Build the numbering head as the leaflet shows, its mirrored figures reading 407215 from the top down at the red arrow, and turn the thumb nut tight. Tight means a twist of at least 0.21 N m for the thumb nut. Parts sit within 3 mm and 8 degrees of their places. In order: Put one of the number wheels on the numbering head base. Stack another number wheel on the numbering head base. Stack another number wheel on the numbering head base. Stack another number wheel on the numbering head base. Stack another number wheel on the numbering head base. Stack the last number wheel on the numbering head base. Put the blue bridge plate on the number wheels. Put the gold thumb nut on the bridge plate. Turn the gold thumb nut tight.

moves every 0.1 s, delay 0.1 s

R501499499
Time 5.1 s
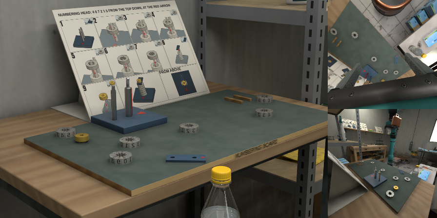C516 R549518525500600500520500402110

R499502500
R496506502500499500494
R492514505500498500500
R487521508500497500494
R481529511500496500500
R476535513500495500495
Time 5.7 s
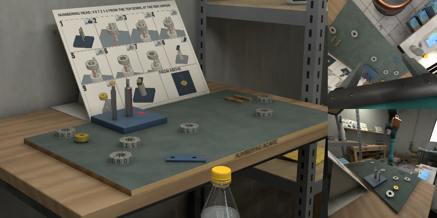C516 R546523526500600500522500403098

R473540515500495500500
R472542516500494501494
R472541516501494501500
R472541516501494501495
R472541515501494500500
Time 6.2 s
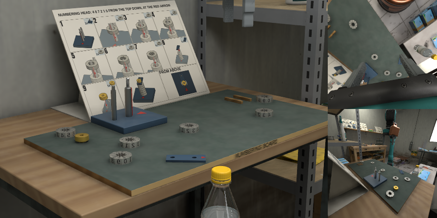C516 R535539533500600500530500405082

R472541515500495500494
R471542515500494500500
R471541515500494501496
R472540514500494501500
R474536512500495501500
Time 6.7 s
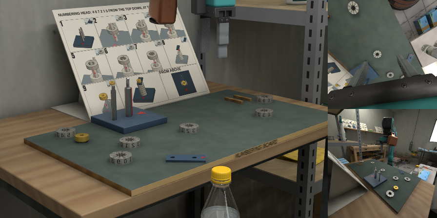C516 R523556539500600500537500407072

R478530510
R484522508500497500500
R491514505
R496507503500499500503
hold
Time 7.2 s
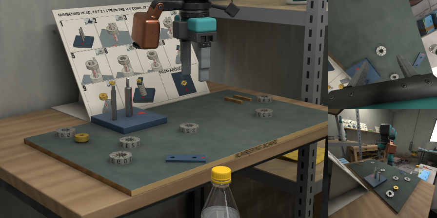C516 R516566542500600500542499409072

R500500500500500501496
hold
hold
hold
hold
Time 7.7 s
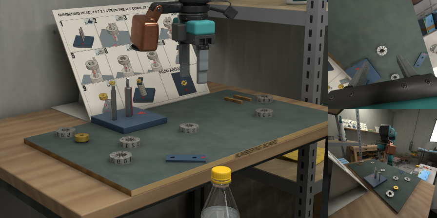C516 R515567543500600499542500409070

hold
hold
R502497499
R502497498
hold
hold
R502498499
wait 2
R501505500501500500503
R500514500501499500496
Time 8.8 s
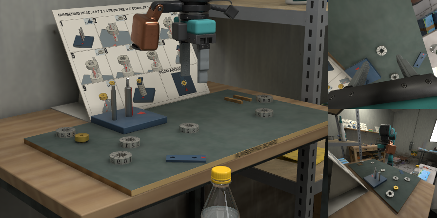C516 R516567542500600499542500409070

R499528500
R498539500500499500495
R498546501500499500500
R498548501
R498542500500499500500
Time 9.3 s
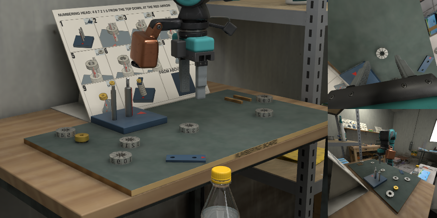C516 R515582543500600500543500410063

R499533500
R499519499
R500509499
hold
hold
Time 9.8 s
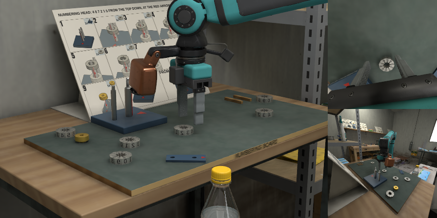C516 R514590543500600500543500410063

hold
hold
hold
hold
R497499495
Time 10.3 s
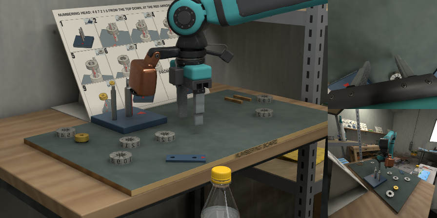C516 R514591543500600500543500410063

R491499490
R482500481500499500500
R475500475
R471500470
R470500470500499500500
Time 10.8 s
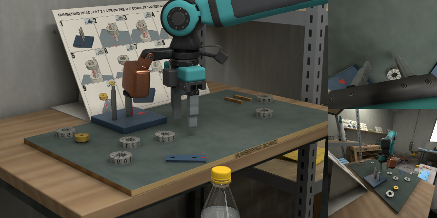C516 R508591537500600500544500410063

R474498473
R480499478
R488498485
hold
hold
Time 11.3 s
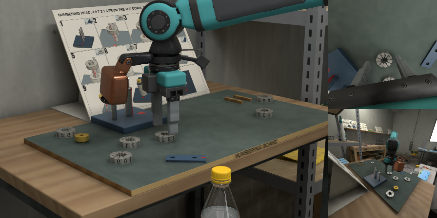C516 R499591528500600500545500411063

hold
hold
R501501499
R501504499
R500508498
R500511498500501500500
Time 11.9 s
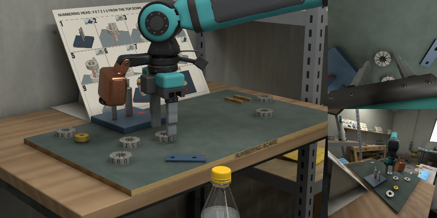C516 R499592528500600500545500411063

R500513498
R501513499500502500500
R501511499
R501508499
hold
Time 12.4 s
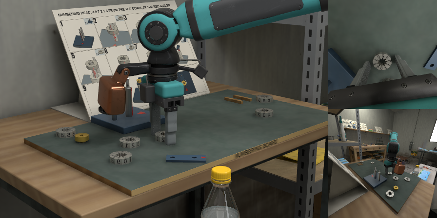C516 R499596528500600500543500410063

R501507499500501500500
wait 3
R500506500500501500503
R500504500500501500495
R500502500
R501500500500501500492
R502498500
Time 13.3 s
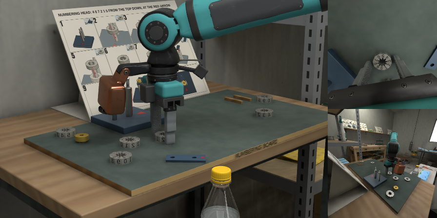C516 R499596528500600500543500409053

R504497500
R505496500
R505496500
hold
R502497499500500500503
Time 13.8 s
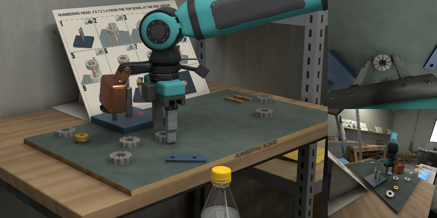C516 R500596528500600500542500409054

hold
hold
R501498499500500500496
hold
R501499500
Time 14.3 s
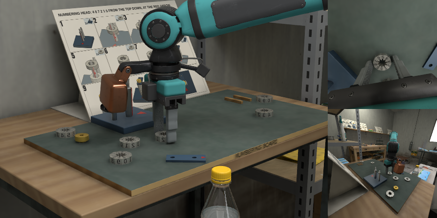C516 R500595528500600500542500409053

hold
hold
hold
R501498499500500500460
R501498499500500500460
R501498499500500500460
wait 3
R501492500
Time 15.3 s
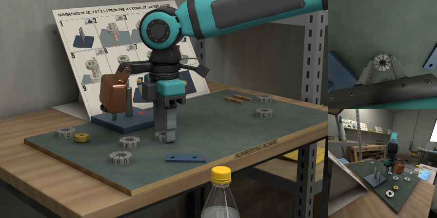C516 R500595528500600499542499409042

R501484500
R501472500501499501500
R501461500501497501500
R500451502500492500500
R498444505500486500500
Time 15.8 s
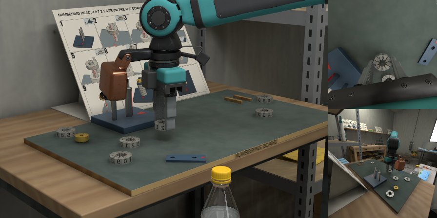C516 R500585528500600500545500411042

R492443512500482500500
R487447521500480500500
R480458532500480500500
R474470540500479500500
R469482546500479500500
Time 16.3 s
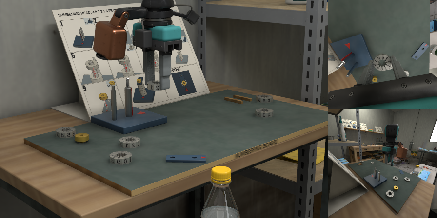C516 R492566539500600500569500427042

R467491550500479500500
R469496548501481500500
R472498543501483500500
R478498533501486500500
R485498525500490500500
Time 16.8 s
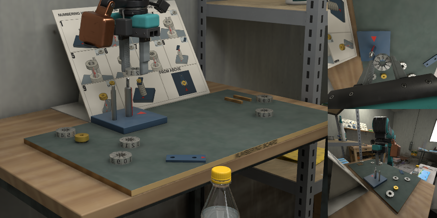C516 R481565555500600500583500445042

R491499515500494500500
hold
R499498502
hold
hold
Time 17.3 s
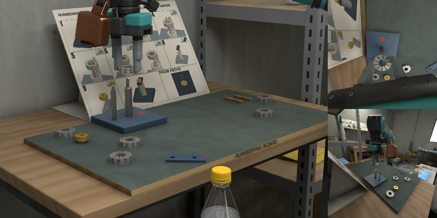C516 R479565559500600500586500449042

hold
R501500499
R501501499
R501504499
R501506499
R501508499
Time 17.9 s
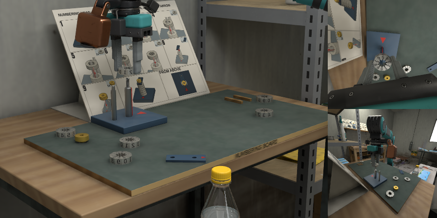C516 R479566559500600500586500449042

R501510500
R501510500
R501511500
R502510499
R502509498
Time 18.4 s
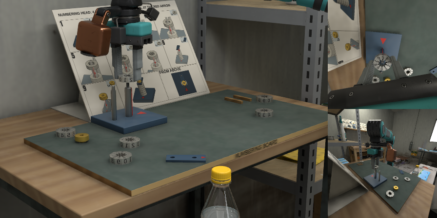C516 R479571559500600500586500449042

R501507498
R501505499
hold
hold
hold
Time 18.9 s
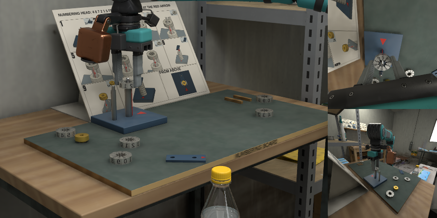C516 R479574559500600500586500449042

R501498499
hold
hold
R501499499
R500500499
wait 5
R502499500
R502500500
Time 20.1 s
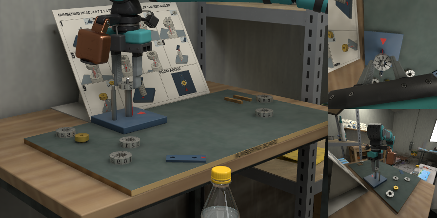C516 R478574559500600500586500449042

R501502500
R501502499
R501502499
R501501499
R501500499
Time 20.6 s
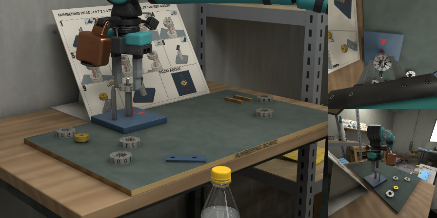C516 R478576559500600500586500449042

hold
hold
hold
R501500499
R501502499
R501504500
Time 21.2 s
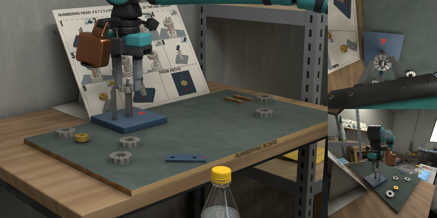C516 R478576559500600500586500449042

R501507500
R501509500
R501511500
R501511499
R501512499
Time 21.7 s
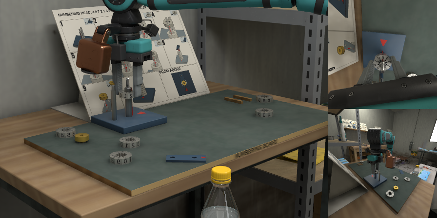C516 R478580559500600500586500449042

R501513499
R501514499
R501513499
R501512499
R501512499
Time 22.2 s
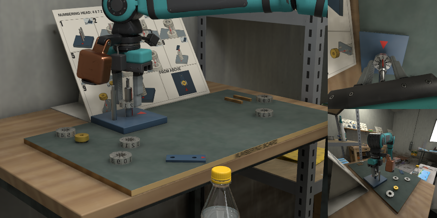C516 R478586559500600500586500449042

R501510499
R502508499
R502505499
hold
hold
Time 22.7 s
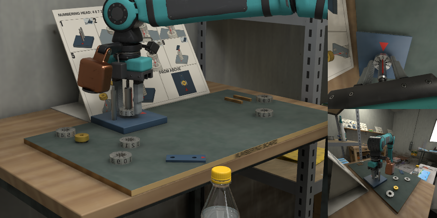C516 R479590559500600500586500449042

hold
R501499499500500500515
R501499499500500500514
hold
hold
hold
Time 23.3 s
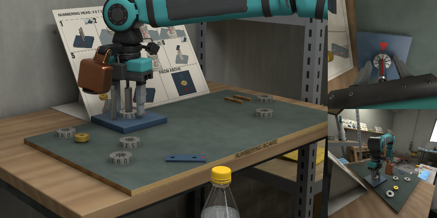C516 R479590559500600500586500449056

hold
R501493500
R501487501
R501477501
R501469500
R501460500
R502454499
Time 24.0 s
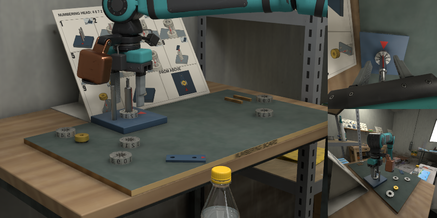C516 R479582559500600500586500449056

R502451499500501500500
R503451497500503500504
R503456489500509500500
R502464478500515500500
R501477465500519500500
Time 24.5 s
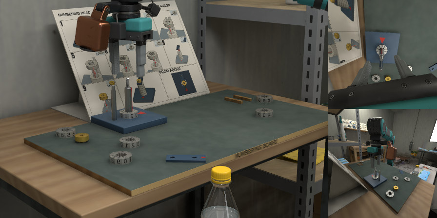C516 R479564556500600500581500441060

R500490456501521500500
R500499452500522500500
R500502450500522500503
R501503450500522500500
R501504449500522500500
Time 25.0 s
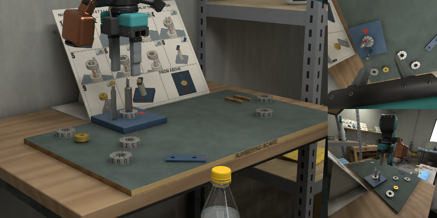C516 R479563537500600500559500420063

R501505449500522500496
R501506449500522501500
R502506449500522501500
R503506450500522501500
R502506450500522500500
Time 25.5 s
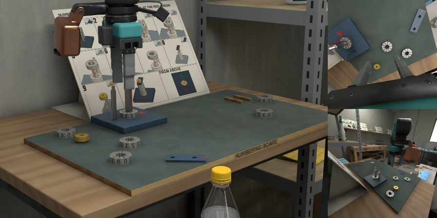C516 R479566519500600500535500406059

R502507451500522500500
R502511453500522500500
R503517458499522500500
R503526466499522501500
R502534474500521500500
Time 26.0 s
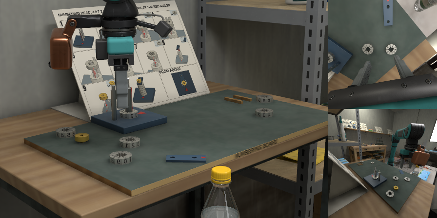C516 R479573501500600500503500400059

R501538482500518500500
R500538487500514500500
R500532491
R500524493
R501514496
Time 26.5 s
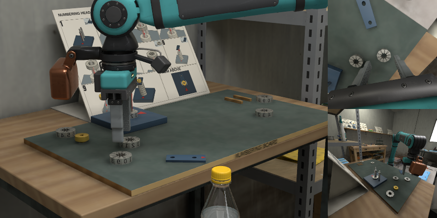C516 R479587496500600500487500401059

hold
hold
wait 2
R501501500
R500503500500501500503
R499507500
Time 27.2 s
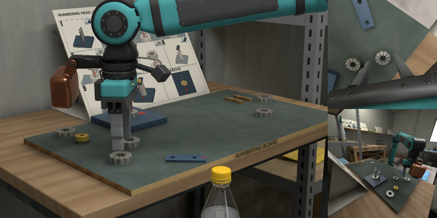C516 R479588496500600500487500401062

R499510499500501500493
R499513499
R499513499500500500493
R500512499
R501510499
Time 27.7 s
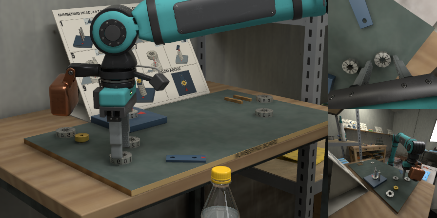C516 R478594496500600500486500401054

hold
hold
hold
hold
R501499499500500501460
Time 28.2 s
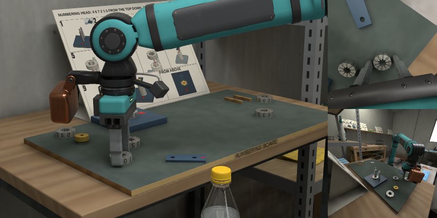C516 R478595496500600500486500401054

R501499499500500501460
R501498499500500501460
R501498499500500500490
R501499500500500500490
R501499500500500500490
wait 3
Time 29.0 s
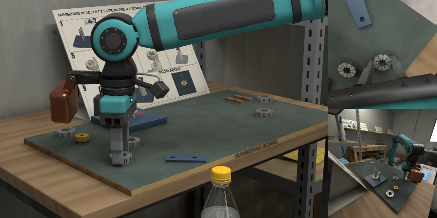C516 R478595496500600500486500401042

hold
R501494500
R501488500
R501479500
R501471500
R501463501500498500500
R501457502500496500500
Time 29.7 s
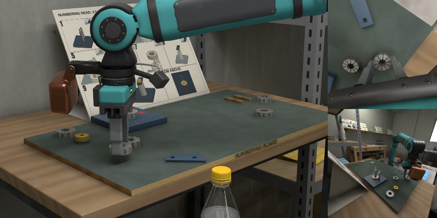C516 R478588497500600500487500401042

R501455504500490500500
R501455507500484500500
R501458513500480500500
R502460519500478500500
R502465526500478500500
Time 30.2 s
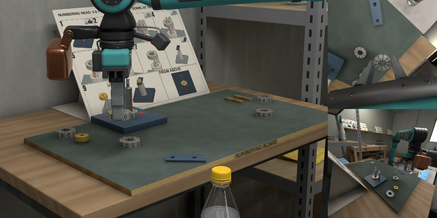C516 R478572500500600500507500400042

R501471532500477500500
R501480538501477500500
R501487541501477500500
R501493543501478500500
R501497543500478500500
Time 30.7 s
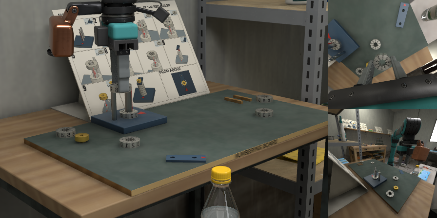C516 R478564517500600500541500409042

R502499544500478500500
R502500545500477500500
R503499546500477500500
R502500545500477500500
R502499545501478500500
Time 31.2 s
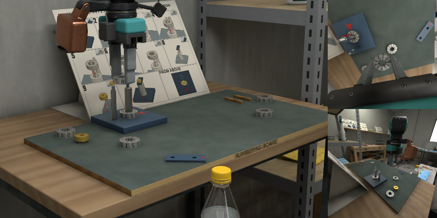C516 R478564533500600499564500424042

R502499544501478500500
R502499545501478500500
R502500545500478500500
R502499542500483500500
R501498536500489500500
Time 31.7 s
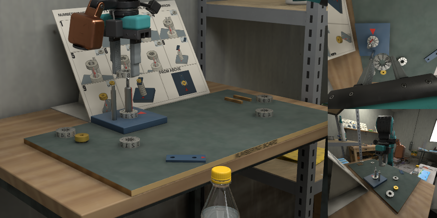C516 R479565552500600499585500447042

R501498528
R501499521
R501498513
hold
hold
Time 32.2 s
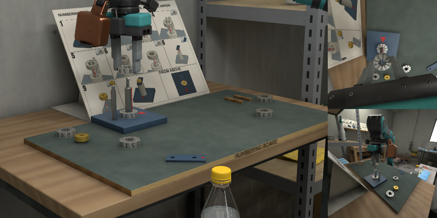C516 R478565559500600500586500450042

hold
R501500499
R501501499
R501504498
R502506498
R502509498
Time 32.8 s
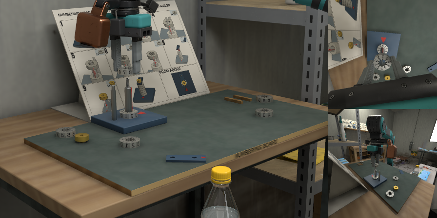C516 R478566559500600500586500450042

R502510499
R501511499
R501511500
R501511499
R501510499
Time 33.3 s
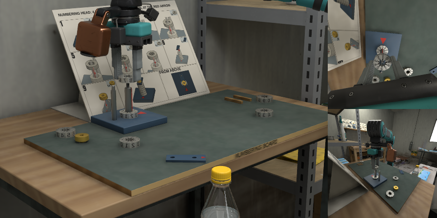C516 R479571559500600500586500450042

R501507499
R501505499
hold
hold
hold
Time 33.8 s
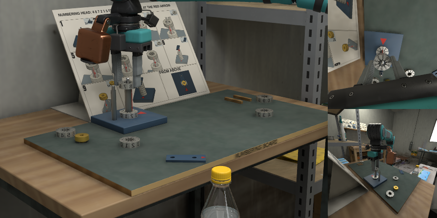C516 R478574559500600500586500450042

hold
R501499500
hold
R502500500
R502501499
R502502499
R501503499
R501503499
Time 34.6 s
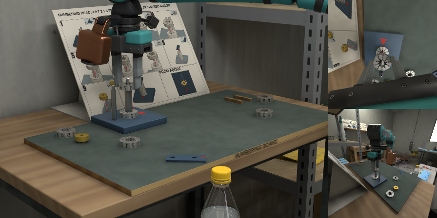C516 R479575559500600500586500450042

R501503499
hold
R501500499
R501499499
hold
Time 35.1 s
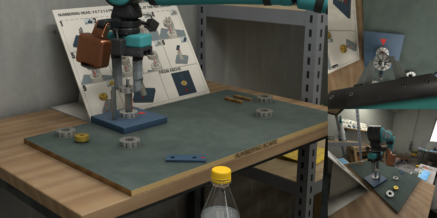C516 R478576559500600500586500450042

hold
R501500499
R501502499
R502505499
R502507499
R502509499
R501510500
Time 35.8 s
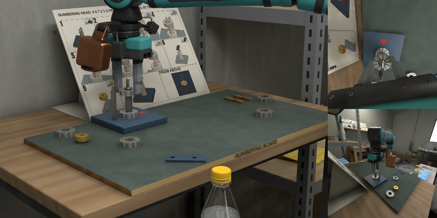C516 R479579559500600500586500450042

R501512500
R501513500
R501513500
R501512499
R501511499
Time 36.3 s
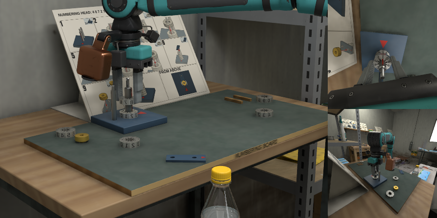C516 R479584559500600500586500450042

R501511499
R501508499
R501506499
hold
hold
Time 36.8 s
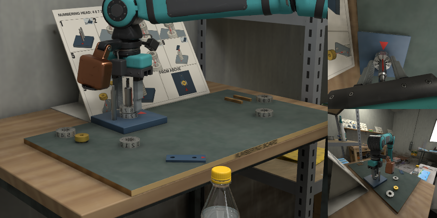C516 R478588559500600500586500450042

hold
R501500499500500500514
hold
hold
hold
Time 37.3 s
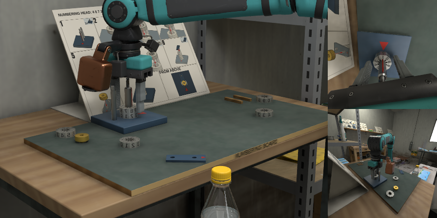C516 R478589559500600500586500450056

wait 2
R501495500
R501491500
R501486500
R501481499
R501476499
R501472499
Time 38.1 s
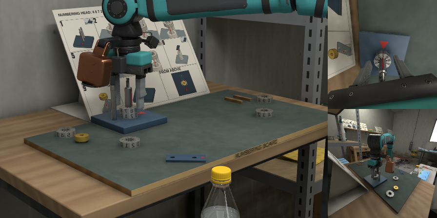C516 R478584559500600500586500450056

R502469499
R502468499500501500500
R502468499500506500500
R502469499500511500500
R502470499500518500500
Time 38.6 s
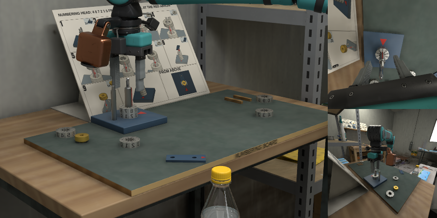C516 R479573559500600500585500447056

R504470499500522500500
R507471499500525500500
R511473500500526500500
R517478501500526500500
R523484503500526500504
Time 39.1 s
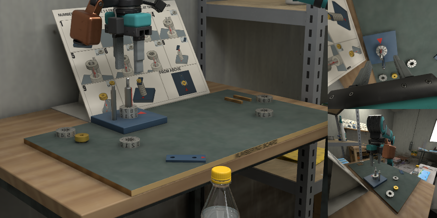C516 R480563559500600500565500424056

R527491504501526500500
R530496504501526500500
R530499504501526500500
R530501504500526500500
R530502503500526500500
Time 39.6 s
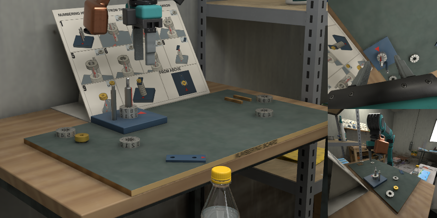C516 R490560561500600500534500406060

R530502503500526500503
R530502503500526500500
R530502504500527500495
R530501503500527501500
R530502503501526500500
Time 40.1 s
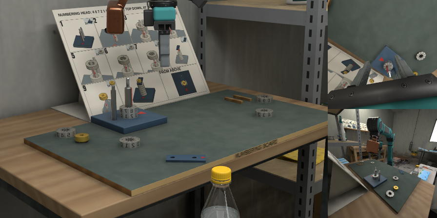C516 R502562563500600500498500400058

R530501502501526500500
R530502503500526500500
R530502504500526500500
R530502505500526500500
R529502504500526500500
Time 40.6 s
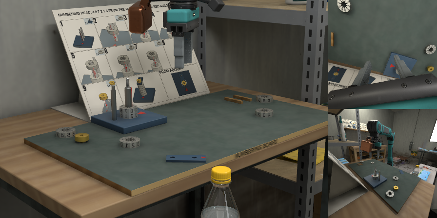C516 R514563565500600500459500409058

R528503503500526500500
R529503503500526500500
R530503503501526500500
R531502503501526500500
R531502503501526500500
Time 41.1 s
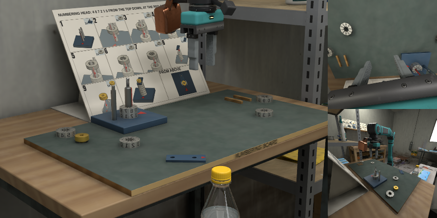C516 R524565566500600500432500427058

R530502503500526500500
R529502503500526500504
R529502503500526500500
R530502503500526500497
R531502503500526500500
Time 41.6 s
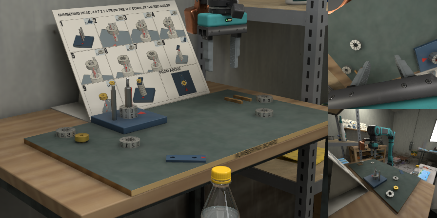C516 R535566568499600500410500455062

R530503503500526500500
R530503503500526500500
R529505504500526500500
R529508504500526499500
R527511503500526499500
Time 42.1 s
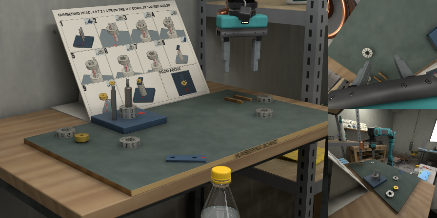C516 R546568570499600500400499490059

R524515502500526499500
R522517502501526500500
R519519502501526500500
R516521502500526500500
R512524501500525500500
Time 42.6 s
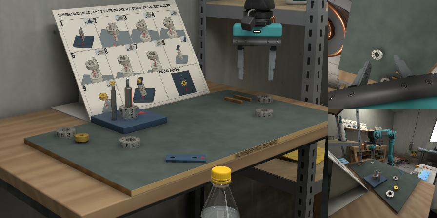C516 R555575572500600500403500526059

R510525502500522500500
R510524501500515500500
R509521502
R508517501
R506512501
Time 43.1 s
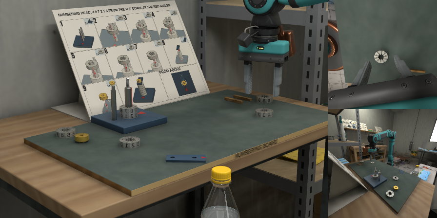C516 R559586573500600500412500548059

R505507500
hold
R502500500
hold
hold
hold
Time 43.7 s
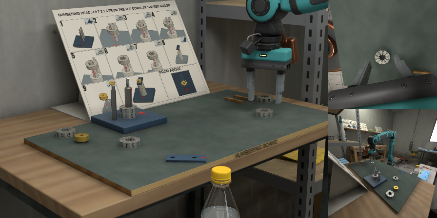C516 R560588573500600500412500548059

R501501499
R501504499500500500503
R501508499
R501511499500500500493
R501514499
R501515499
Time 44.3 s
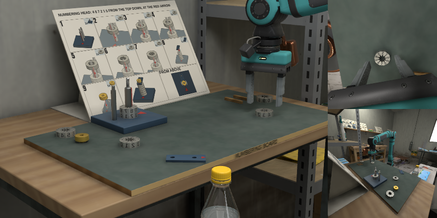C516 R560591573500600500412500548055

R501513499
R501510500
hold
hold
hold
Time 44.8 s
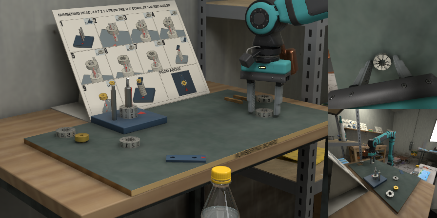C516 R560595573500600500412500548055

hold
R501499499500500500460
R501499499500500500460
R501499499500500500460
R501499499501500500490
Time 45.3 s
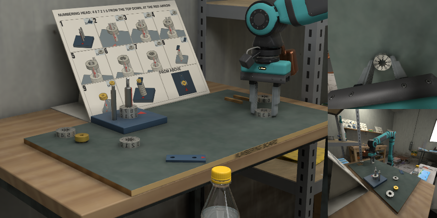C516 R560595573500600500412500548042

R501499499501500500490
R501499499500500500490
hold
hold
hold
hold
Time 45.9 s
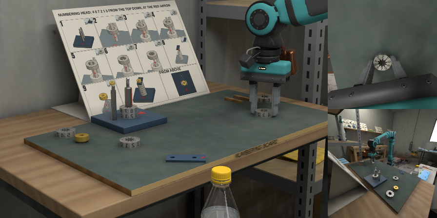C516 R560595573500600500412500548042

hold
R501496499
R501492499
R501486499
R500481499500499500500
R500476500500493500500
R499473500500486500500
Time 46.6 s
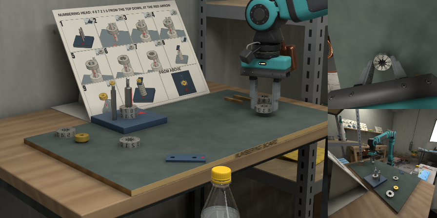C516 R560591573500600500412500547042

R500471499500480500500
R500470499500477501500
R500470498500476501500
R499470498500475501500
R497471498500475500500
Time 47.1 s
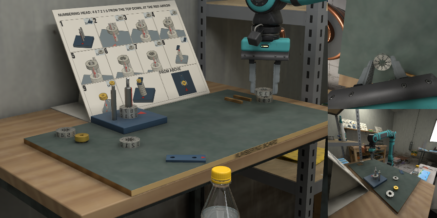C516 R559580573500600500402500518042

R494472497500475500500
R491473498500475500500
R489474498500475500500
R487475498500475500500
R484477497500475500500
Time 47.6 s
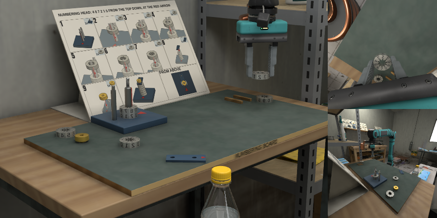C516 R555570572500600500401500484042

R481481496500475500500
R478484496500474501500
R476488496500474501500
R475489495500475501500
R474493495500475500500
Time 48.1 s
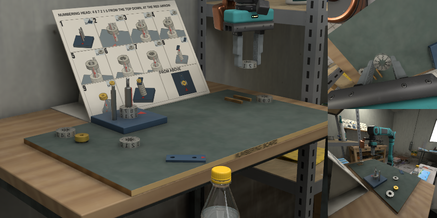C516 R546564570500600500413500450042

R474495495500475500500
R474497495500475500500
R474498494500475501500
R474499494500475501500
R473499495500475500500
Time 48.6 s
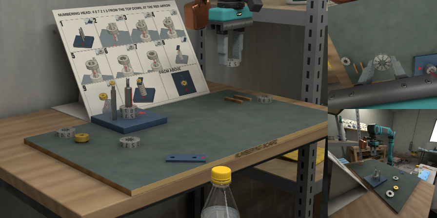C516 R536563568500600500435500424042

R474499495500475500500
R473499495500475500500
R474500494500475500500
R473500495500475501500
R473500495500475500500
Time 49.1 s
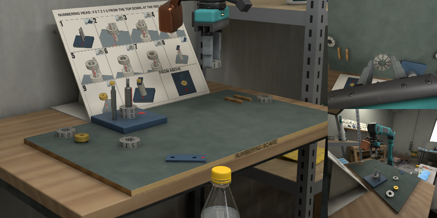C516 R525564566500600500465500406042

R473499495500474500500
R473499495500474500500
R474498496500475501500
R474498496499475501500
R473498496499475500500
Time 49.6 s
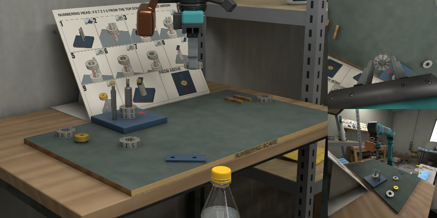C516 R514564565500600500500500400042

R473499495500475500500
R472499494500475500500
R473499495500475500500
R474499496500475500500
R474499496500475500500
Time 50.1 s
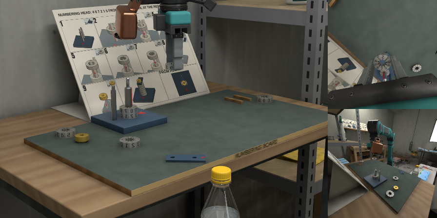C516 R503564563500600500534500406042

R473500495500475500500
R473499495500475501500
R474499495500475500500
R475499495500475500500
R474499495500475500500
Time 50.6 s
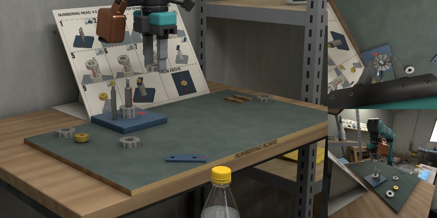C516 R492564561500600500566500425042

R473500495500474500500
R474499495500475500500
R475499495500479500500
R478498496500485500500
R482499497
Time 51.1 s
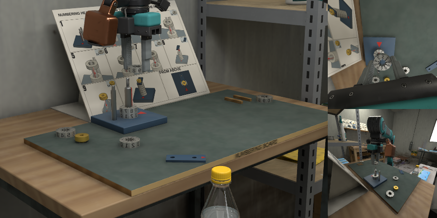C516 R482565559501600500584500446042

R487498498500496501500
R493499498
hold
hold
hold
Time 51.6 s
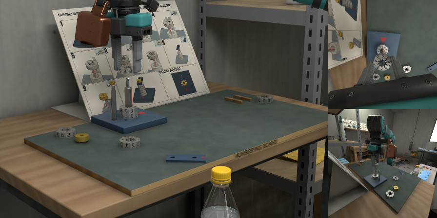C516 R479565559500600500586500449042

R501499499
R501501499
R501503499
R501506499
R501508500
R501510500
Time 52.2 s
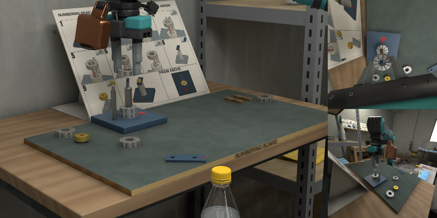C516 R478567559500600500586500449042

R501511500
R502511499
R502511499
R501509499
R501507499
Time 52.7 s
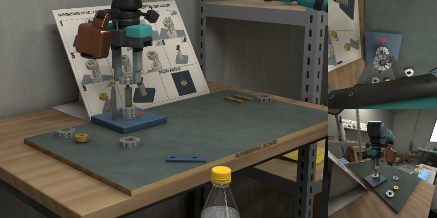C516 R479572559500600500586500449042

R501505499
hold
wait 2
R501499499
hold
R501500499
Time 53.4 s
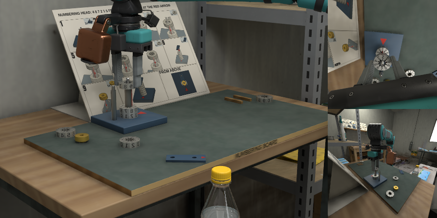C516 R479574559500600500586500449042

R501501499
R501502499
R501503499
R501503499
R501502499
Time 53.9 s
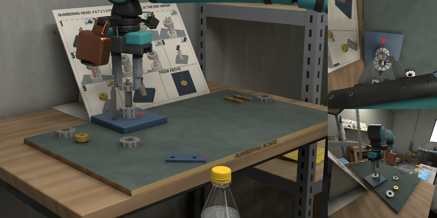C516 R478575559500600500586500449042

R501501499
R501501499
hold
hold
hold
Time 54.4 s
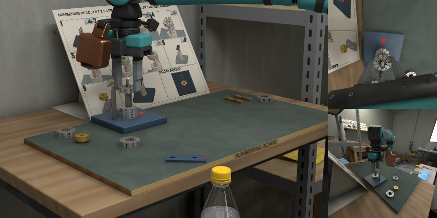C516 R478576559500600500586500449042

hold
R501499500
R501501500
R501504499
R501506499
R501508499
R501509499
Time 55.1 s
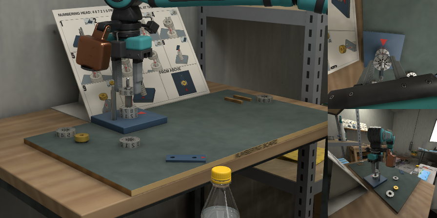C516 R478578559500600500586500449042

R501511499
R501511499
R501511500
R501509500
R501507500
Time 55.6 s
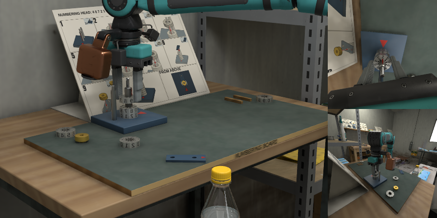C516 R478584559500600500586500449042

R501505500
hold
R501501499
hold
R501499499500500500500
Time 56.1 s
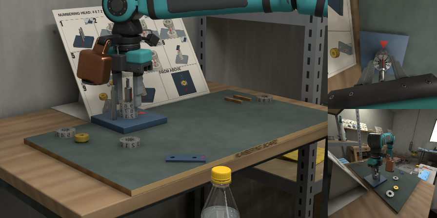C516 R478585559500600500586500449042

hold
hold
R501498500500500500515
R501498500500500500514
hold
hold
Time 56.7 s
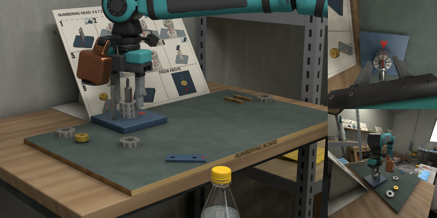C516 R478585559500600500586500449056

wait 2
R502492499
R502485499
R502472499
R501462499
R500451499
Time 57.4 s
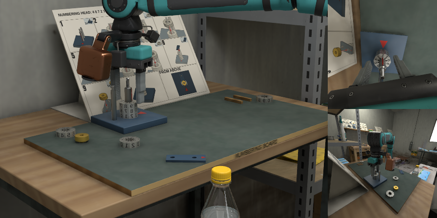C516 R479581559500600500586500449056

R498446497500501500500
R487451489500506500500
R475462481500511500500
R462479473500515500500
R455495469500516500500
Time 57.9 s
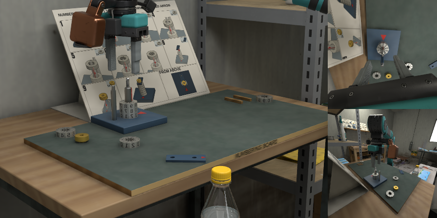C516 R474563556500600500583500444056

R452504467500517500500
R452510467500517500500
R454514468500518500500
R457520470500517500500
R465531475500517500500
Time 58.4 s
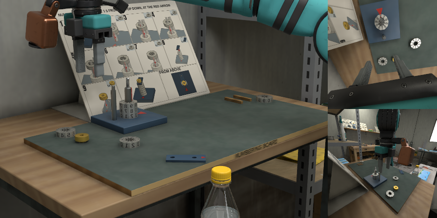C516 R455565544500600500567500426056

R474542481500517500500
R485546489500516501500
R491544494500513501500
R496536496500509501500
R497527497
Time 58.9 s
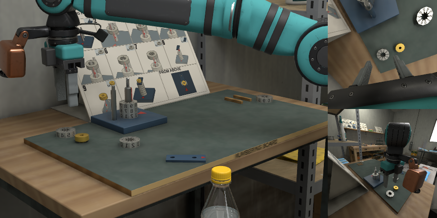C516 R446582538500600500550500413056

R499516498
hold
hold
R501499499
hold
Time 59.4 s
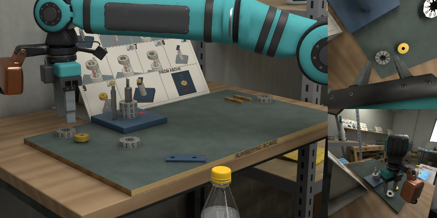C516 R445588537500600500548500412056

hold
R501501499
R501504499500501500500
R501508498
R501512498500502500503
R501515498
R501516499500502500496
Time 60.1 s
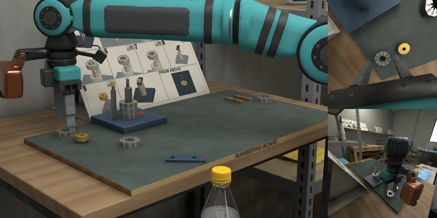C516 R445591537500600500546500411059

R501513499
R501510498
hold
R501502499
hold
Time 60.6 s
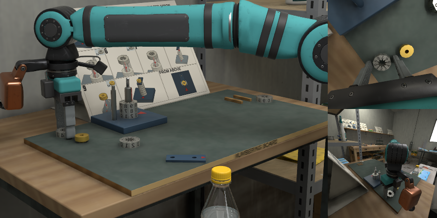C516 R445596536500600500545499411055

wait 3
R501498499
hold
hold
R501498499500500500460
R501498499500500500460
R501498499500500500460
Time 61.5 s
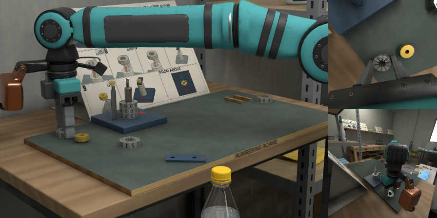C516 R445596537500600499545499411042

R501499499501500500490
R501499499501500500490
R501499499500500501490
hold
hold
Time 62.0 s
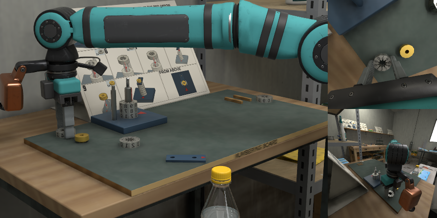C516 R445596537500600500545500411042

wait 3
R501491500
R502483500
R502469500501499500500
R503457500501497500500
R506447500500491500500
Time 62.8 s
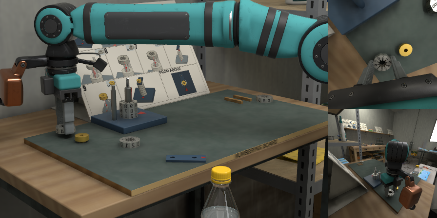C516 R445589537500600500546500411042

R510441502500485500500
R518440508500481500500
R526444515500479500500
R537457523500479499500
R546469529500479499500
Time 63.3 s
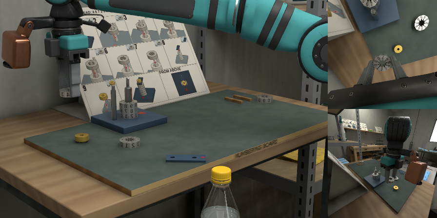C516 R452568541500600500566500425042

R552484533500479499500
R554493534500479500500
R551499532500481500500
R546500529500484500500
R537500523
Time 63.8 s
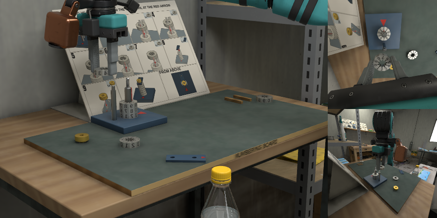C516 R470565553500600500583500444042

R528499517500494500500
R518498510
hold
hold
R502498500
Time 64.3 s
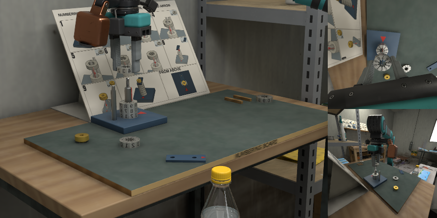C516 R478565559500600499587500450042

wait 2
R501499499
R501501499
R502504500
R502507500
R502509500
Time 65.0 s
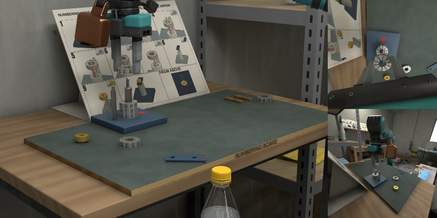C516 R479566559500600500587500450042

R502511500
R502511500
R502512500
R502511499
R501509499
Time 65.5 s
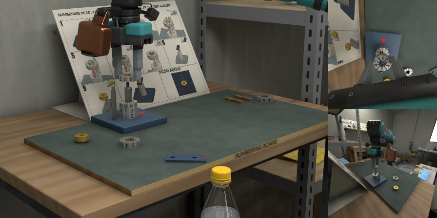C516 R479571559500600499587499450042

R501507499
R501505499
hold
hold
hold
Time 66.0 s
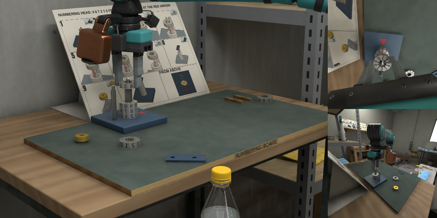C516 R479574559500600499587500450042

hold
R501499500
hold
R500500500
R500501499
R500502499
R501503499
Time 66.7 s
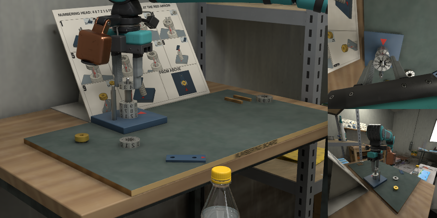C516 R479575559500600499587500450042

R501503499
R502502499
R502501499
R502501499
hold
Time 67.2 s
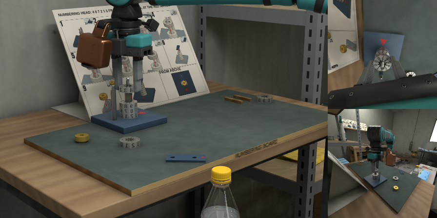C516 R479577559500600499587500450042

hold
hold
R501498500
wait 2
R501500499
R501502499
R501506499
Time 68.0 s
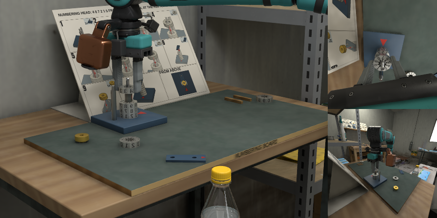C516 R479577559500600499587500450042

R501509499
R501510499
R501510499
R501508499
R502506499
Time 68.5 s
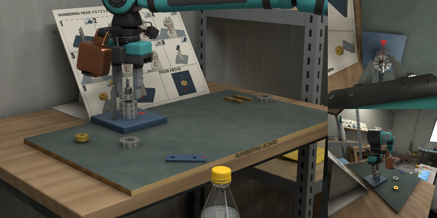C516 R479582559500600500587500450042

R502503499
hold
R501499499
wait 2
R501499499500500500514
hold
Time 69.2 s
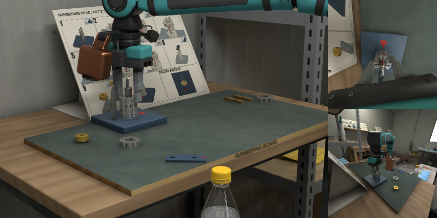C516 R479583559500600500587500450044

hold
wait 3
R501494499
R501489499
R501481500
R501475500
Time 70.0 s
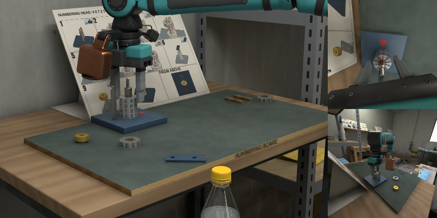C516 R479581559500600500587500450056

R501469500
R501465499
R502461499501502500500
R504461500501504500500
R510464504500510500500
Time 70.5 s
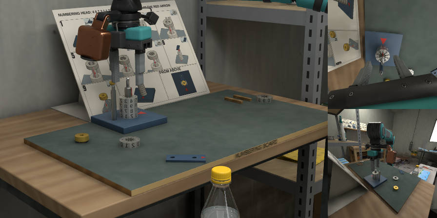C516 R479568559500600500586500449056

R518471508500517500504
R526481511500522500500
R532491513500524500500
R535499514500525500500
R537503515500525500500
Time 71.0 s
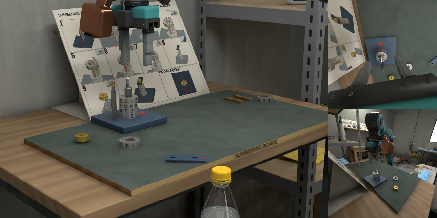C516 R486561563500600500571500430060

R537506514500525500500
R537507515500525500500
R536507514501525500503
R536505515501525500500
R536505515501525500496
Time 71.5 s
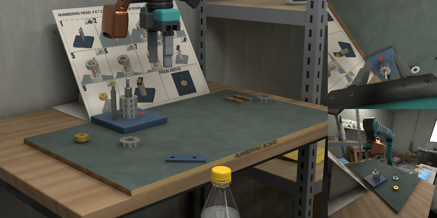C516 R501564570500600500540500408063

R536504516500525500500
R536505516500525500500
R536505516500525500500
R536506515500525500500
R537505514501525500500
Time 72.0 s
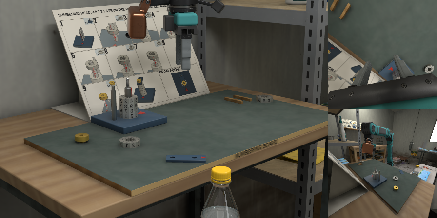C516 R515567576500600499506499400058

R537505514501524500500
R537504514501524500500
R537505515500525500500
R536505515500525500504
R536505516500525500500
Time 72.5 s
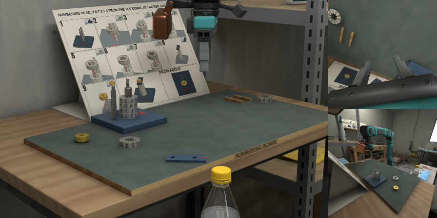C516 R527569582500600500476500403058

R536506515500525500500
R537506515500525500497
R536506514501525500500
R536507515501525500500
R535506515501524500500
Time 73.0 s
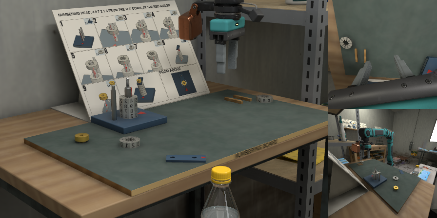C516 R541572589500600500444499417059

R534506514500521500500
R530505512500517500500
R524504510500512500504
R518502507
R512501504500503499497
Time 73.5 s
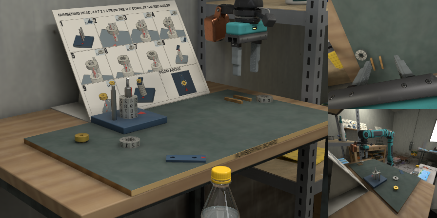C516 R553575594499600500425499434063

hold
hold
hold
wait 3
R504500502
R508502506
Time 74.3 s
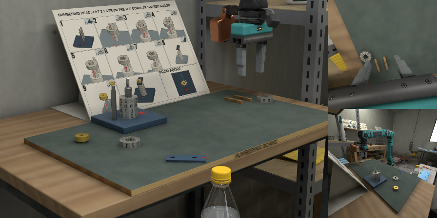C516 R554575595500600500424500435060

R514505512501499501500
R520508516501499501503
R525512521
R527515523
R524519521
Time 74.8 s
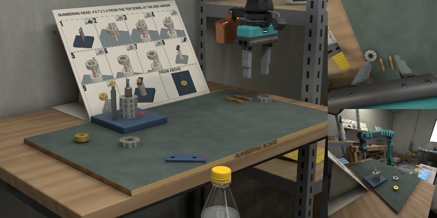C516 R561579602499600500425500434060

R520521516500500500503
R513521510500499499503
R508517505500499499495
R504511502
R502505500500500500500
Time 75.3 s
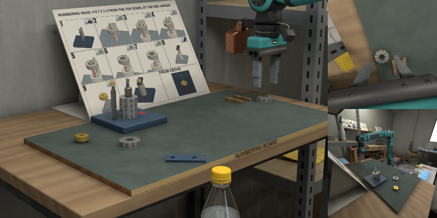C516 R566586606500600500425500434058

hold
hold
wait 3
R501501500
R500504500500500500503
R499509500500501500500
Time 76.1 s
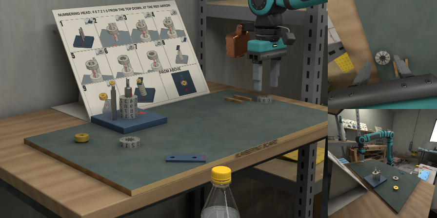C516 R566588606500600500425500434058

R499512500500501500497
R499514500
R499515501
R500513500
R500511500
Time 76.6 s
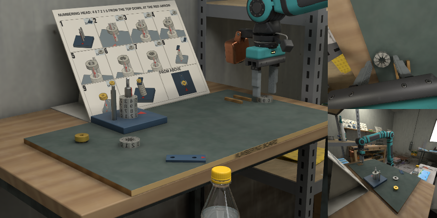C516 R566593607500600500424500434055

hold
hold
hold
hold
R501499499500500501460
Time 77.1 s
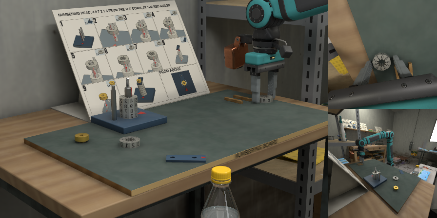C516 R565596607500600500424500434055

R501499499500500501460
R501498499500500500460
R501498499501500500490
R501498499501500500490
R501498499500500500490
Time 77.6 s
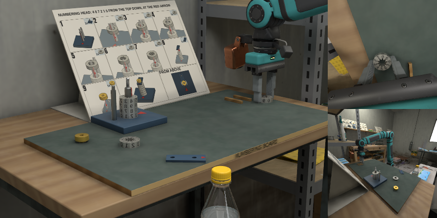C516 R565596607500600500425500434042

hold
hold
hold
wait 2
R501494500
R500489500
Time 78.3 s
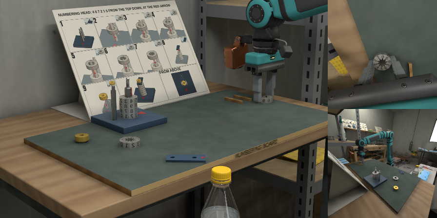C516 R565596607500600500425500434042

R499481499
R499474498
R499467497
R499461497
R498459496
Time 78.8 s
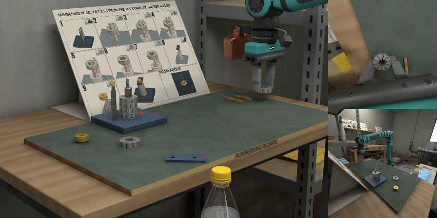C516 R565586606500600500424500434042

R496459496
R492460494
R488461492
R483464489
R479468487500499500500
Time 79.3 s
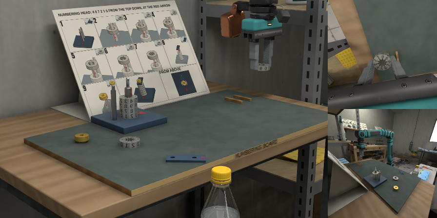C516 R561571604500600500425500434042

R474474484500493500500
R471480483500486500500
R469486481500480501500
R468491481500477501500
R467495481500475501500
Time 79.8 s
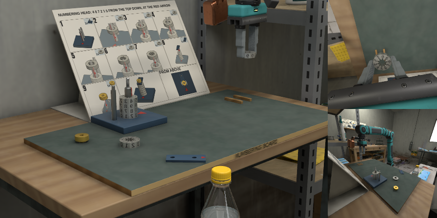C516 R550563598500600500438500422042

R466497481500475500500
R465499481500474500500
R465499480500474500500
R464499480500474501500
R464500480499475500500
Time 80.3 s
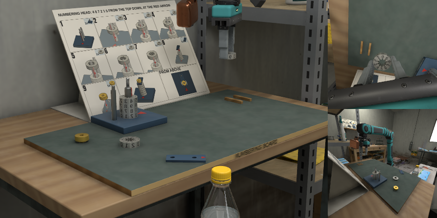C516 R536563590500600500469501405042

R465499481499475500500
R465499481500475500500
R465499481500475501500
R465499481500475501500
R465499480500474501500
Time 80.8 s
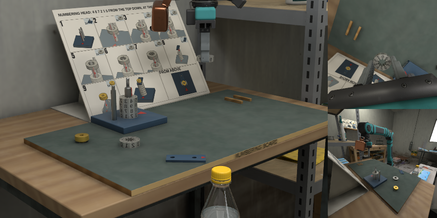C516 R520564582500600500507500400042

R464499480500474500500
R464499479500474500500
R464499480500475500500
R464500480499475500500
R465499481499475500500
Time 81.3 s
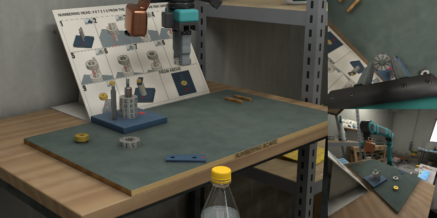C516 R507564575500600500538500407042

R465499481499474500500
R466499480500474500500
R466500480500475501500
R465499479500475501500
R466500480500475500500
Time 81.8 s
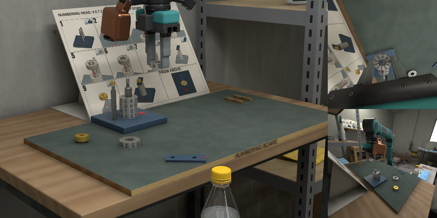C516 R493565567500600500567500426042

R466499481500475500500
R469500482500478500500
R473499484500482500500
R478499486
R483498489
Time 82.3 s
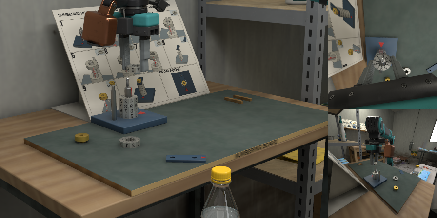C516 R480565560500600500586500448042

R490499493
hold
hold
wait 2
R501499499
R501501499
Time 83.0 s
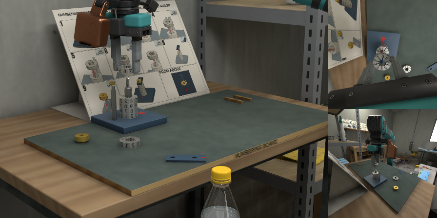C516 R478565559500600500586500449042

R501503499
R501506499
R502508499
R502509499
R502510499
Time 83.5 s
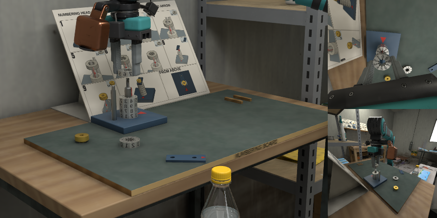C516 R478568559501600500586500449042

R501510499
R501510499
R501509499
R501507499
R501505499
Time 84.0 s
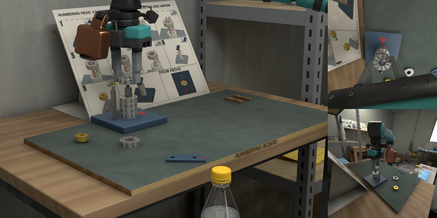C516 R478572559500600500586500449042

R501503499
hold
hold
hold
hold
hold
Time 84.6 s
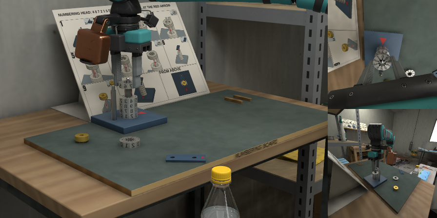C516 R478574559500600500586500449042

R502499500
R502500499
R502501499
R501502499
R500502499
R501503499
R501504499
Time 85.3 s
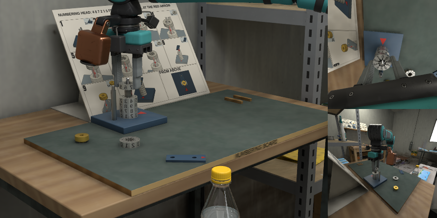C516 R478575559500600500586500449042

hold
R502501500
hold
hold
R501499499
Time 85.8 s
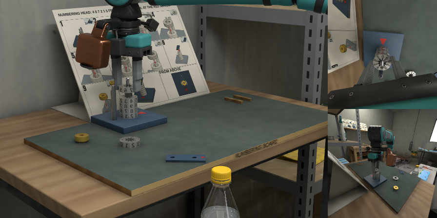C516 R478577559500600500586500449042

hold
hold
R501502499
R501505499
R501508499
R501508499
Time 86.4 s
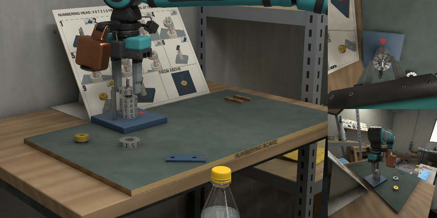C516 R478578559500600500586500449042

hold
hold
hold
R501500500500499500514
hold
hold
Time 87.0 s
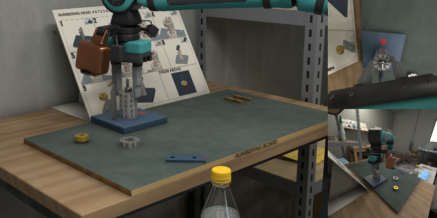C516 R478580559500600500586500449055

hold
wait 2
R501491499
R501483499
R501470498
R501461497500501501500
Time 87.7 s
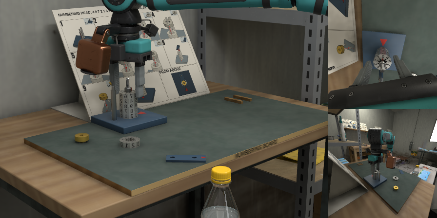C516 R478578559500600500586500450056

R502454489500505500500
R503454478500510500500
R503468462500515500500
R504485449500518500504
R505500441500520500500
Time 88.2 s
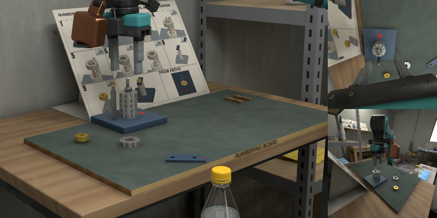C516 R479563551500600500580500441057

R506508438500522500497
R506512437500522500500
R506517439500522501500
R505527448500522501500
R505538460500522501500
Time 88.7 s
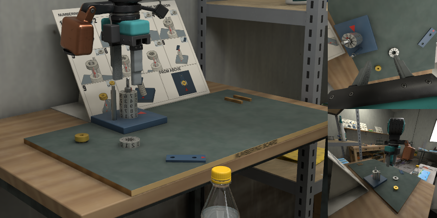C516 R480567528500600500560500420057

R504546474499520500500
R503547484499517500500
R502539491499512500500
R501530494
R501517496
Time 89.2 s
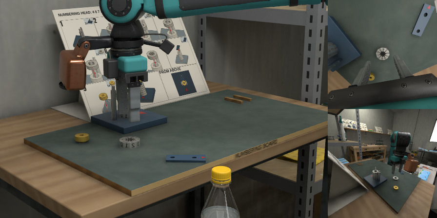C516 R481584519500600500539500408057

R501508498
hold
hold
hold
R501501500
R502504500
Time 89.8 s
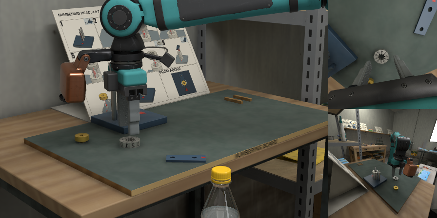C516 R481588518500600500537499407057

R502508501
R502512501501500500503
R502514502
R502515501500500500494
R502513501
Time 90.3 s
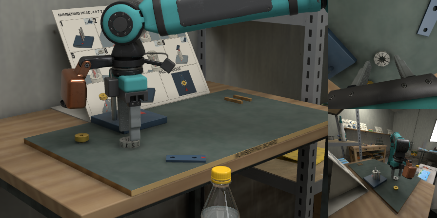C516 R481592519500600500537500407058

R502510500
hold
hold
hold
hold
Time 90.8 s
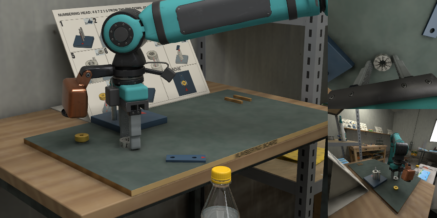C516 R482596519500600500538499407054

R501499500500500501460
R501499500500500501460
R501498499500500500460
R501498499501500500490
R501498499501500500490
R501498499500500500490
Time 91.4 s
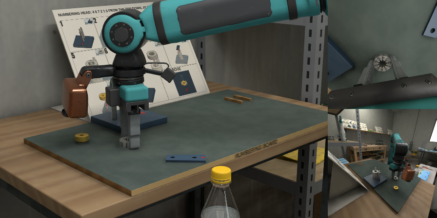C516 R481596519500600500538500407042

R501498499500500500500
hold
hold
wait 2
R501492500
R501483500
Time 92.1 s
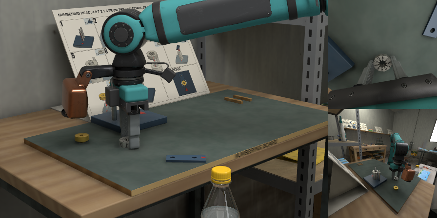C516 R481596519500600500538500407042

R501470502500499500500
R501458503500496500500
R501448505500490500500
R501442508500483500500
R500441517500479500500
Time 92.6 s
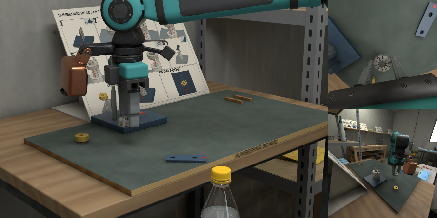C516 R481580521500600500545500411042

R500445528500476500500
R499457542500476500500
R498470552500475500500
R498483559500475500500
R498493562500476500500
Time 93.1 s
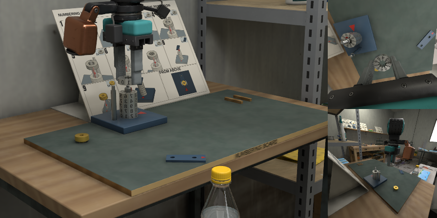C516 R481564537500600499572500431042

R498498559501478500500
R499500553501482500500
R498501542501488500500
R499500532
R500499519
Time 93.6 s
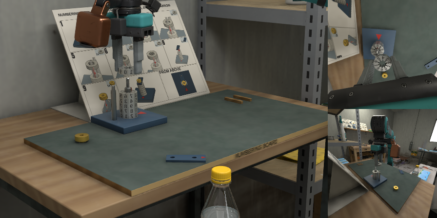C516 R479565558500600500586500449042

hold
R501498502
R501498500
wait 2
R501500499
R501501499
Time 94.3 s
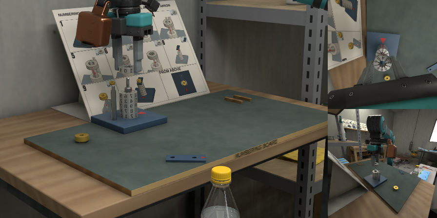C516 R479565559500600500586500449042

R500504499
R500506499
R499509500
R500510500
R500511499
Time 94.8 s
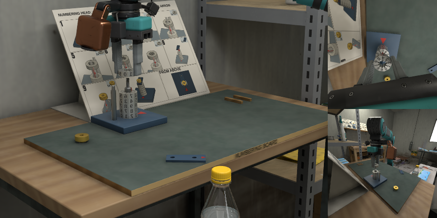C516 R479568559500600500586500449042

R501511499
R501510498
R501509499
R501506499
R502505499
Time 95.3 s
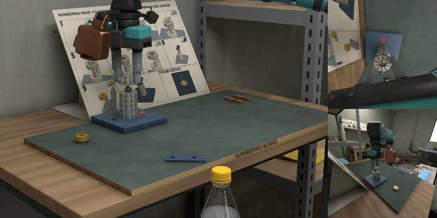C516 R478573559500600500586500449042

hold
hold
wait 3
R501499500
R501500500
R501501500
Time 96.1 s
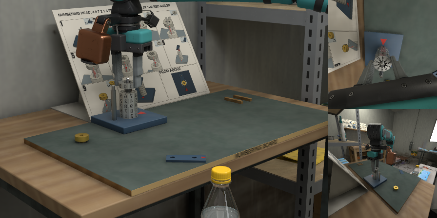C516 R479574559500600500586500449042

R501502499
R501502499
R500503499
R500503500
R500502500
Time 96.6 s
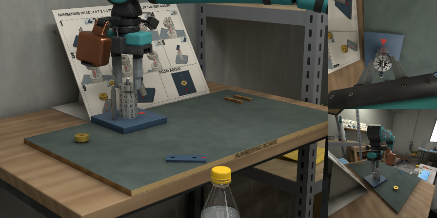C516 R479576559500600500586500449042

R500502500
R500502500
hold
hold
hold
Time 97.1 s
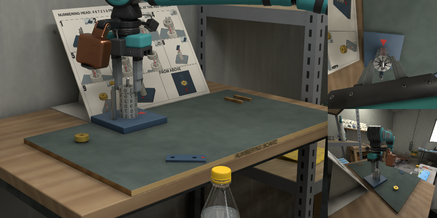C516 R479577559501600500586499449042

hold
R500500500500500501514
hold
hold
hold
hold
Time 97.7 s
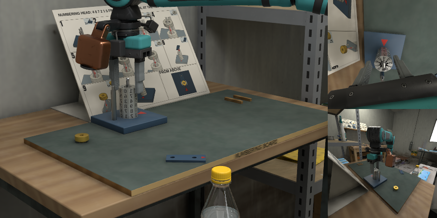C516 R478577560500600500586500449056

hold
R502492499
R502485500
R502473499
R503466497500501500503
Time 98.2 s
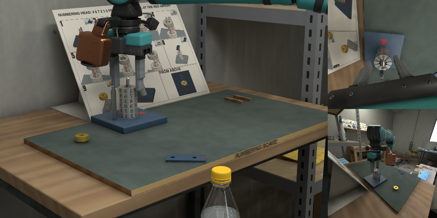C516 R479574560500600500586500449056

R507464486500503500500
R512469475500506500494
R518481462500512500500
R521493454500518500500
R524502450500523500500
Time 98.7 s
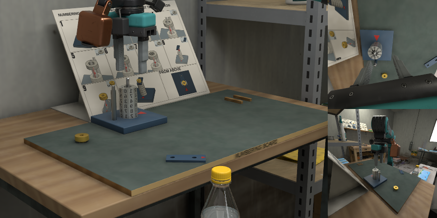C516 R483564550500600500580500440053

R526507448500525500500
R527508448500525500500
R527508449500525500497
R527508449500525500500
R526508448500525500500
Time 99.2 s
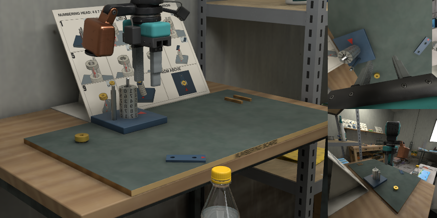C516 R494568528500600500552500415050

R526507448500525500500
R526507447500525500500
R527508448500525500500
R526511449500525501497
R524520453500525501507
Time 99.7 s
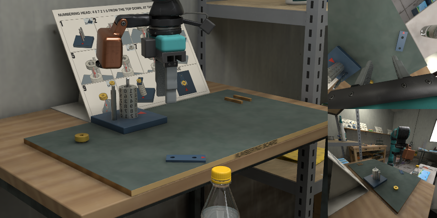C516 R503572508500600501520501402047

R520529460499525501500
R515536469499522500500
R511537478499518500500
R507533486500512500500
R505525492
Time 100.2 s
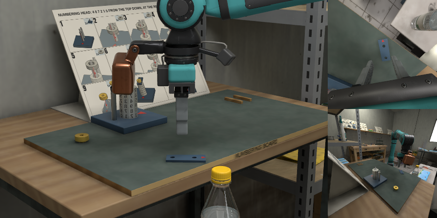C516 R508585498500600500495500400047

R503515495
hold
hold
hold
hold
R501500500500500500503
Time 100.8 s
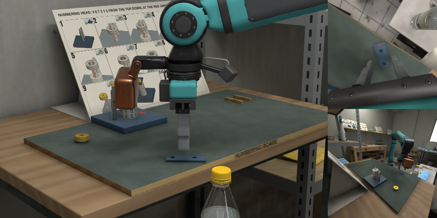C516 R509589497500600500493500400047

R502502500500500500497
R502505499
R501507499
R501510499500499500500
R501512500500499500496
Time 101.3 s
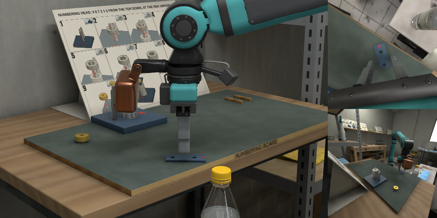C516 R509591497500600500493500400044

R501512500
R501511500
R501508500
R501506499
hold
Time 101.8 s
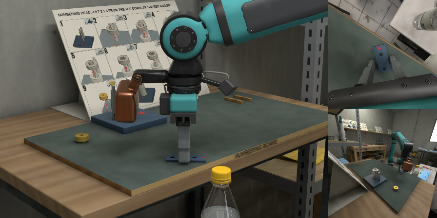C516 R509596497500600500494500400040

R501501499
hold
hold
hold
R501499500500500500460
hold
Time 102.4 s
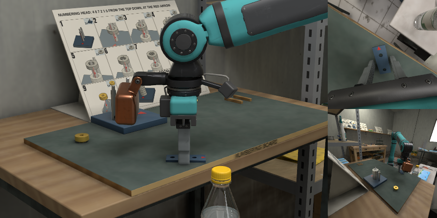C516 R509596497500600500494500400034

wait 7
R501499500
hold
hold
R501492500
R501485500
R500472501
R498461502500499500500
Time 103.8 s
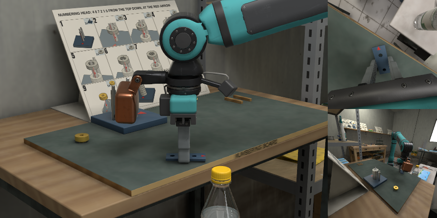C516 R509594497500600500494500400029

R497450503500496500500
R495444506500491500500
R492442513500486500500
R488444522500483500500
R482455534500481500500
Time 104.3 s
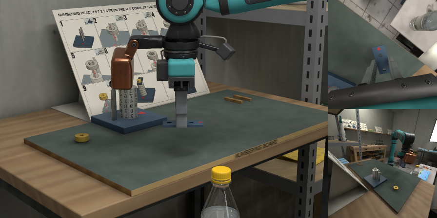C516 R506575500500600500504500400029

R477467543500480500500
R474480550500480500500
R473490553500480500500
R473497554500480500500
R472501554501480500500
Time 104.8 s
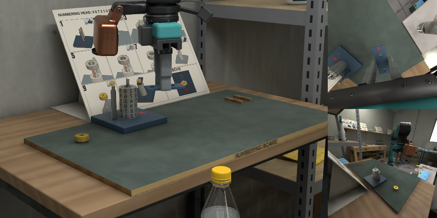C516 R497564517500600499531499405029

R471503554501480500500
R469504555501480500500
R469504556500480500500
R470502556500481500500
R473502551500484500500
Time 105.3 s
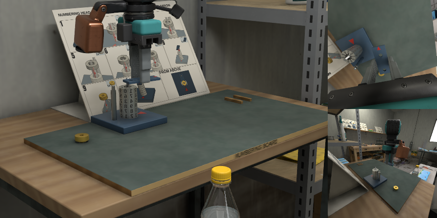C516 R483566541501600499558499419029

R476502546501488501500
R481502536
R486501527
R491500516500499500500
hold
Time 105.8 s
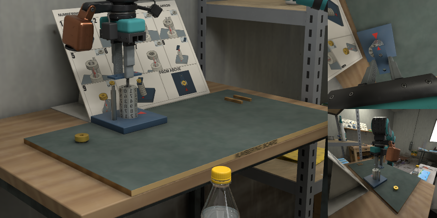C516 R476567555500600500566500425029

hold
hold
hold
R502499499
R502501498
R502502497
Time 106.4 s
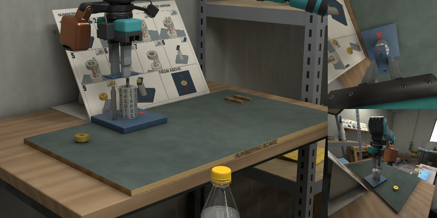C516 R475568556500600500566500425029

R502502497
hold
hold
hold
hold
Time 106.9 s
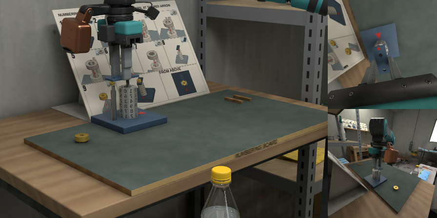C516 R475569556500600500566500425029

hold
R501499500
hold
hold
hold
R501499499
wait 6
R501497499
hold
hold
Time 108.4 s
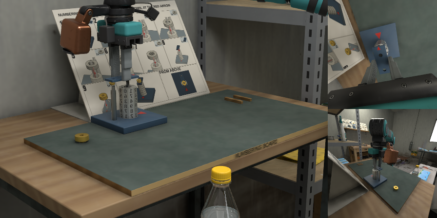C516 R475569556500600500566500425029

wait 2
R502499499
R502500500
R501500500
R501500500
R501500500
R502501499
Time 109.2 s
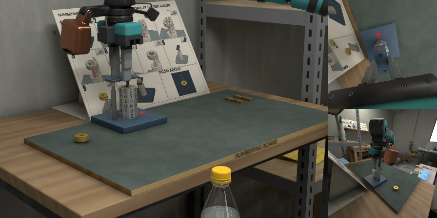C516 R475569556500600500566500425029

R502501499
hold
R501500499
R501500499
hold
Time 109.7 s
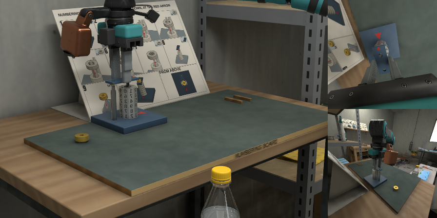C516 R475570556500600500566500425029

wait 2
R501499499
hold
R501500499
R501501499
R501502499
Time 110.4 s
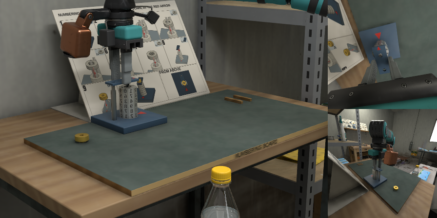C516 R475571556500600500566500425029

R501502499
R501502500
R501502500
R501502500
R501503499
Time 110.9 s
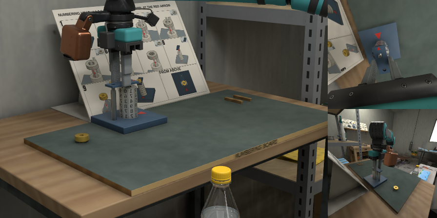C516 R475573556500600500566500425029

R501502499
R501502499
hold
hold
hold
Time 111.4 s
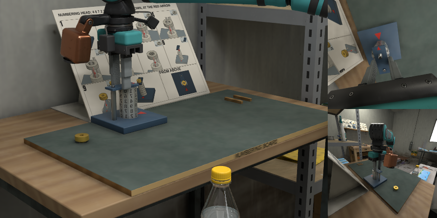C516 R475574556500600500566500425029

R501499499500500500515
hold
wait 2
R502498500
hold
hold
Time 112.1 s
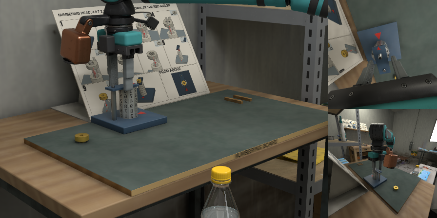C516 R475574556500600500566499425044

hold
R501493499
R501487499
R500478497
R497473493500499500500
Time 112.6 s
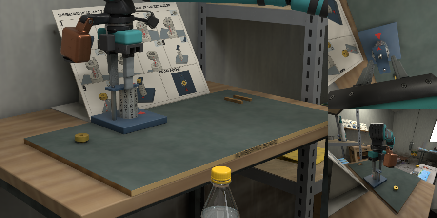C516 R475572556500600500566500425044

R490477483500494500500
R483486472500487500500
R477497463500481500500
R475504459500478500500
R475508457500477501500
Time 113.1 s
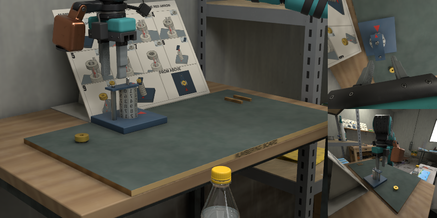C516 R469566547500600500576500435044

R475510457500476501500
R476512457500476501500
R477516460500476500500
R482526467500476500500
R487534475500477500500
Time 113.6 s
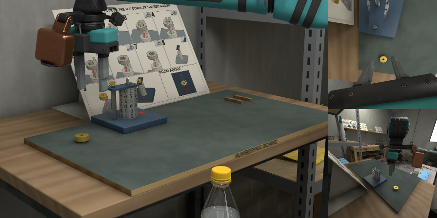C516 R459573530500600500594500466044

R493537484500478500500
R495536489500481500500
R497531494500487500500
R498524496
R499514498
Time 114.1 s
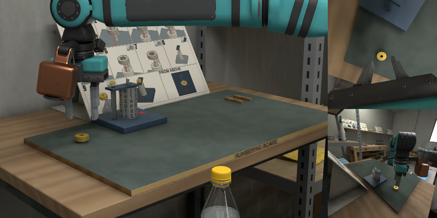C516 R456586526500600500599500488044

hold
hold
hold
hold
R501501500500500500503
R501503500500500500497
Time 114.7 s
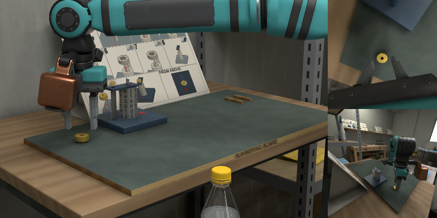C516 R456589526500600500599500489047

R501507500
R502510499
R502513499
R502513499500499500500
R501511499
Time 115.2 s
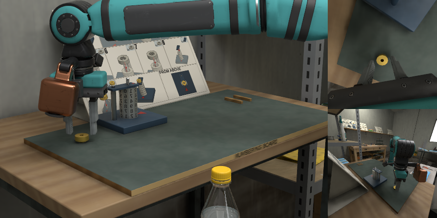C516 R456593526500600500599500489041

R501508500500499501503
hold
R502501500500500500496
hold
R501499499
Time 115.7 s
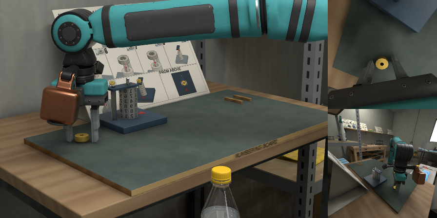C516 R456596526500600500600500490040

hold
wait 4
R500498499
hold
R500497499
hold
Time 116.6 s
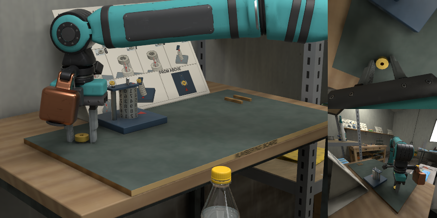C516 R456596526501600500600499490040

hold
R501498499
hold
hold
R501498499500500501461
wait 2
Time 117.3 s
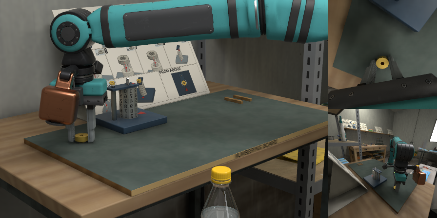C516 R456596526500600500600500490027

R501499499500500500500
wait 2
R501494499
R501488499
R502479500500499500500
R502471500500496500500
R501463501500490500500
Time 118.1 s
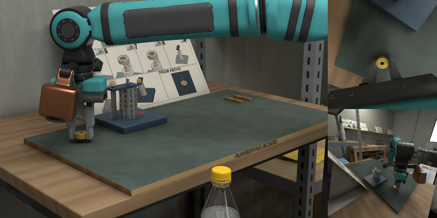C516 R456592525500600500600500491027

R501457502500483500500
R502454503500478500500
R504453504500476500500
R508456508500475500500
R512459513500475500500
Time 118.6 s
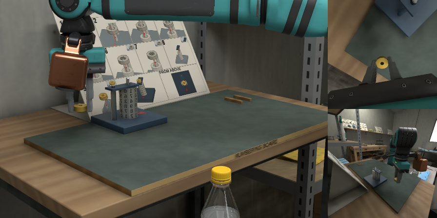C516 R456576527500600500599500515027

R517466520500475500500
R520474526501475500500
R523482531501475500500
R525489535501475500500
R526495536500475500500
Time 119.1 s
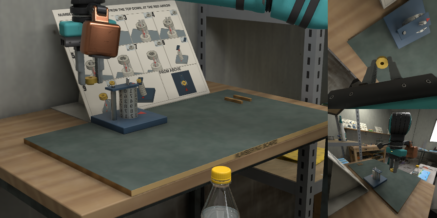C516 R463565536500600500588500548027

R526500537500475500500
R527502537500475500500
R527502536501476500500
R526502533501478500500
R524501529501481500500
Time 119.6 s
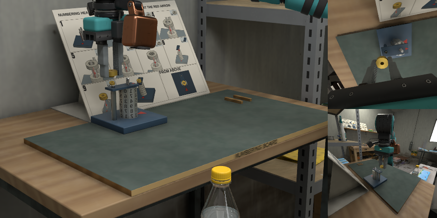C516 R472566551500600500566500575027

R520501522500487499500
R514501516
R509501510
hold
hold
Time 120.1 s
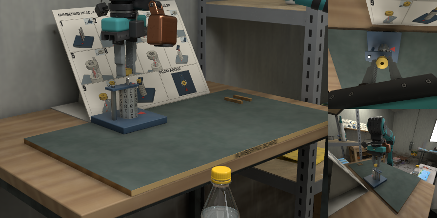C516 R478567560501600500555500584027

hold
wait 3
R501499499
R501500499
R501501500
R502501500
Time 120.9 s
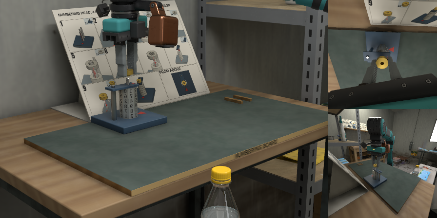C516 R479568560501600500555500584027

R502501500
hold
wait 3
R501499499
hold
R501500500
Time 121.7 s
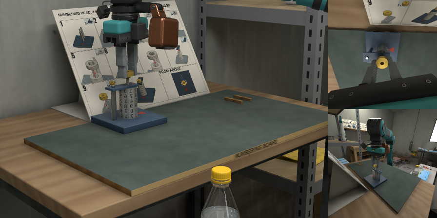C516 R479568560501600500555500584027

hold
R501500500
R501500499
R501501499
R501502499
R501503499
R501504499
hold
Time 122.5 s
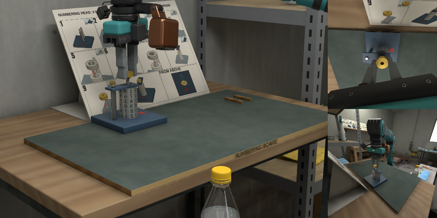C516 R479569560501600500555500584027

R501503500
hold
hold
hold
R501499500501507501500
R501499500501516501500
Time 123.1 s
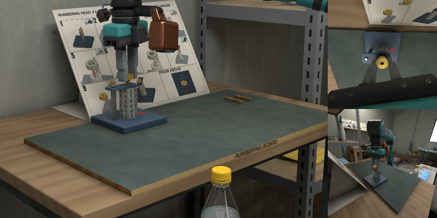C516 R479570560501600500556500583027

R500499500501529501500
R500498500500539500500
R500498500500547500500
R500498500500551501500
R501498500501552501500
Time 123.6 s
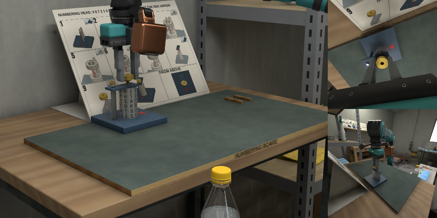C516 R479570560501600500592499539027

R501498500501553501500
R501498500500553501500
R501498500500553501500
R501498500500553501500
R501498500501553500500
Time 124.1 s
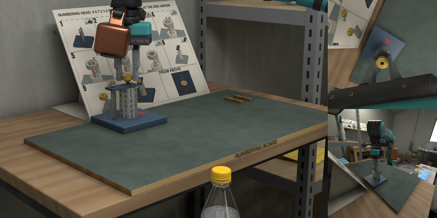C516 R479570559500600499595500468027

R501498500501554500500
R501498500501554500500
R501498500500554501500
R501498500500553501500
R502498500500553500500
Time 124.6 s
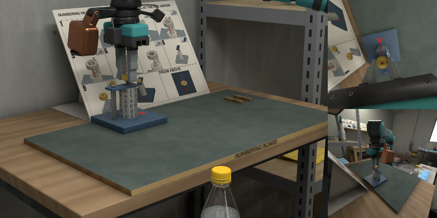C516 R478570559500600499549499413027

R502498500501553500500
R502498500501553500500
R502498500501552500500
R502498500500552500500
R502498500500550500500
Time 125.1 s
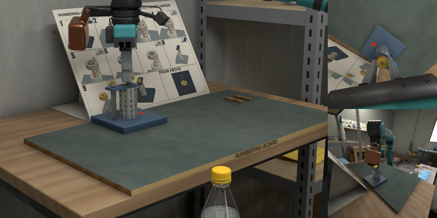C516 R478571559500600500479500402027

R502498500500543500500
R502498499501533500500
R502498499501520500500
hold
R502498499500504499500
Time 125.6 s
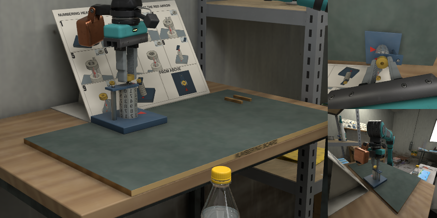C516 R478571559499600500446500416027

hold
hold
hold
R502498499500507500500
R502498499500516500500
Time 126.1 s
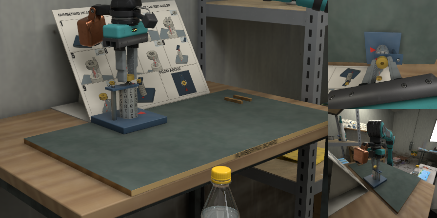C516 R477571559500600500442500419027

R502498499500529500500
R502498499500539500500
R502498499500547500500
R502498499500551500500
R501498499500553500500
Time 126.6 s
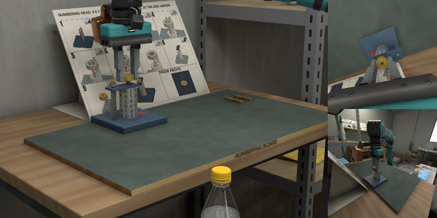C516 R477571560499600500407499463027

R501498499500553500500
R501498499500554500500
R501499499500554500500
R501499499500554499500
R501499499500553499500
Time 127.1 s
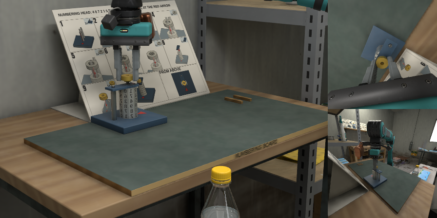C516 R478571560500600500404499528027

R501499499500553500500
R501499498500554500500
R501499498500554500500
R501499499500554500500
R501499499500553500500
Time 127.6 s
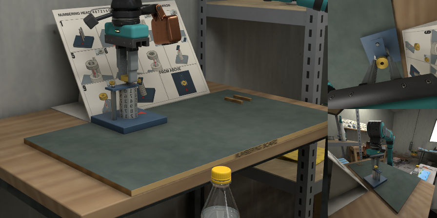C516 R478571560501600501448500586027

R501499499500551501500
R501499499500543501500
R501498498500534501500
R501498499500521500500
hold
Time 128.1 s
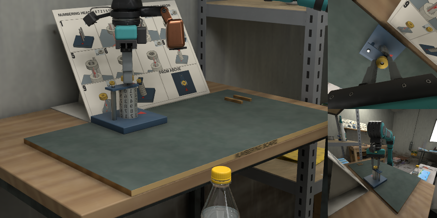C516 R479571560500600501502499600027

R501498499
hold
hold
hold
R501498499500501501515
R501498499500501501513
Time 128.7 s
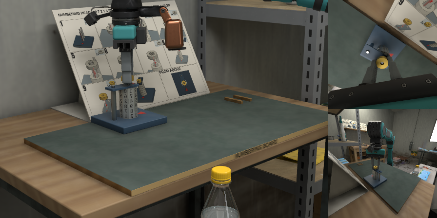C516 R479571560501600501505499600037

hold
hold
hold
hold
R501499499500494500500
R501499500500485500500
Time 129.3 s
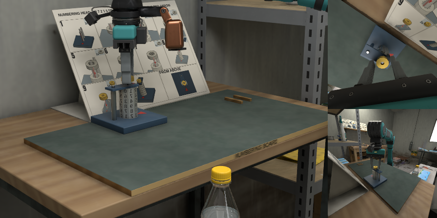C516 R479571560500600501505499600040

R501499500500471500500
R501498500500455500500
R501498499500443500500
R501498499500435500500
R501498499500431500500
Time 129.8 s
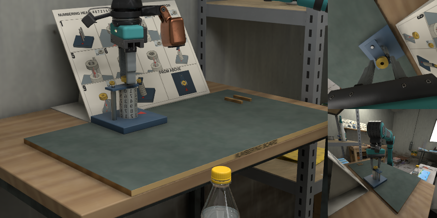C516 R478571560500600500449500586040

R501498499500430500500
R501498499500429500500
R501498500501429500500
R501498500501429501500
R502498500500429501500
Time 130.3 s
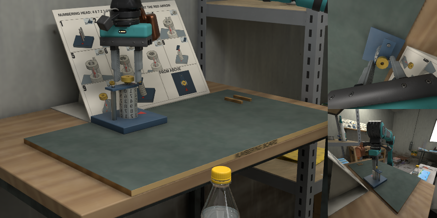C516 R477571560500600500400500496040

R502498499500429500500
R502499499500429500500
R501499499500429500500
R501499499500429501500
R501498500500430501500
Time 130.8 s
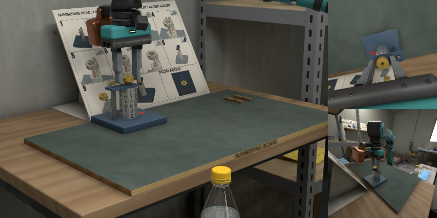C516 R478571559500600500439500421040

R501498500500430500500
R501498500500429500500
R501498499500429500500
R501498499500429500500
R501498499500429500500
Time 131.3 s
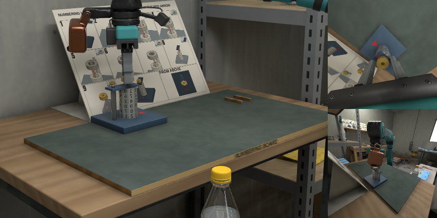C516 R478571559500600500531500405040

R501498499500429500500
R501499499500429500500
R501498499500430500500
R501498499500430499500
R501498500500429499500
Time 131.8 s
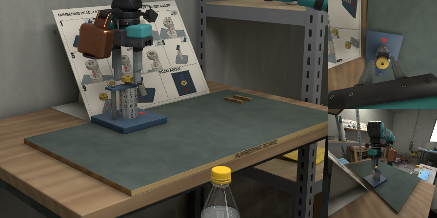C516 R479571559500600500596501472040

R501499499500429499500
R501498499500430500500
R501498499500431500500
R501498499500438500500
R501499499500448499500
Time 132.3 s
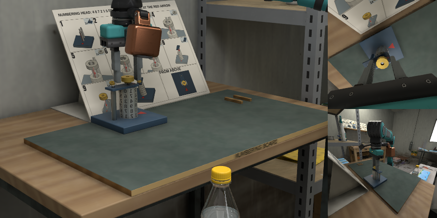C516 R479571560500600500579500562040

R501499499500464499500
R501498499500479500500
R502498499500491500500
hold
hold
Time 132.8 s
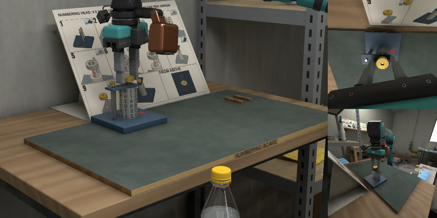C516 R479571560500600500555500584040

hold
R501498500500500500460
hold
hold
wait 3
R501498500500509500500
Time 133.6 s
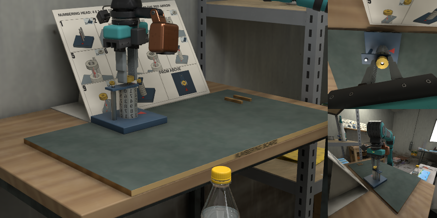C516 R479571560500600500555500584029

R501498500500519500500
R501498500500534500500
R501498500501546500500
R501498500501555500500
R501499500501560501500
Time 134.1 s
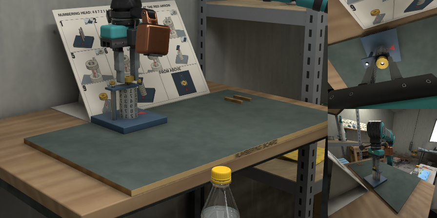C516 R479571560501600500589499545029

R501499500500562501500
R501499500500563501500
R501499500500563500500
R501499500500563500500
R501499500501563500500
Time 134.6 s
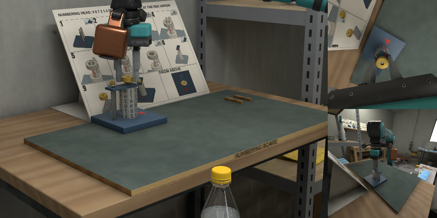C516 R479571559501600499593499462029

R501499500501563501500
R501499500501563501500
R501499500501563501500
R501499500501563500500
R501499500501563500500
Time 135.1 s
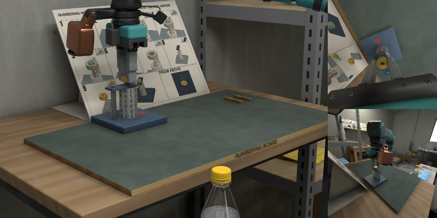C516 R478571559500600499540499408029

R501500500501562500500
R501500500501562501500
R501500500501562501500
R501500500501562500500
R501500500501562500500
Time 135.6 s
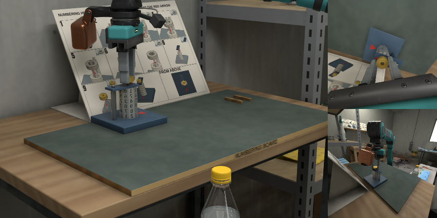C516 R478571559500600500449500414029

R501500499500562500500
R501500499501563500500
R501500500500563500500
R501500500500563500500
R501500499500562500500
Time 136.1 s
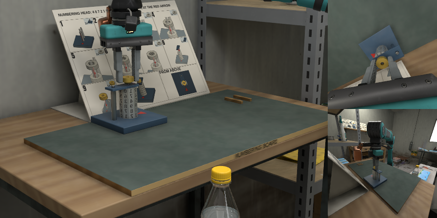C516 R477571560499600500402499482029

R501500499500562500500
R501500499500562500500
R501500499500562500500
R501500500500562500500
R501501499500562500500
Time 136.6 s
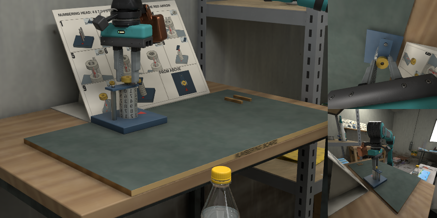C516 R478571560500600500417499556029

R501501499500562500500
R501501499500562500500
R501501499500559500500
R501501499500550500500
R501501500500539500500
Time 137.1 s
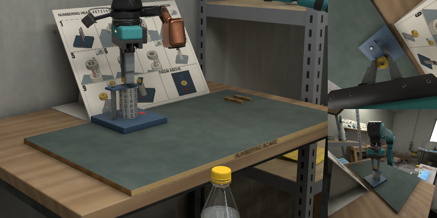C516 R478571560500600501489499599029

R501501500500525500500
hold
hold
hold
hold
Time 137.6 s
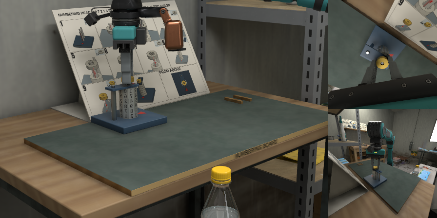C516 R478571560500600500506500600029

hold
R501501499500499500514
R501501499500499500511
hold
R502497499500500500500
hold
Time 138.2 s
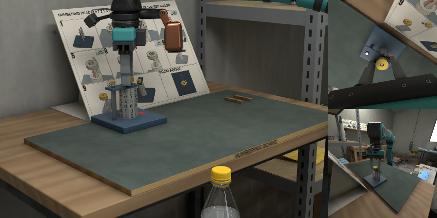C516 R478572560500600500506500600040

hold
R501499499500495500500
R502498499500485500500
R501498499500471500500
R501498499500455500500
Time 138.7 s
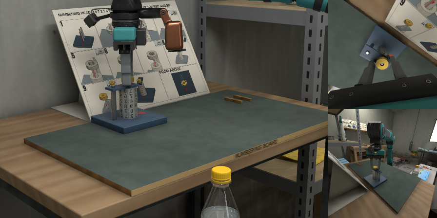C516 R478572560500600500498500600040

R501498499500442500500
R501498499500435500500
R501498500500431500500
R501498500500430500500
R501498500500429501500
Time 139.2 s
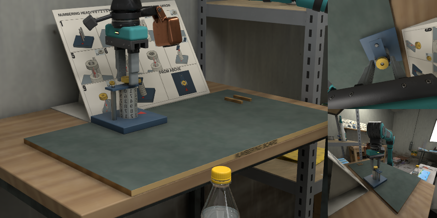C516 R478572560501600500426500568040

R501498499500429501500
R502498499500429501500
R502498499501429500500
R501498499501429500500
R501497499500429500500
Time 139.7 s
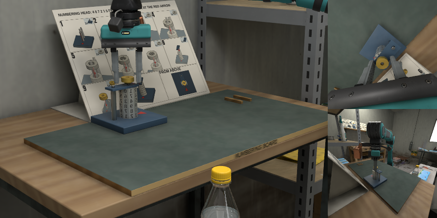C516 R478572560500600500403500477040

R501497499500429500500
R501498499500430500500
R501498499500430501500
R501498499499430501500
R502498499499429500500
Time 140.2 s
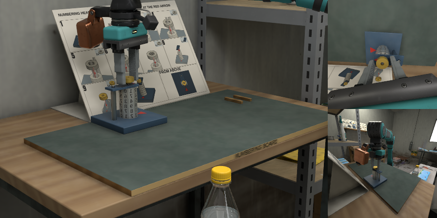C516 R478572559500600500464500407040

R502498499500429500500
R502498499500429500500
R501498499500429500500
R501498500500429500500
R501498500500429500500
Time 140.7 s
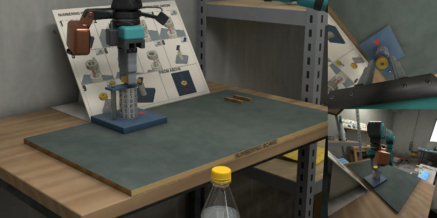C516 R478571559500600500557500418040

R502498499500429500500
R502498499500429500500
R501498499500429499500
R501499499500430499500
R501499499500430499500
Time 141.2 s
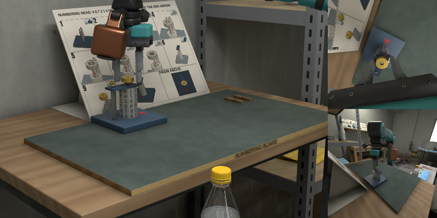C516 R479571560500600500599500511040

R501498499500431500500
R501498499500438500500
R501498500500449500500
R501498500500464500500
R501498500500479500500
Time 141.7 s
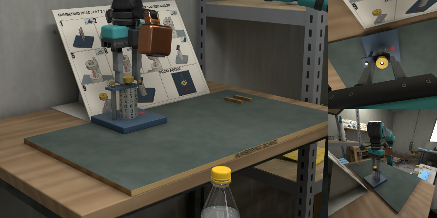C516 R479571560500600500565500576040

R501498499
hold
hold
hold
R501498499500500500460
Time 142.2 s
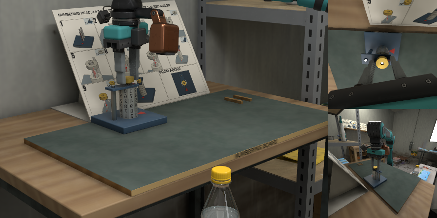C516 R479571560500600500555500584040

hold
hold
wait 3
R502498500500509500500
R502498500500520500500
R501498500500536500500
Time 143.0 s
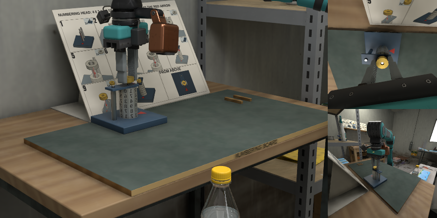C516 R479571560500600500558500582029

R501498500500549500500
R501498499500559500500
R501498499500564500500
R501498499500566500500
R501498499500566500500
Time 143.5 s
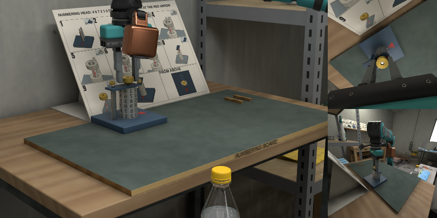C516 R479571560500600500599500516029

R501498500500566500500
R501498500500566500500
R502498500500566500500
R501498500500566500500
R501499500500566500500
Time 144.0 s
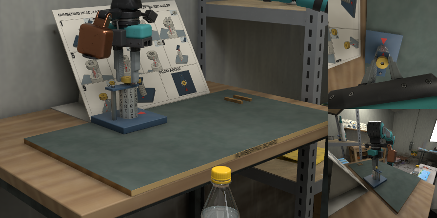C516 R478571559500600500579500439029

R501499500501567500500
R501499499501567500500
R501499499501567500500
R501499499501566500500
R501499499501566500500
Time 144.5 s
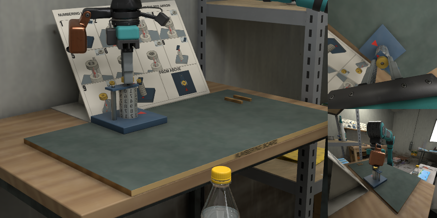C516 R478571559500600500499500400029

R501499499501566500500
R502499499501566500500
R502498499501566500500
R501498499500566500500
R501498500500566500500
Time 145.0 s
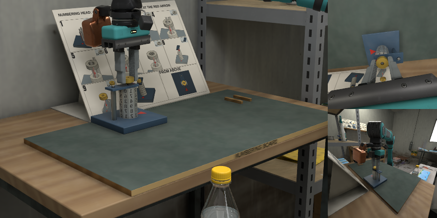C516 R478571559500600500421500439029

R501498500500567500500
R502499500500567500500
R502499500500567500500
R502499500500566500500
R501499500500566500500
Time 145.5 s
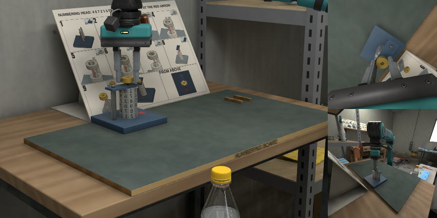C516 R478571560500600500403499525029

R501499500500566500500
R501498500500566500500
R501499499500565500500
R501499499500563500500
R501499499500554500500
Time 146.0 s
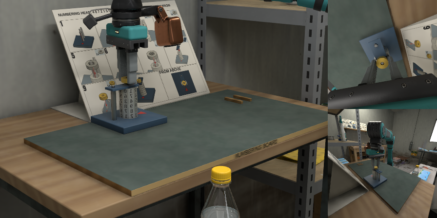C516 R478571560500600500468499595029

R501499499500542500500
R501499500500526500500
hold
R501499500500505500500
hold
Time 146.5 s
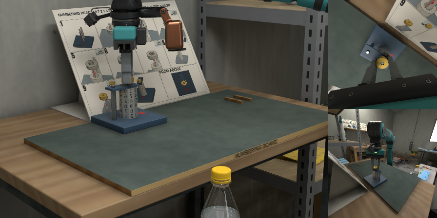C516 R478571560500600500505500600029

hold
hold
R501499500500500500514
R501499500500500500511
hold
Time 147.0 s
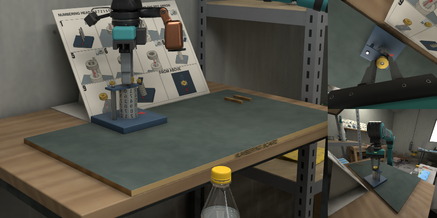C516 R478572560500600500506500600043

hold
hold
hold
R501498499500498500500
R501498499500490500500
R501498499500479500500
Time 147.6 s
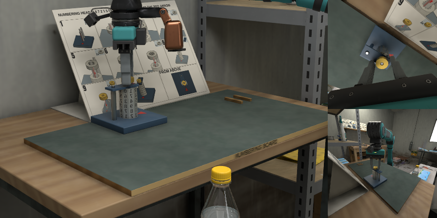C516 R478572560500600500501500600040

R501498499500462500500
R501498499500448500500
R501498499500437500500
R502498499500432500500
R502498499500430501500
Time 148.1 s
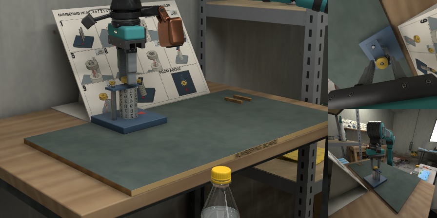C516 R478572560501600500440500580040

R502498499500429501500
R501498499500429501500
R501499499501429500500
R501499499501429500500
R501498499500429500500
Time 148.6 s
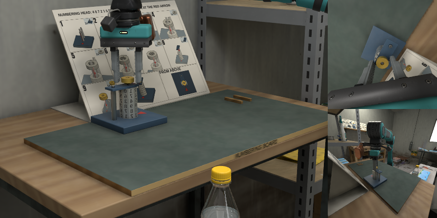C516 R477572560500600500400500495040

R501498499500429500500
R501498499500429501500
R501498499500429501500
R502498499500429501500
R502498500500429500500
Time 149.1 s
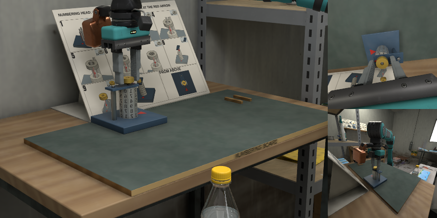C516 R478571559500600500456500410040

R501498500500428500500
R501498499500428500500
R502498499500429500500
R502498499500429500500
R502498500500429500500
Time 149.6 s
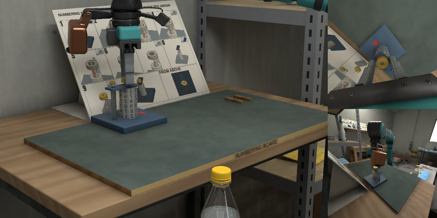C516 R478571559500600500542500409040

R501499500500429500500
R501499499500429500500
R501499499500429499500
R501499499500429499500
R501499499500429499500
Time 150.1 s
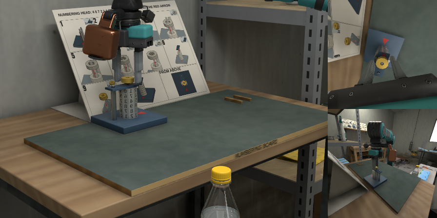C516 R479571559500600500599500484040

R501498499500429500500
R501498499500430500500
R501498499500432500500
R501499499500442499500
R501499499500455499500
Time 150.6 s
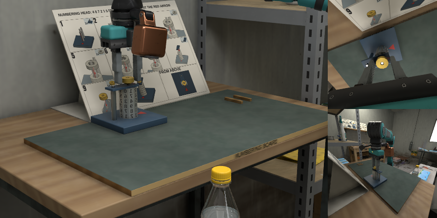C516 R479572560500600500571500570040

R501498499500472500500
R501498499500486500500
hold
hold
hold
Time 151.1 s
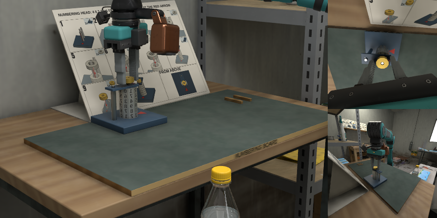C516 R479572560500600500552500585040

hold
R501498499500500500460
hold
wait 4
R501498499500509500500
R501498499500520500500
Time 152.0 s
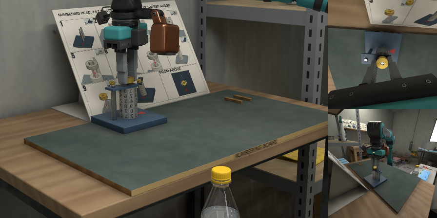C516 R479572560500600500553500585027

R501498499500537500500
R501498500500550500500
R501498500500559500500
R501498500500564500500
R501498500500566500500
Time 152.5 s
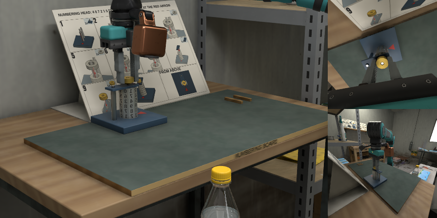C516 R479572560500600500590500544027

R501498500501567500500
R501498500501568500500
R501498499500568500500
R501498500500568500500
R501498500500568500500
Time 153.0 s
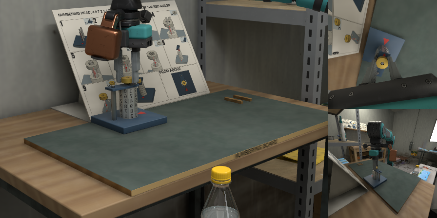C516 R479572559500600500589500454027

R502498500500567500500
R502498500501567500500
R502498500501567500500
R502498500500568500500
R502498500500568500500
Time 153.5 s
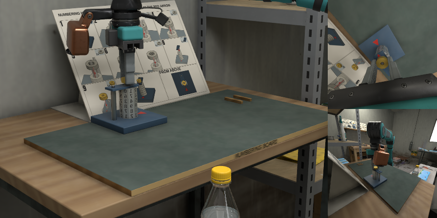C516 R478572559500600500508500400027

R502498500500568500500
R502498500501568500500
R502498500500568500500
R502499500500567500500
R502499500500567500500
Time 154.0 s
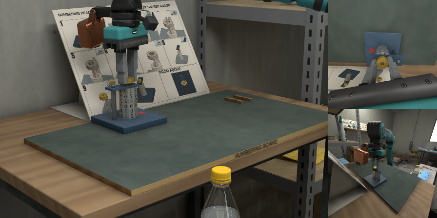C516 R478572559500600500431499428027

R502499500500567500500
R502499500500568500500
R502499499500568500500
R502499499500568499500
R502499499500568499500
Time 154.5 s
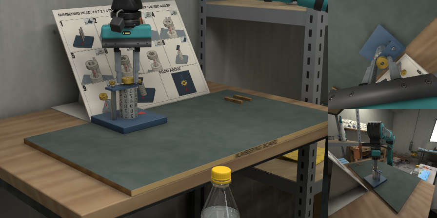C516 R478572560499600500401499512027

R501499499500567500500
R501499500500566500500
R501499500500564500500
R501499500500555500500
R501499500500543500500
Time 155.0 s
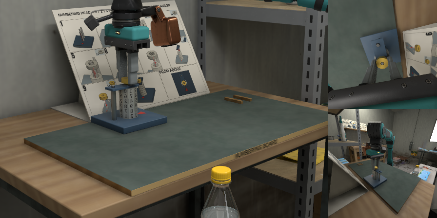C516 R478572560500600501448499585027

R501499499500527500500
hold
hold
hold
hold
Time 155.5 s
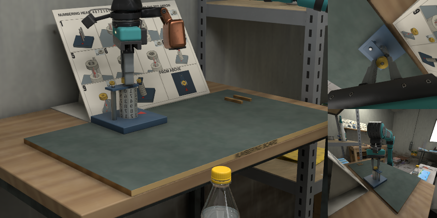C516 R478572560500600501476499597027

hold
R501499500500500500514
R501499500500500500513
hold
hold
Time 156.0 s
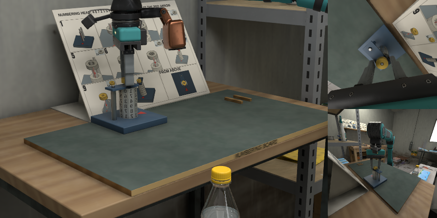C516 R478572560500600501476500597040

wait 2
R501498499500495500500
R502498499500485500500
R502498499500470500500
R501498499500454500500
R501498499500441500500
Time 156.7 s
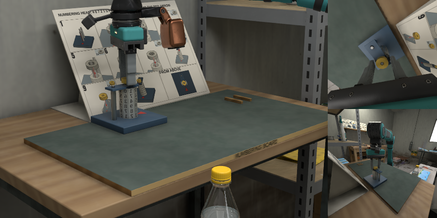C516 R478572560500600500452500588040

R501498499500433500500
R501498499500429500500
R502498499500428500500
R501498499500428500500
R501498499500428501500
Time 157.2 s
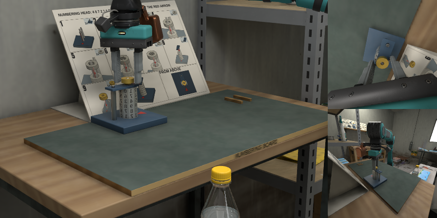C516 R478572560501600500400501503040

R501498499500427501500
R501498499500427501500
R501498499500427500500
R501499499500428500500
R501499500500428500500
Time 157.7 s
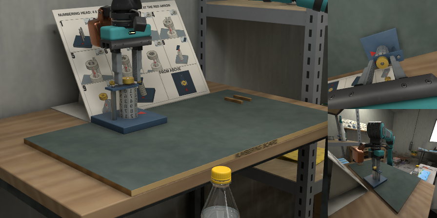C516 R478572559500600500436500423040

R501498500500428501500
R501498500500427501500
R501498499500427500500
R502499499500427500500
R502499499500428500500
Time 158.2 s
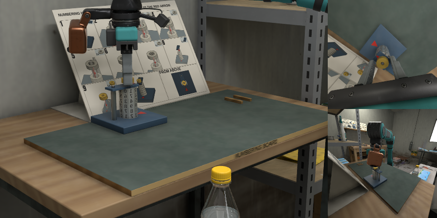C516 R478572559500600500529500404040

R502499499500428500500
R501498499500428500500
R501499499500428500500
R501498500500427499500
R501498500500427499500
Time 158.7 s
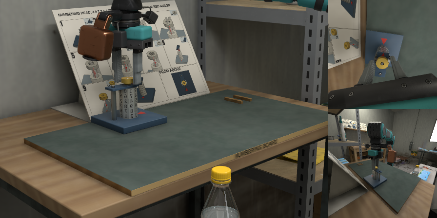C516 R479572559500600500598500482040

R501498500500427499500
R501499499500428499500
R501498499500430500500
R501498499500436500500
R501498499500448500500
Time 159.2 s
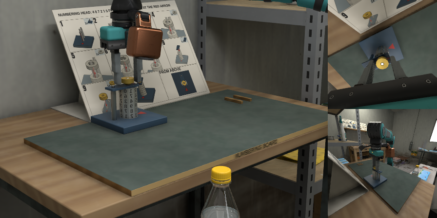C516 R479572560500600500577500564040

R501499499500463500500
R501499499500479500500
hold
hold
hold
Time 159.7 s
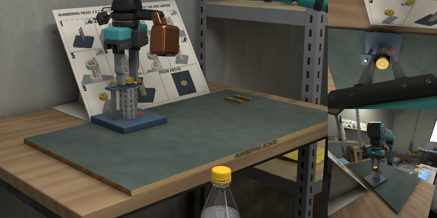C516 R479572560500600500552500586040

hold
R501498499500500500460
hold
hold
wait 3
R502498500500509500500
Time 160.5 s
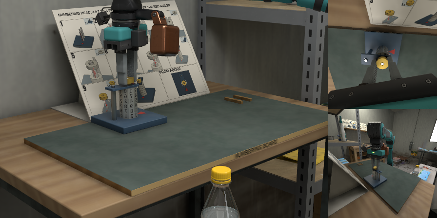C516 R479572560500600500552500585027

R502498500500520500500
R502498500500537500500
R502498499500550500500
R502498499500560500500
R501498499500564500500
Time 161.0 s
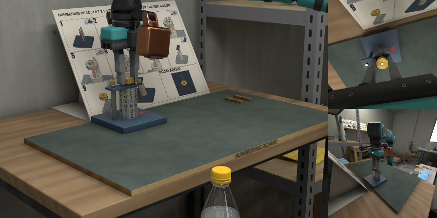C516 R479572560500600500586500551027

R501498499500567500500
R501498499500567500500
R501498500500568500500
R501498500500567500500
R501498500500568500500
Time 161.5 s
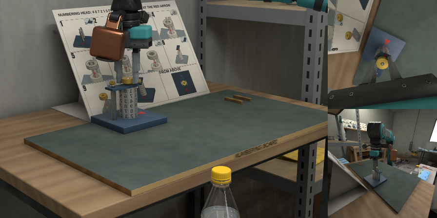C516 R479572559500600500589500455027

R501498499500567500500
R501498500500568500500
R501498500500568500500
R501498500500568500500
R501498500500567500500
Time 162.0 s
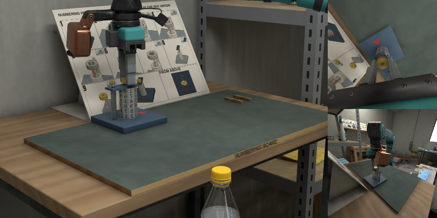C516 R478572559500600500517500401027

R501498500500567500500
R501498500500567500500
R501498499500568500500
R501498499501568500500
R501498500501568500500
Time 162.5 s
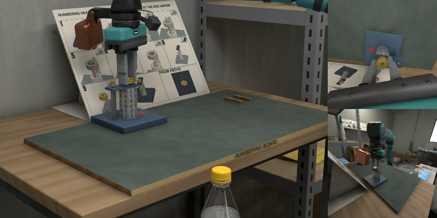C516 R478572559500600500438500421027

R501498500501568500500
R501498500501568500500
R501498500501568500500
R501498500501567500500
R502498500501567500500
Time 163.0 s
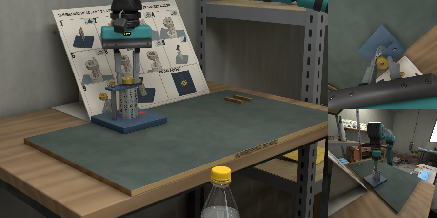C516 R478572560500600500400500503027

R502498500501567500500
R502498500500568500500
R502498500500567500500
R502498500500564500500
R502498500500554500500
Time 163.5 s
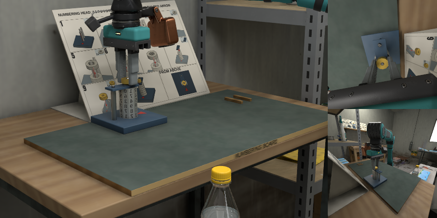C516 R478572560500600500448500585027

R502498500500542500500
R502498499500527500500
hold
hold
hold
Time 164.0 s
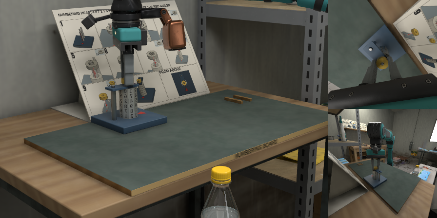C516 R478572560500600500476500597027

hold
hold
R502498500500500500514
R502498500500500500513
hold
R501499499
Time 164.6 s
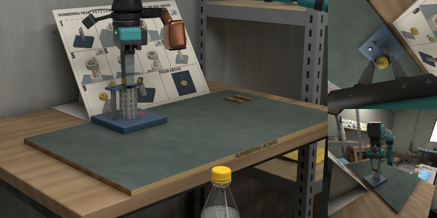C516 R478572561500600500477500597040

hold
hold
R501498499500494500500
R501498499500484500500
R501498499500469500500
R501498499500454500500
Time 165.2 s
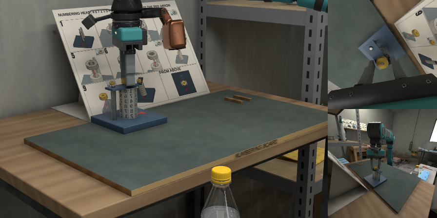C516 R478572560500600500463500593040

R501498500500441500500
R501499500501433500500
R501499500501429500500
R502498499501428500500
R502498499500427500500
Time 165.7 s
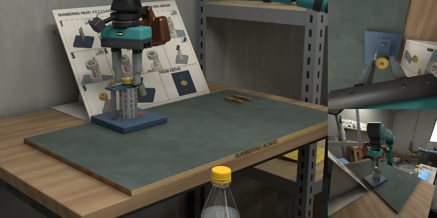C516 R478572560500600500405500531040

R501498499500427500500
R501498499500427500500
R501498499500427501500
R501498499500427501500
R501498499500427501500
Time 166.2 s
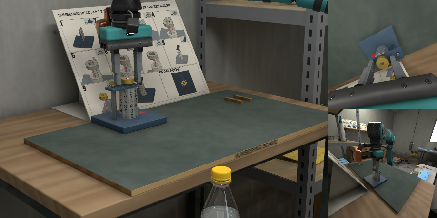C516 R478572560500600500423500437040

R501498499500427500500
R501498499500427500500
R501498499500427500500
R501499499500427500500
R502499499500427500500
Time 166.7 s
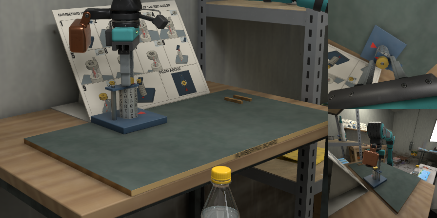C516 R478572559500600500512500401040

R502499499500427500500
R502498500500427500500
R501498500500427500500
R501498500500427499500
R501498499500427499500
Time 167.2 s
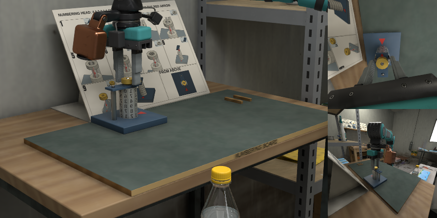C516 R479572559500600500590500457040

R501498499500427499500
R501498499500427500500
R501498499500428500500
R501499499500429500500
R501499499500436499500
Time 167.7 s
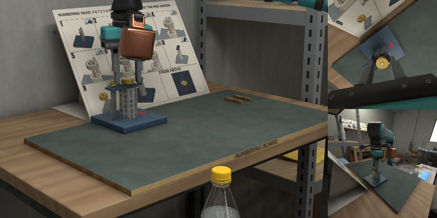C516 R479572560500600500585500552040

R501499500500447499500
R501498500500463499500
R502498500500479500500
R502498499
hold
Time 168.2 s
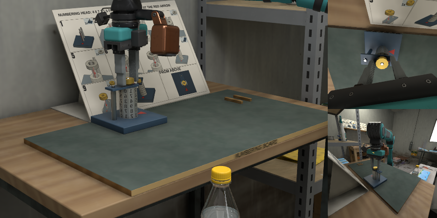C516 R479572560500600500549500587040

hold
hold
R501498499500500500460
hold
hold
hold
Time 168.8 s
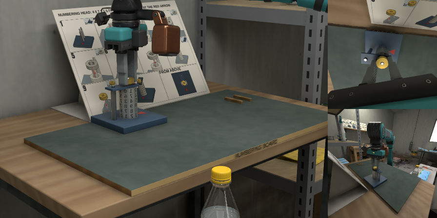C516 R479572560500600500549500587027

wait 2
R501498500500509500500
R501498500500520500500
R501499500500536500500
R501499500500549500500
R501499500500559500500
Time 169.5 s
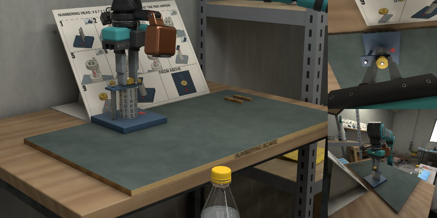C516 R479572560500600500573500568027

R501499500500564500500
R501499500500566500500
R501499500501567500500
R501499500501567500500
R501499500501568500500
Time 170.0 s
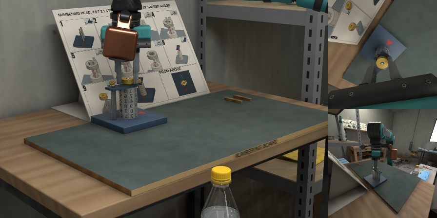C516 R479572559500600500599500487027

R501499500501568500500
R501499500500568500500
R501499500500567500500
R501499500501567500500
R501499500501567500500
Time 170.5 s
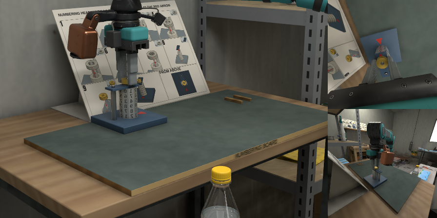C516 R478572559500600499549499413027

R501499500501567500500
R501499500501567500500
R502499500501567500500
R502499500501567500500
R502499500501567500500
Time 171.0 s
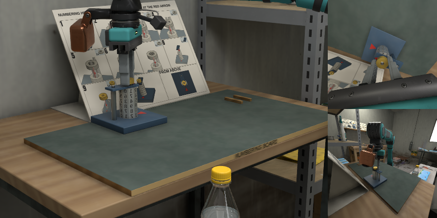C516 R478572559500600500453500412027

R502499500501567500500
R502499500501567500500
R501499500500567500500
R501499499500567500500
R501499499500567500500
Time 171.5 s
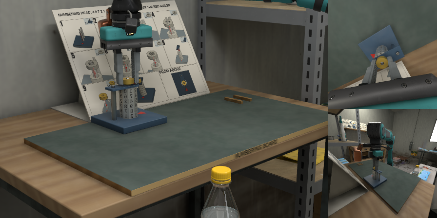C516 R477572560499600500401499484027

R501499499500568500500
R501499499500568500500
R501499499500567500500
R501499499500566500500
R501499499500564500500
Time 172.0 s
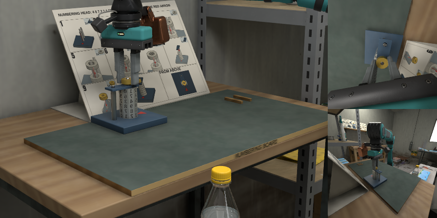C516 R478572560500600500421499561027

R501499499500555500500
R501499499500543500500
R501499499500527500500
hold
hold
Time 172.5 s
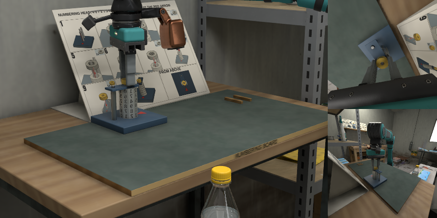C516 R478572560500600501464499593028

R501499500
hold
hold
R501499500500502500520
hold
hold
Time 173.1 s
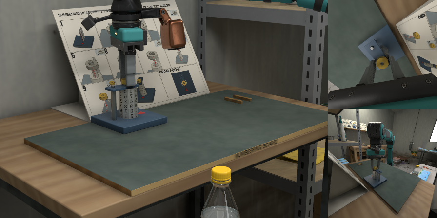C516 R478573561500600500466500594048

hold
hold
hold
R501492499
R502484499500500500506
R502471499
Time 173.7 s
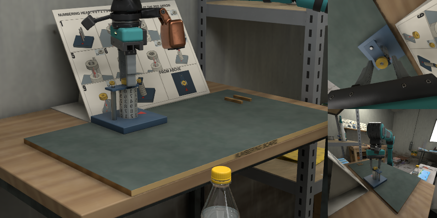C516 R478571561500600500466500594054

R502461499500500500521
R506451496
R512446491500500500522
R522447483
R531452476500500501515
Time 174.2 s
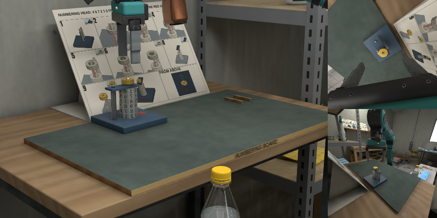C516 R481554559501600500466500594096

R535460473
R535467473
R529475478
R522482483
R514489490
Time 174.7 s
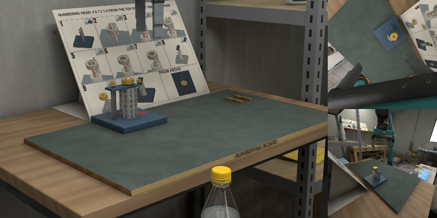C516 R493541549500600500467499594110

hold
hold
R502498498
hold
hold
hold
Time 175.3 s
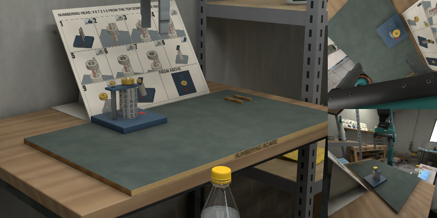C516 R495540548500600500466500594110

hold
hold
hold
hold
hold
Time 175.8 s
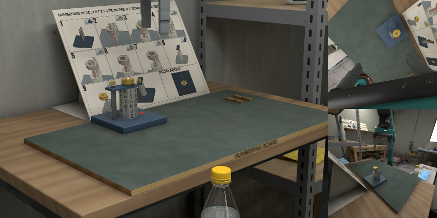C516 R495540548500600500466500594110

hold
hold
hold
hold
hold
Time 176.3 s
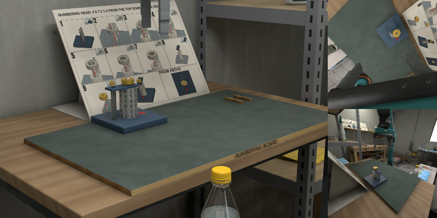C516 R495540548500600500466500594110

done
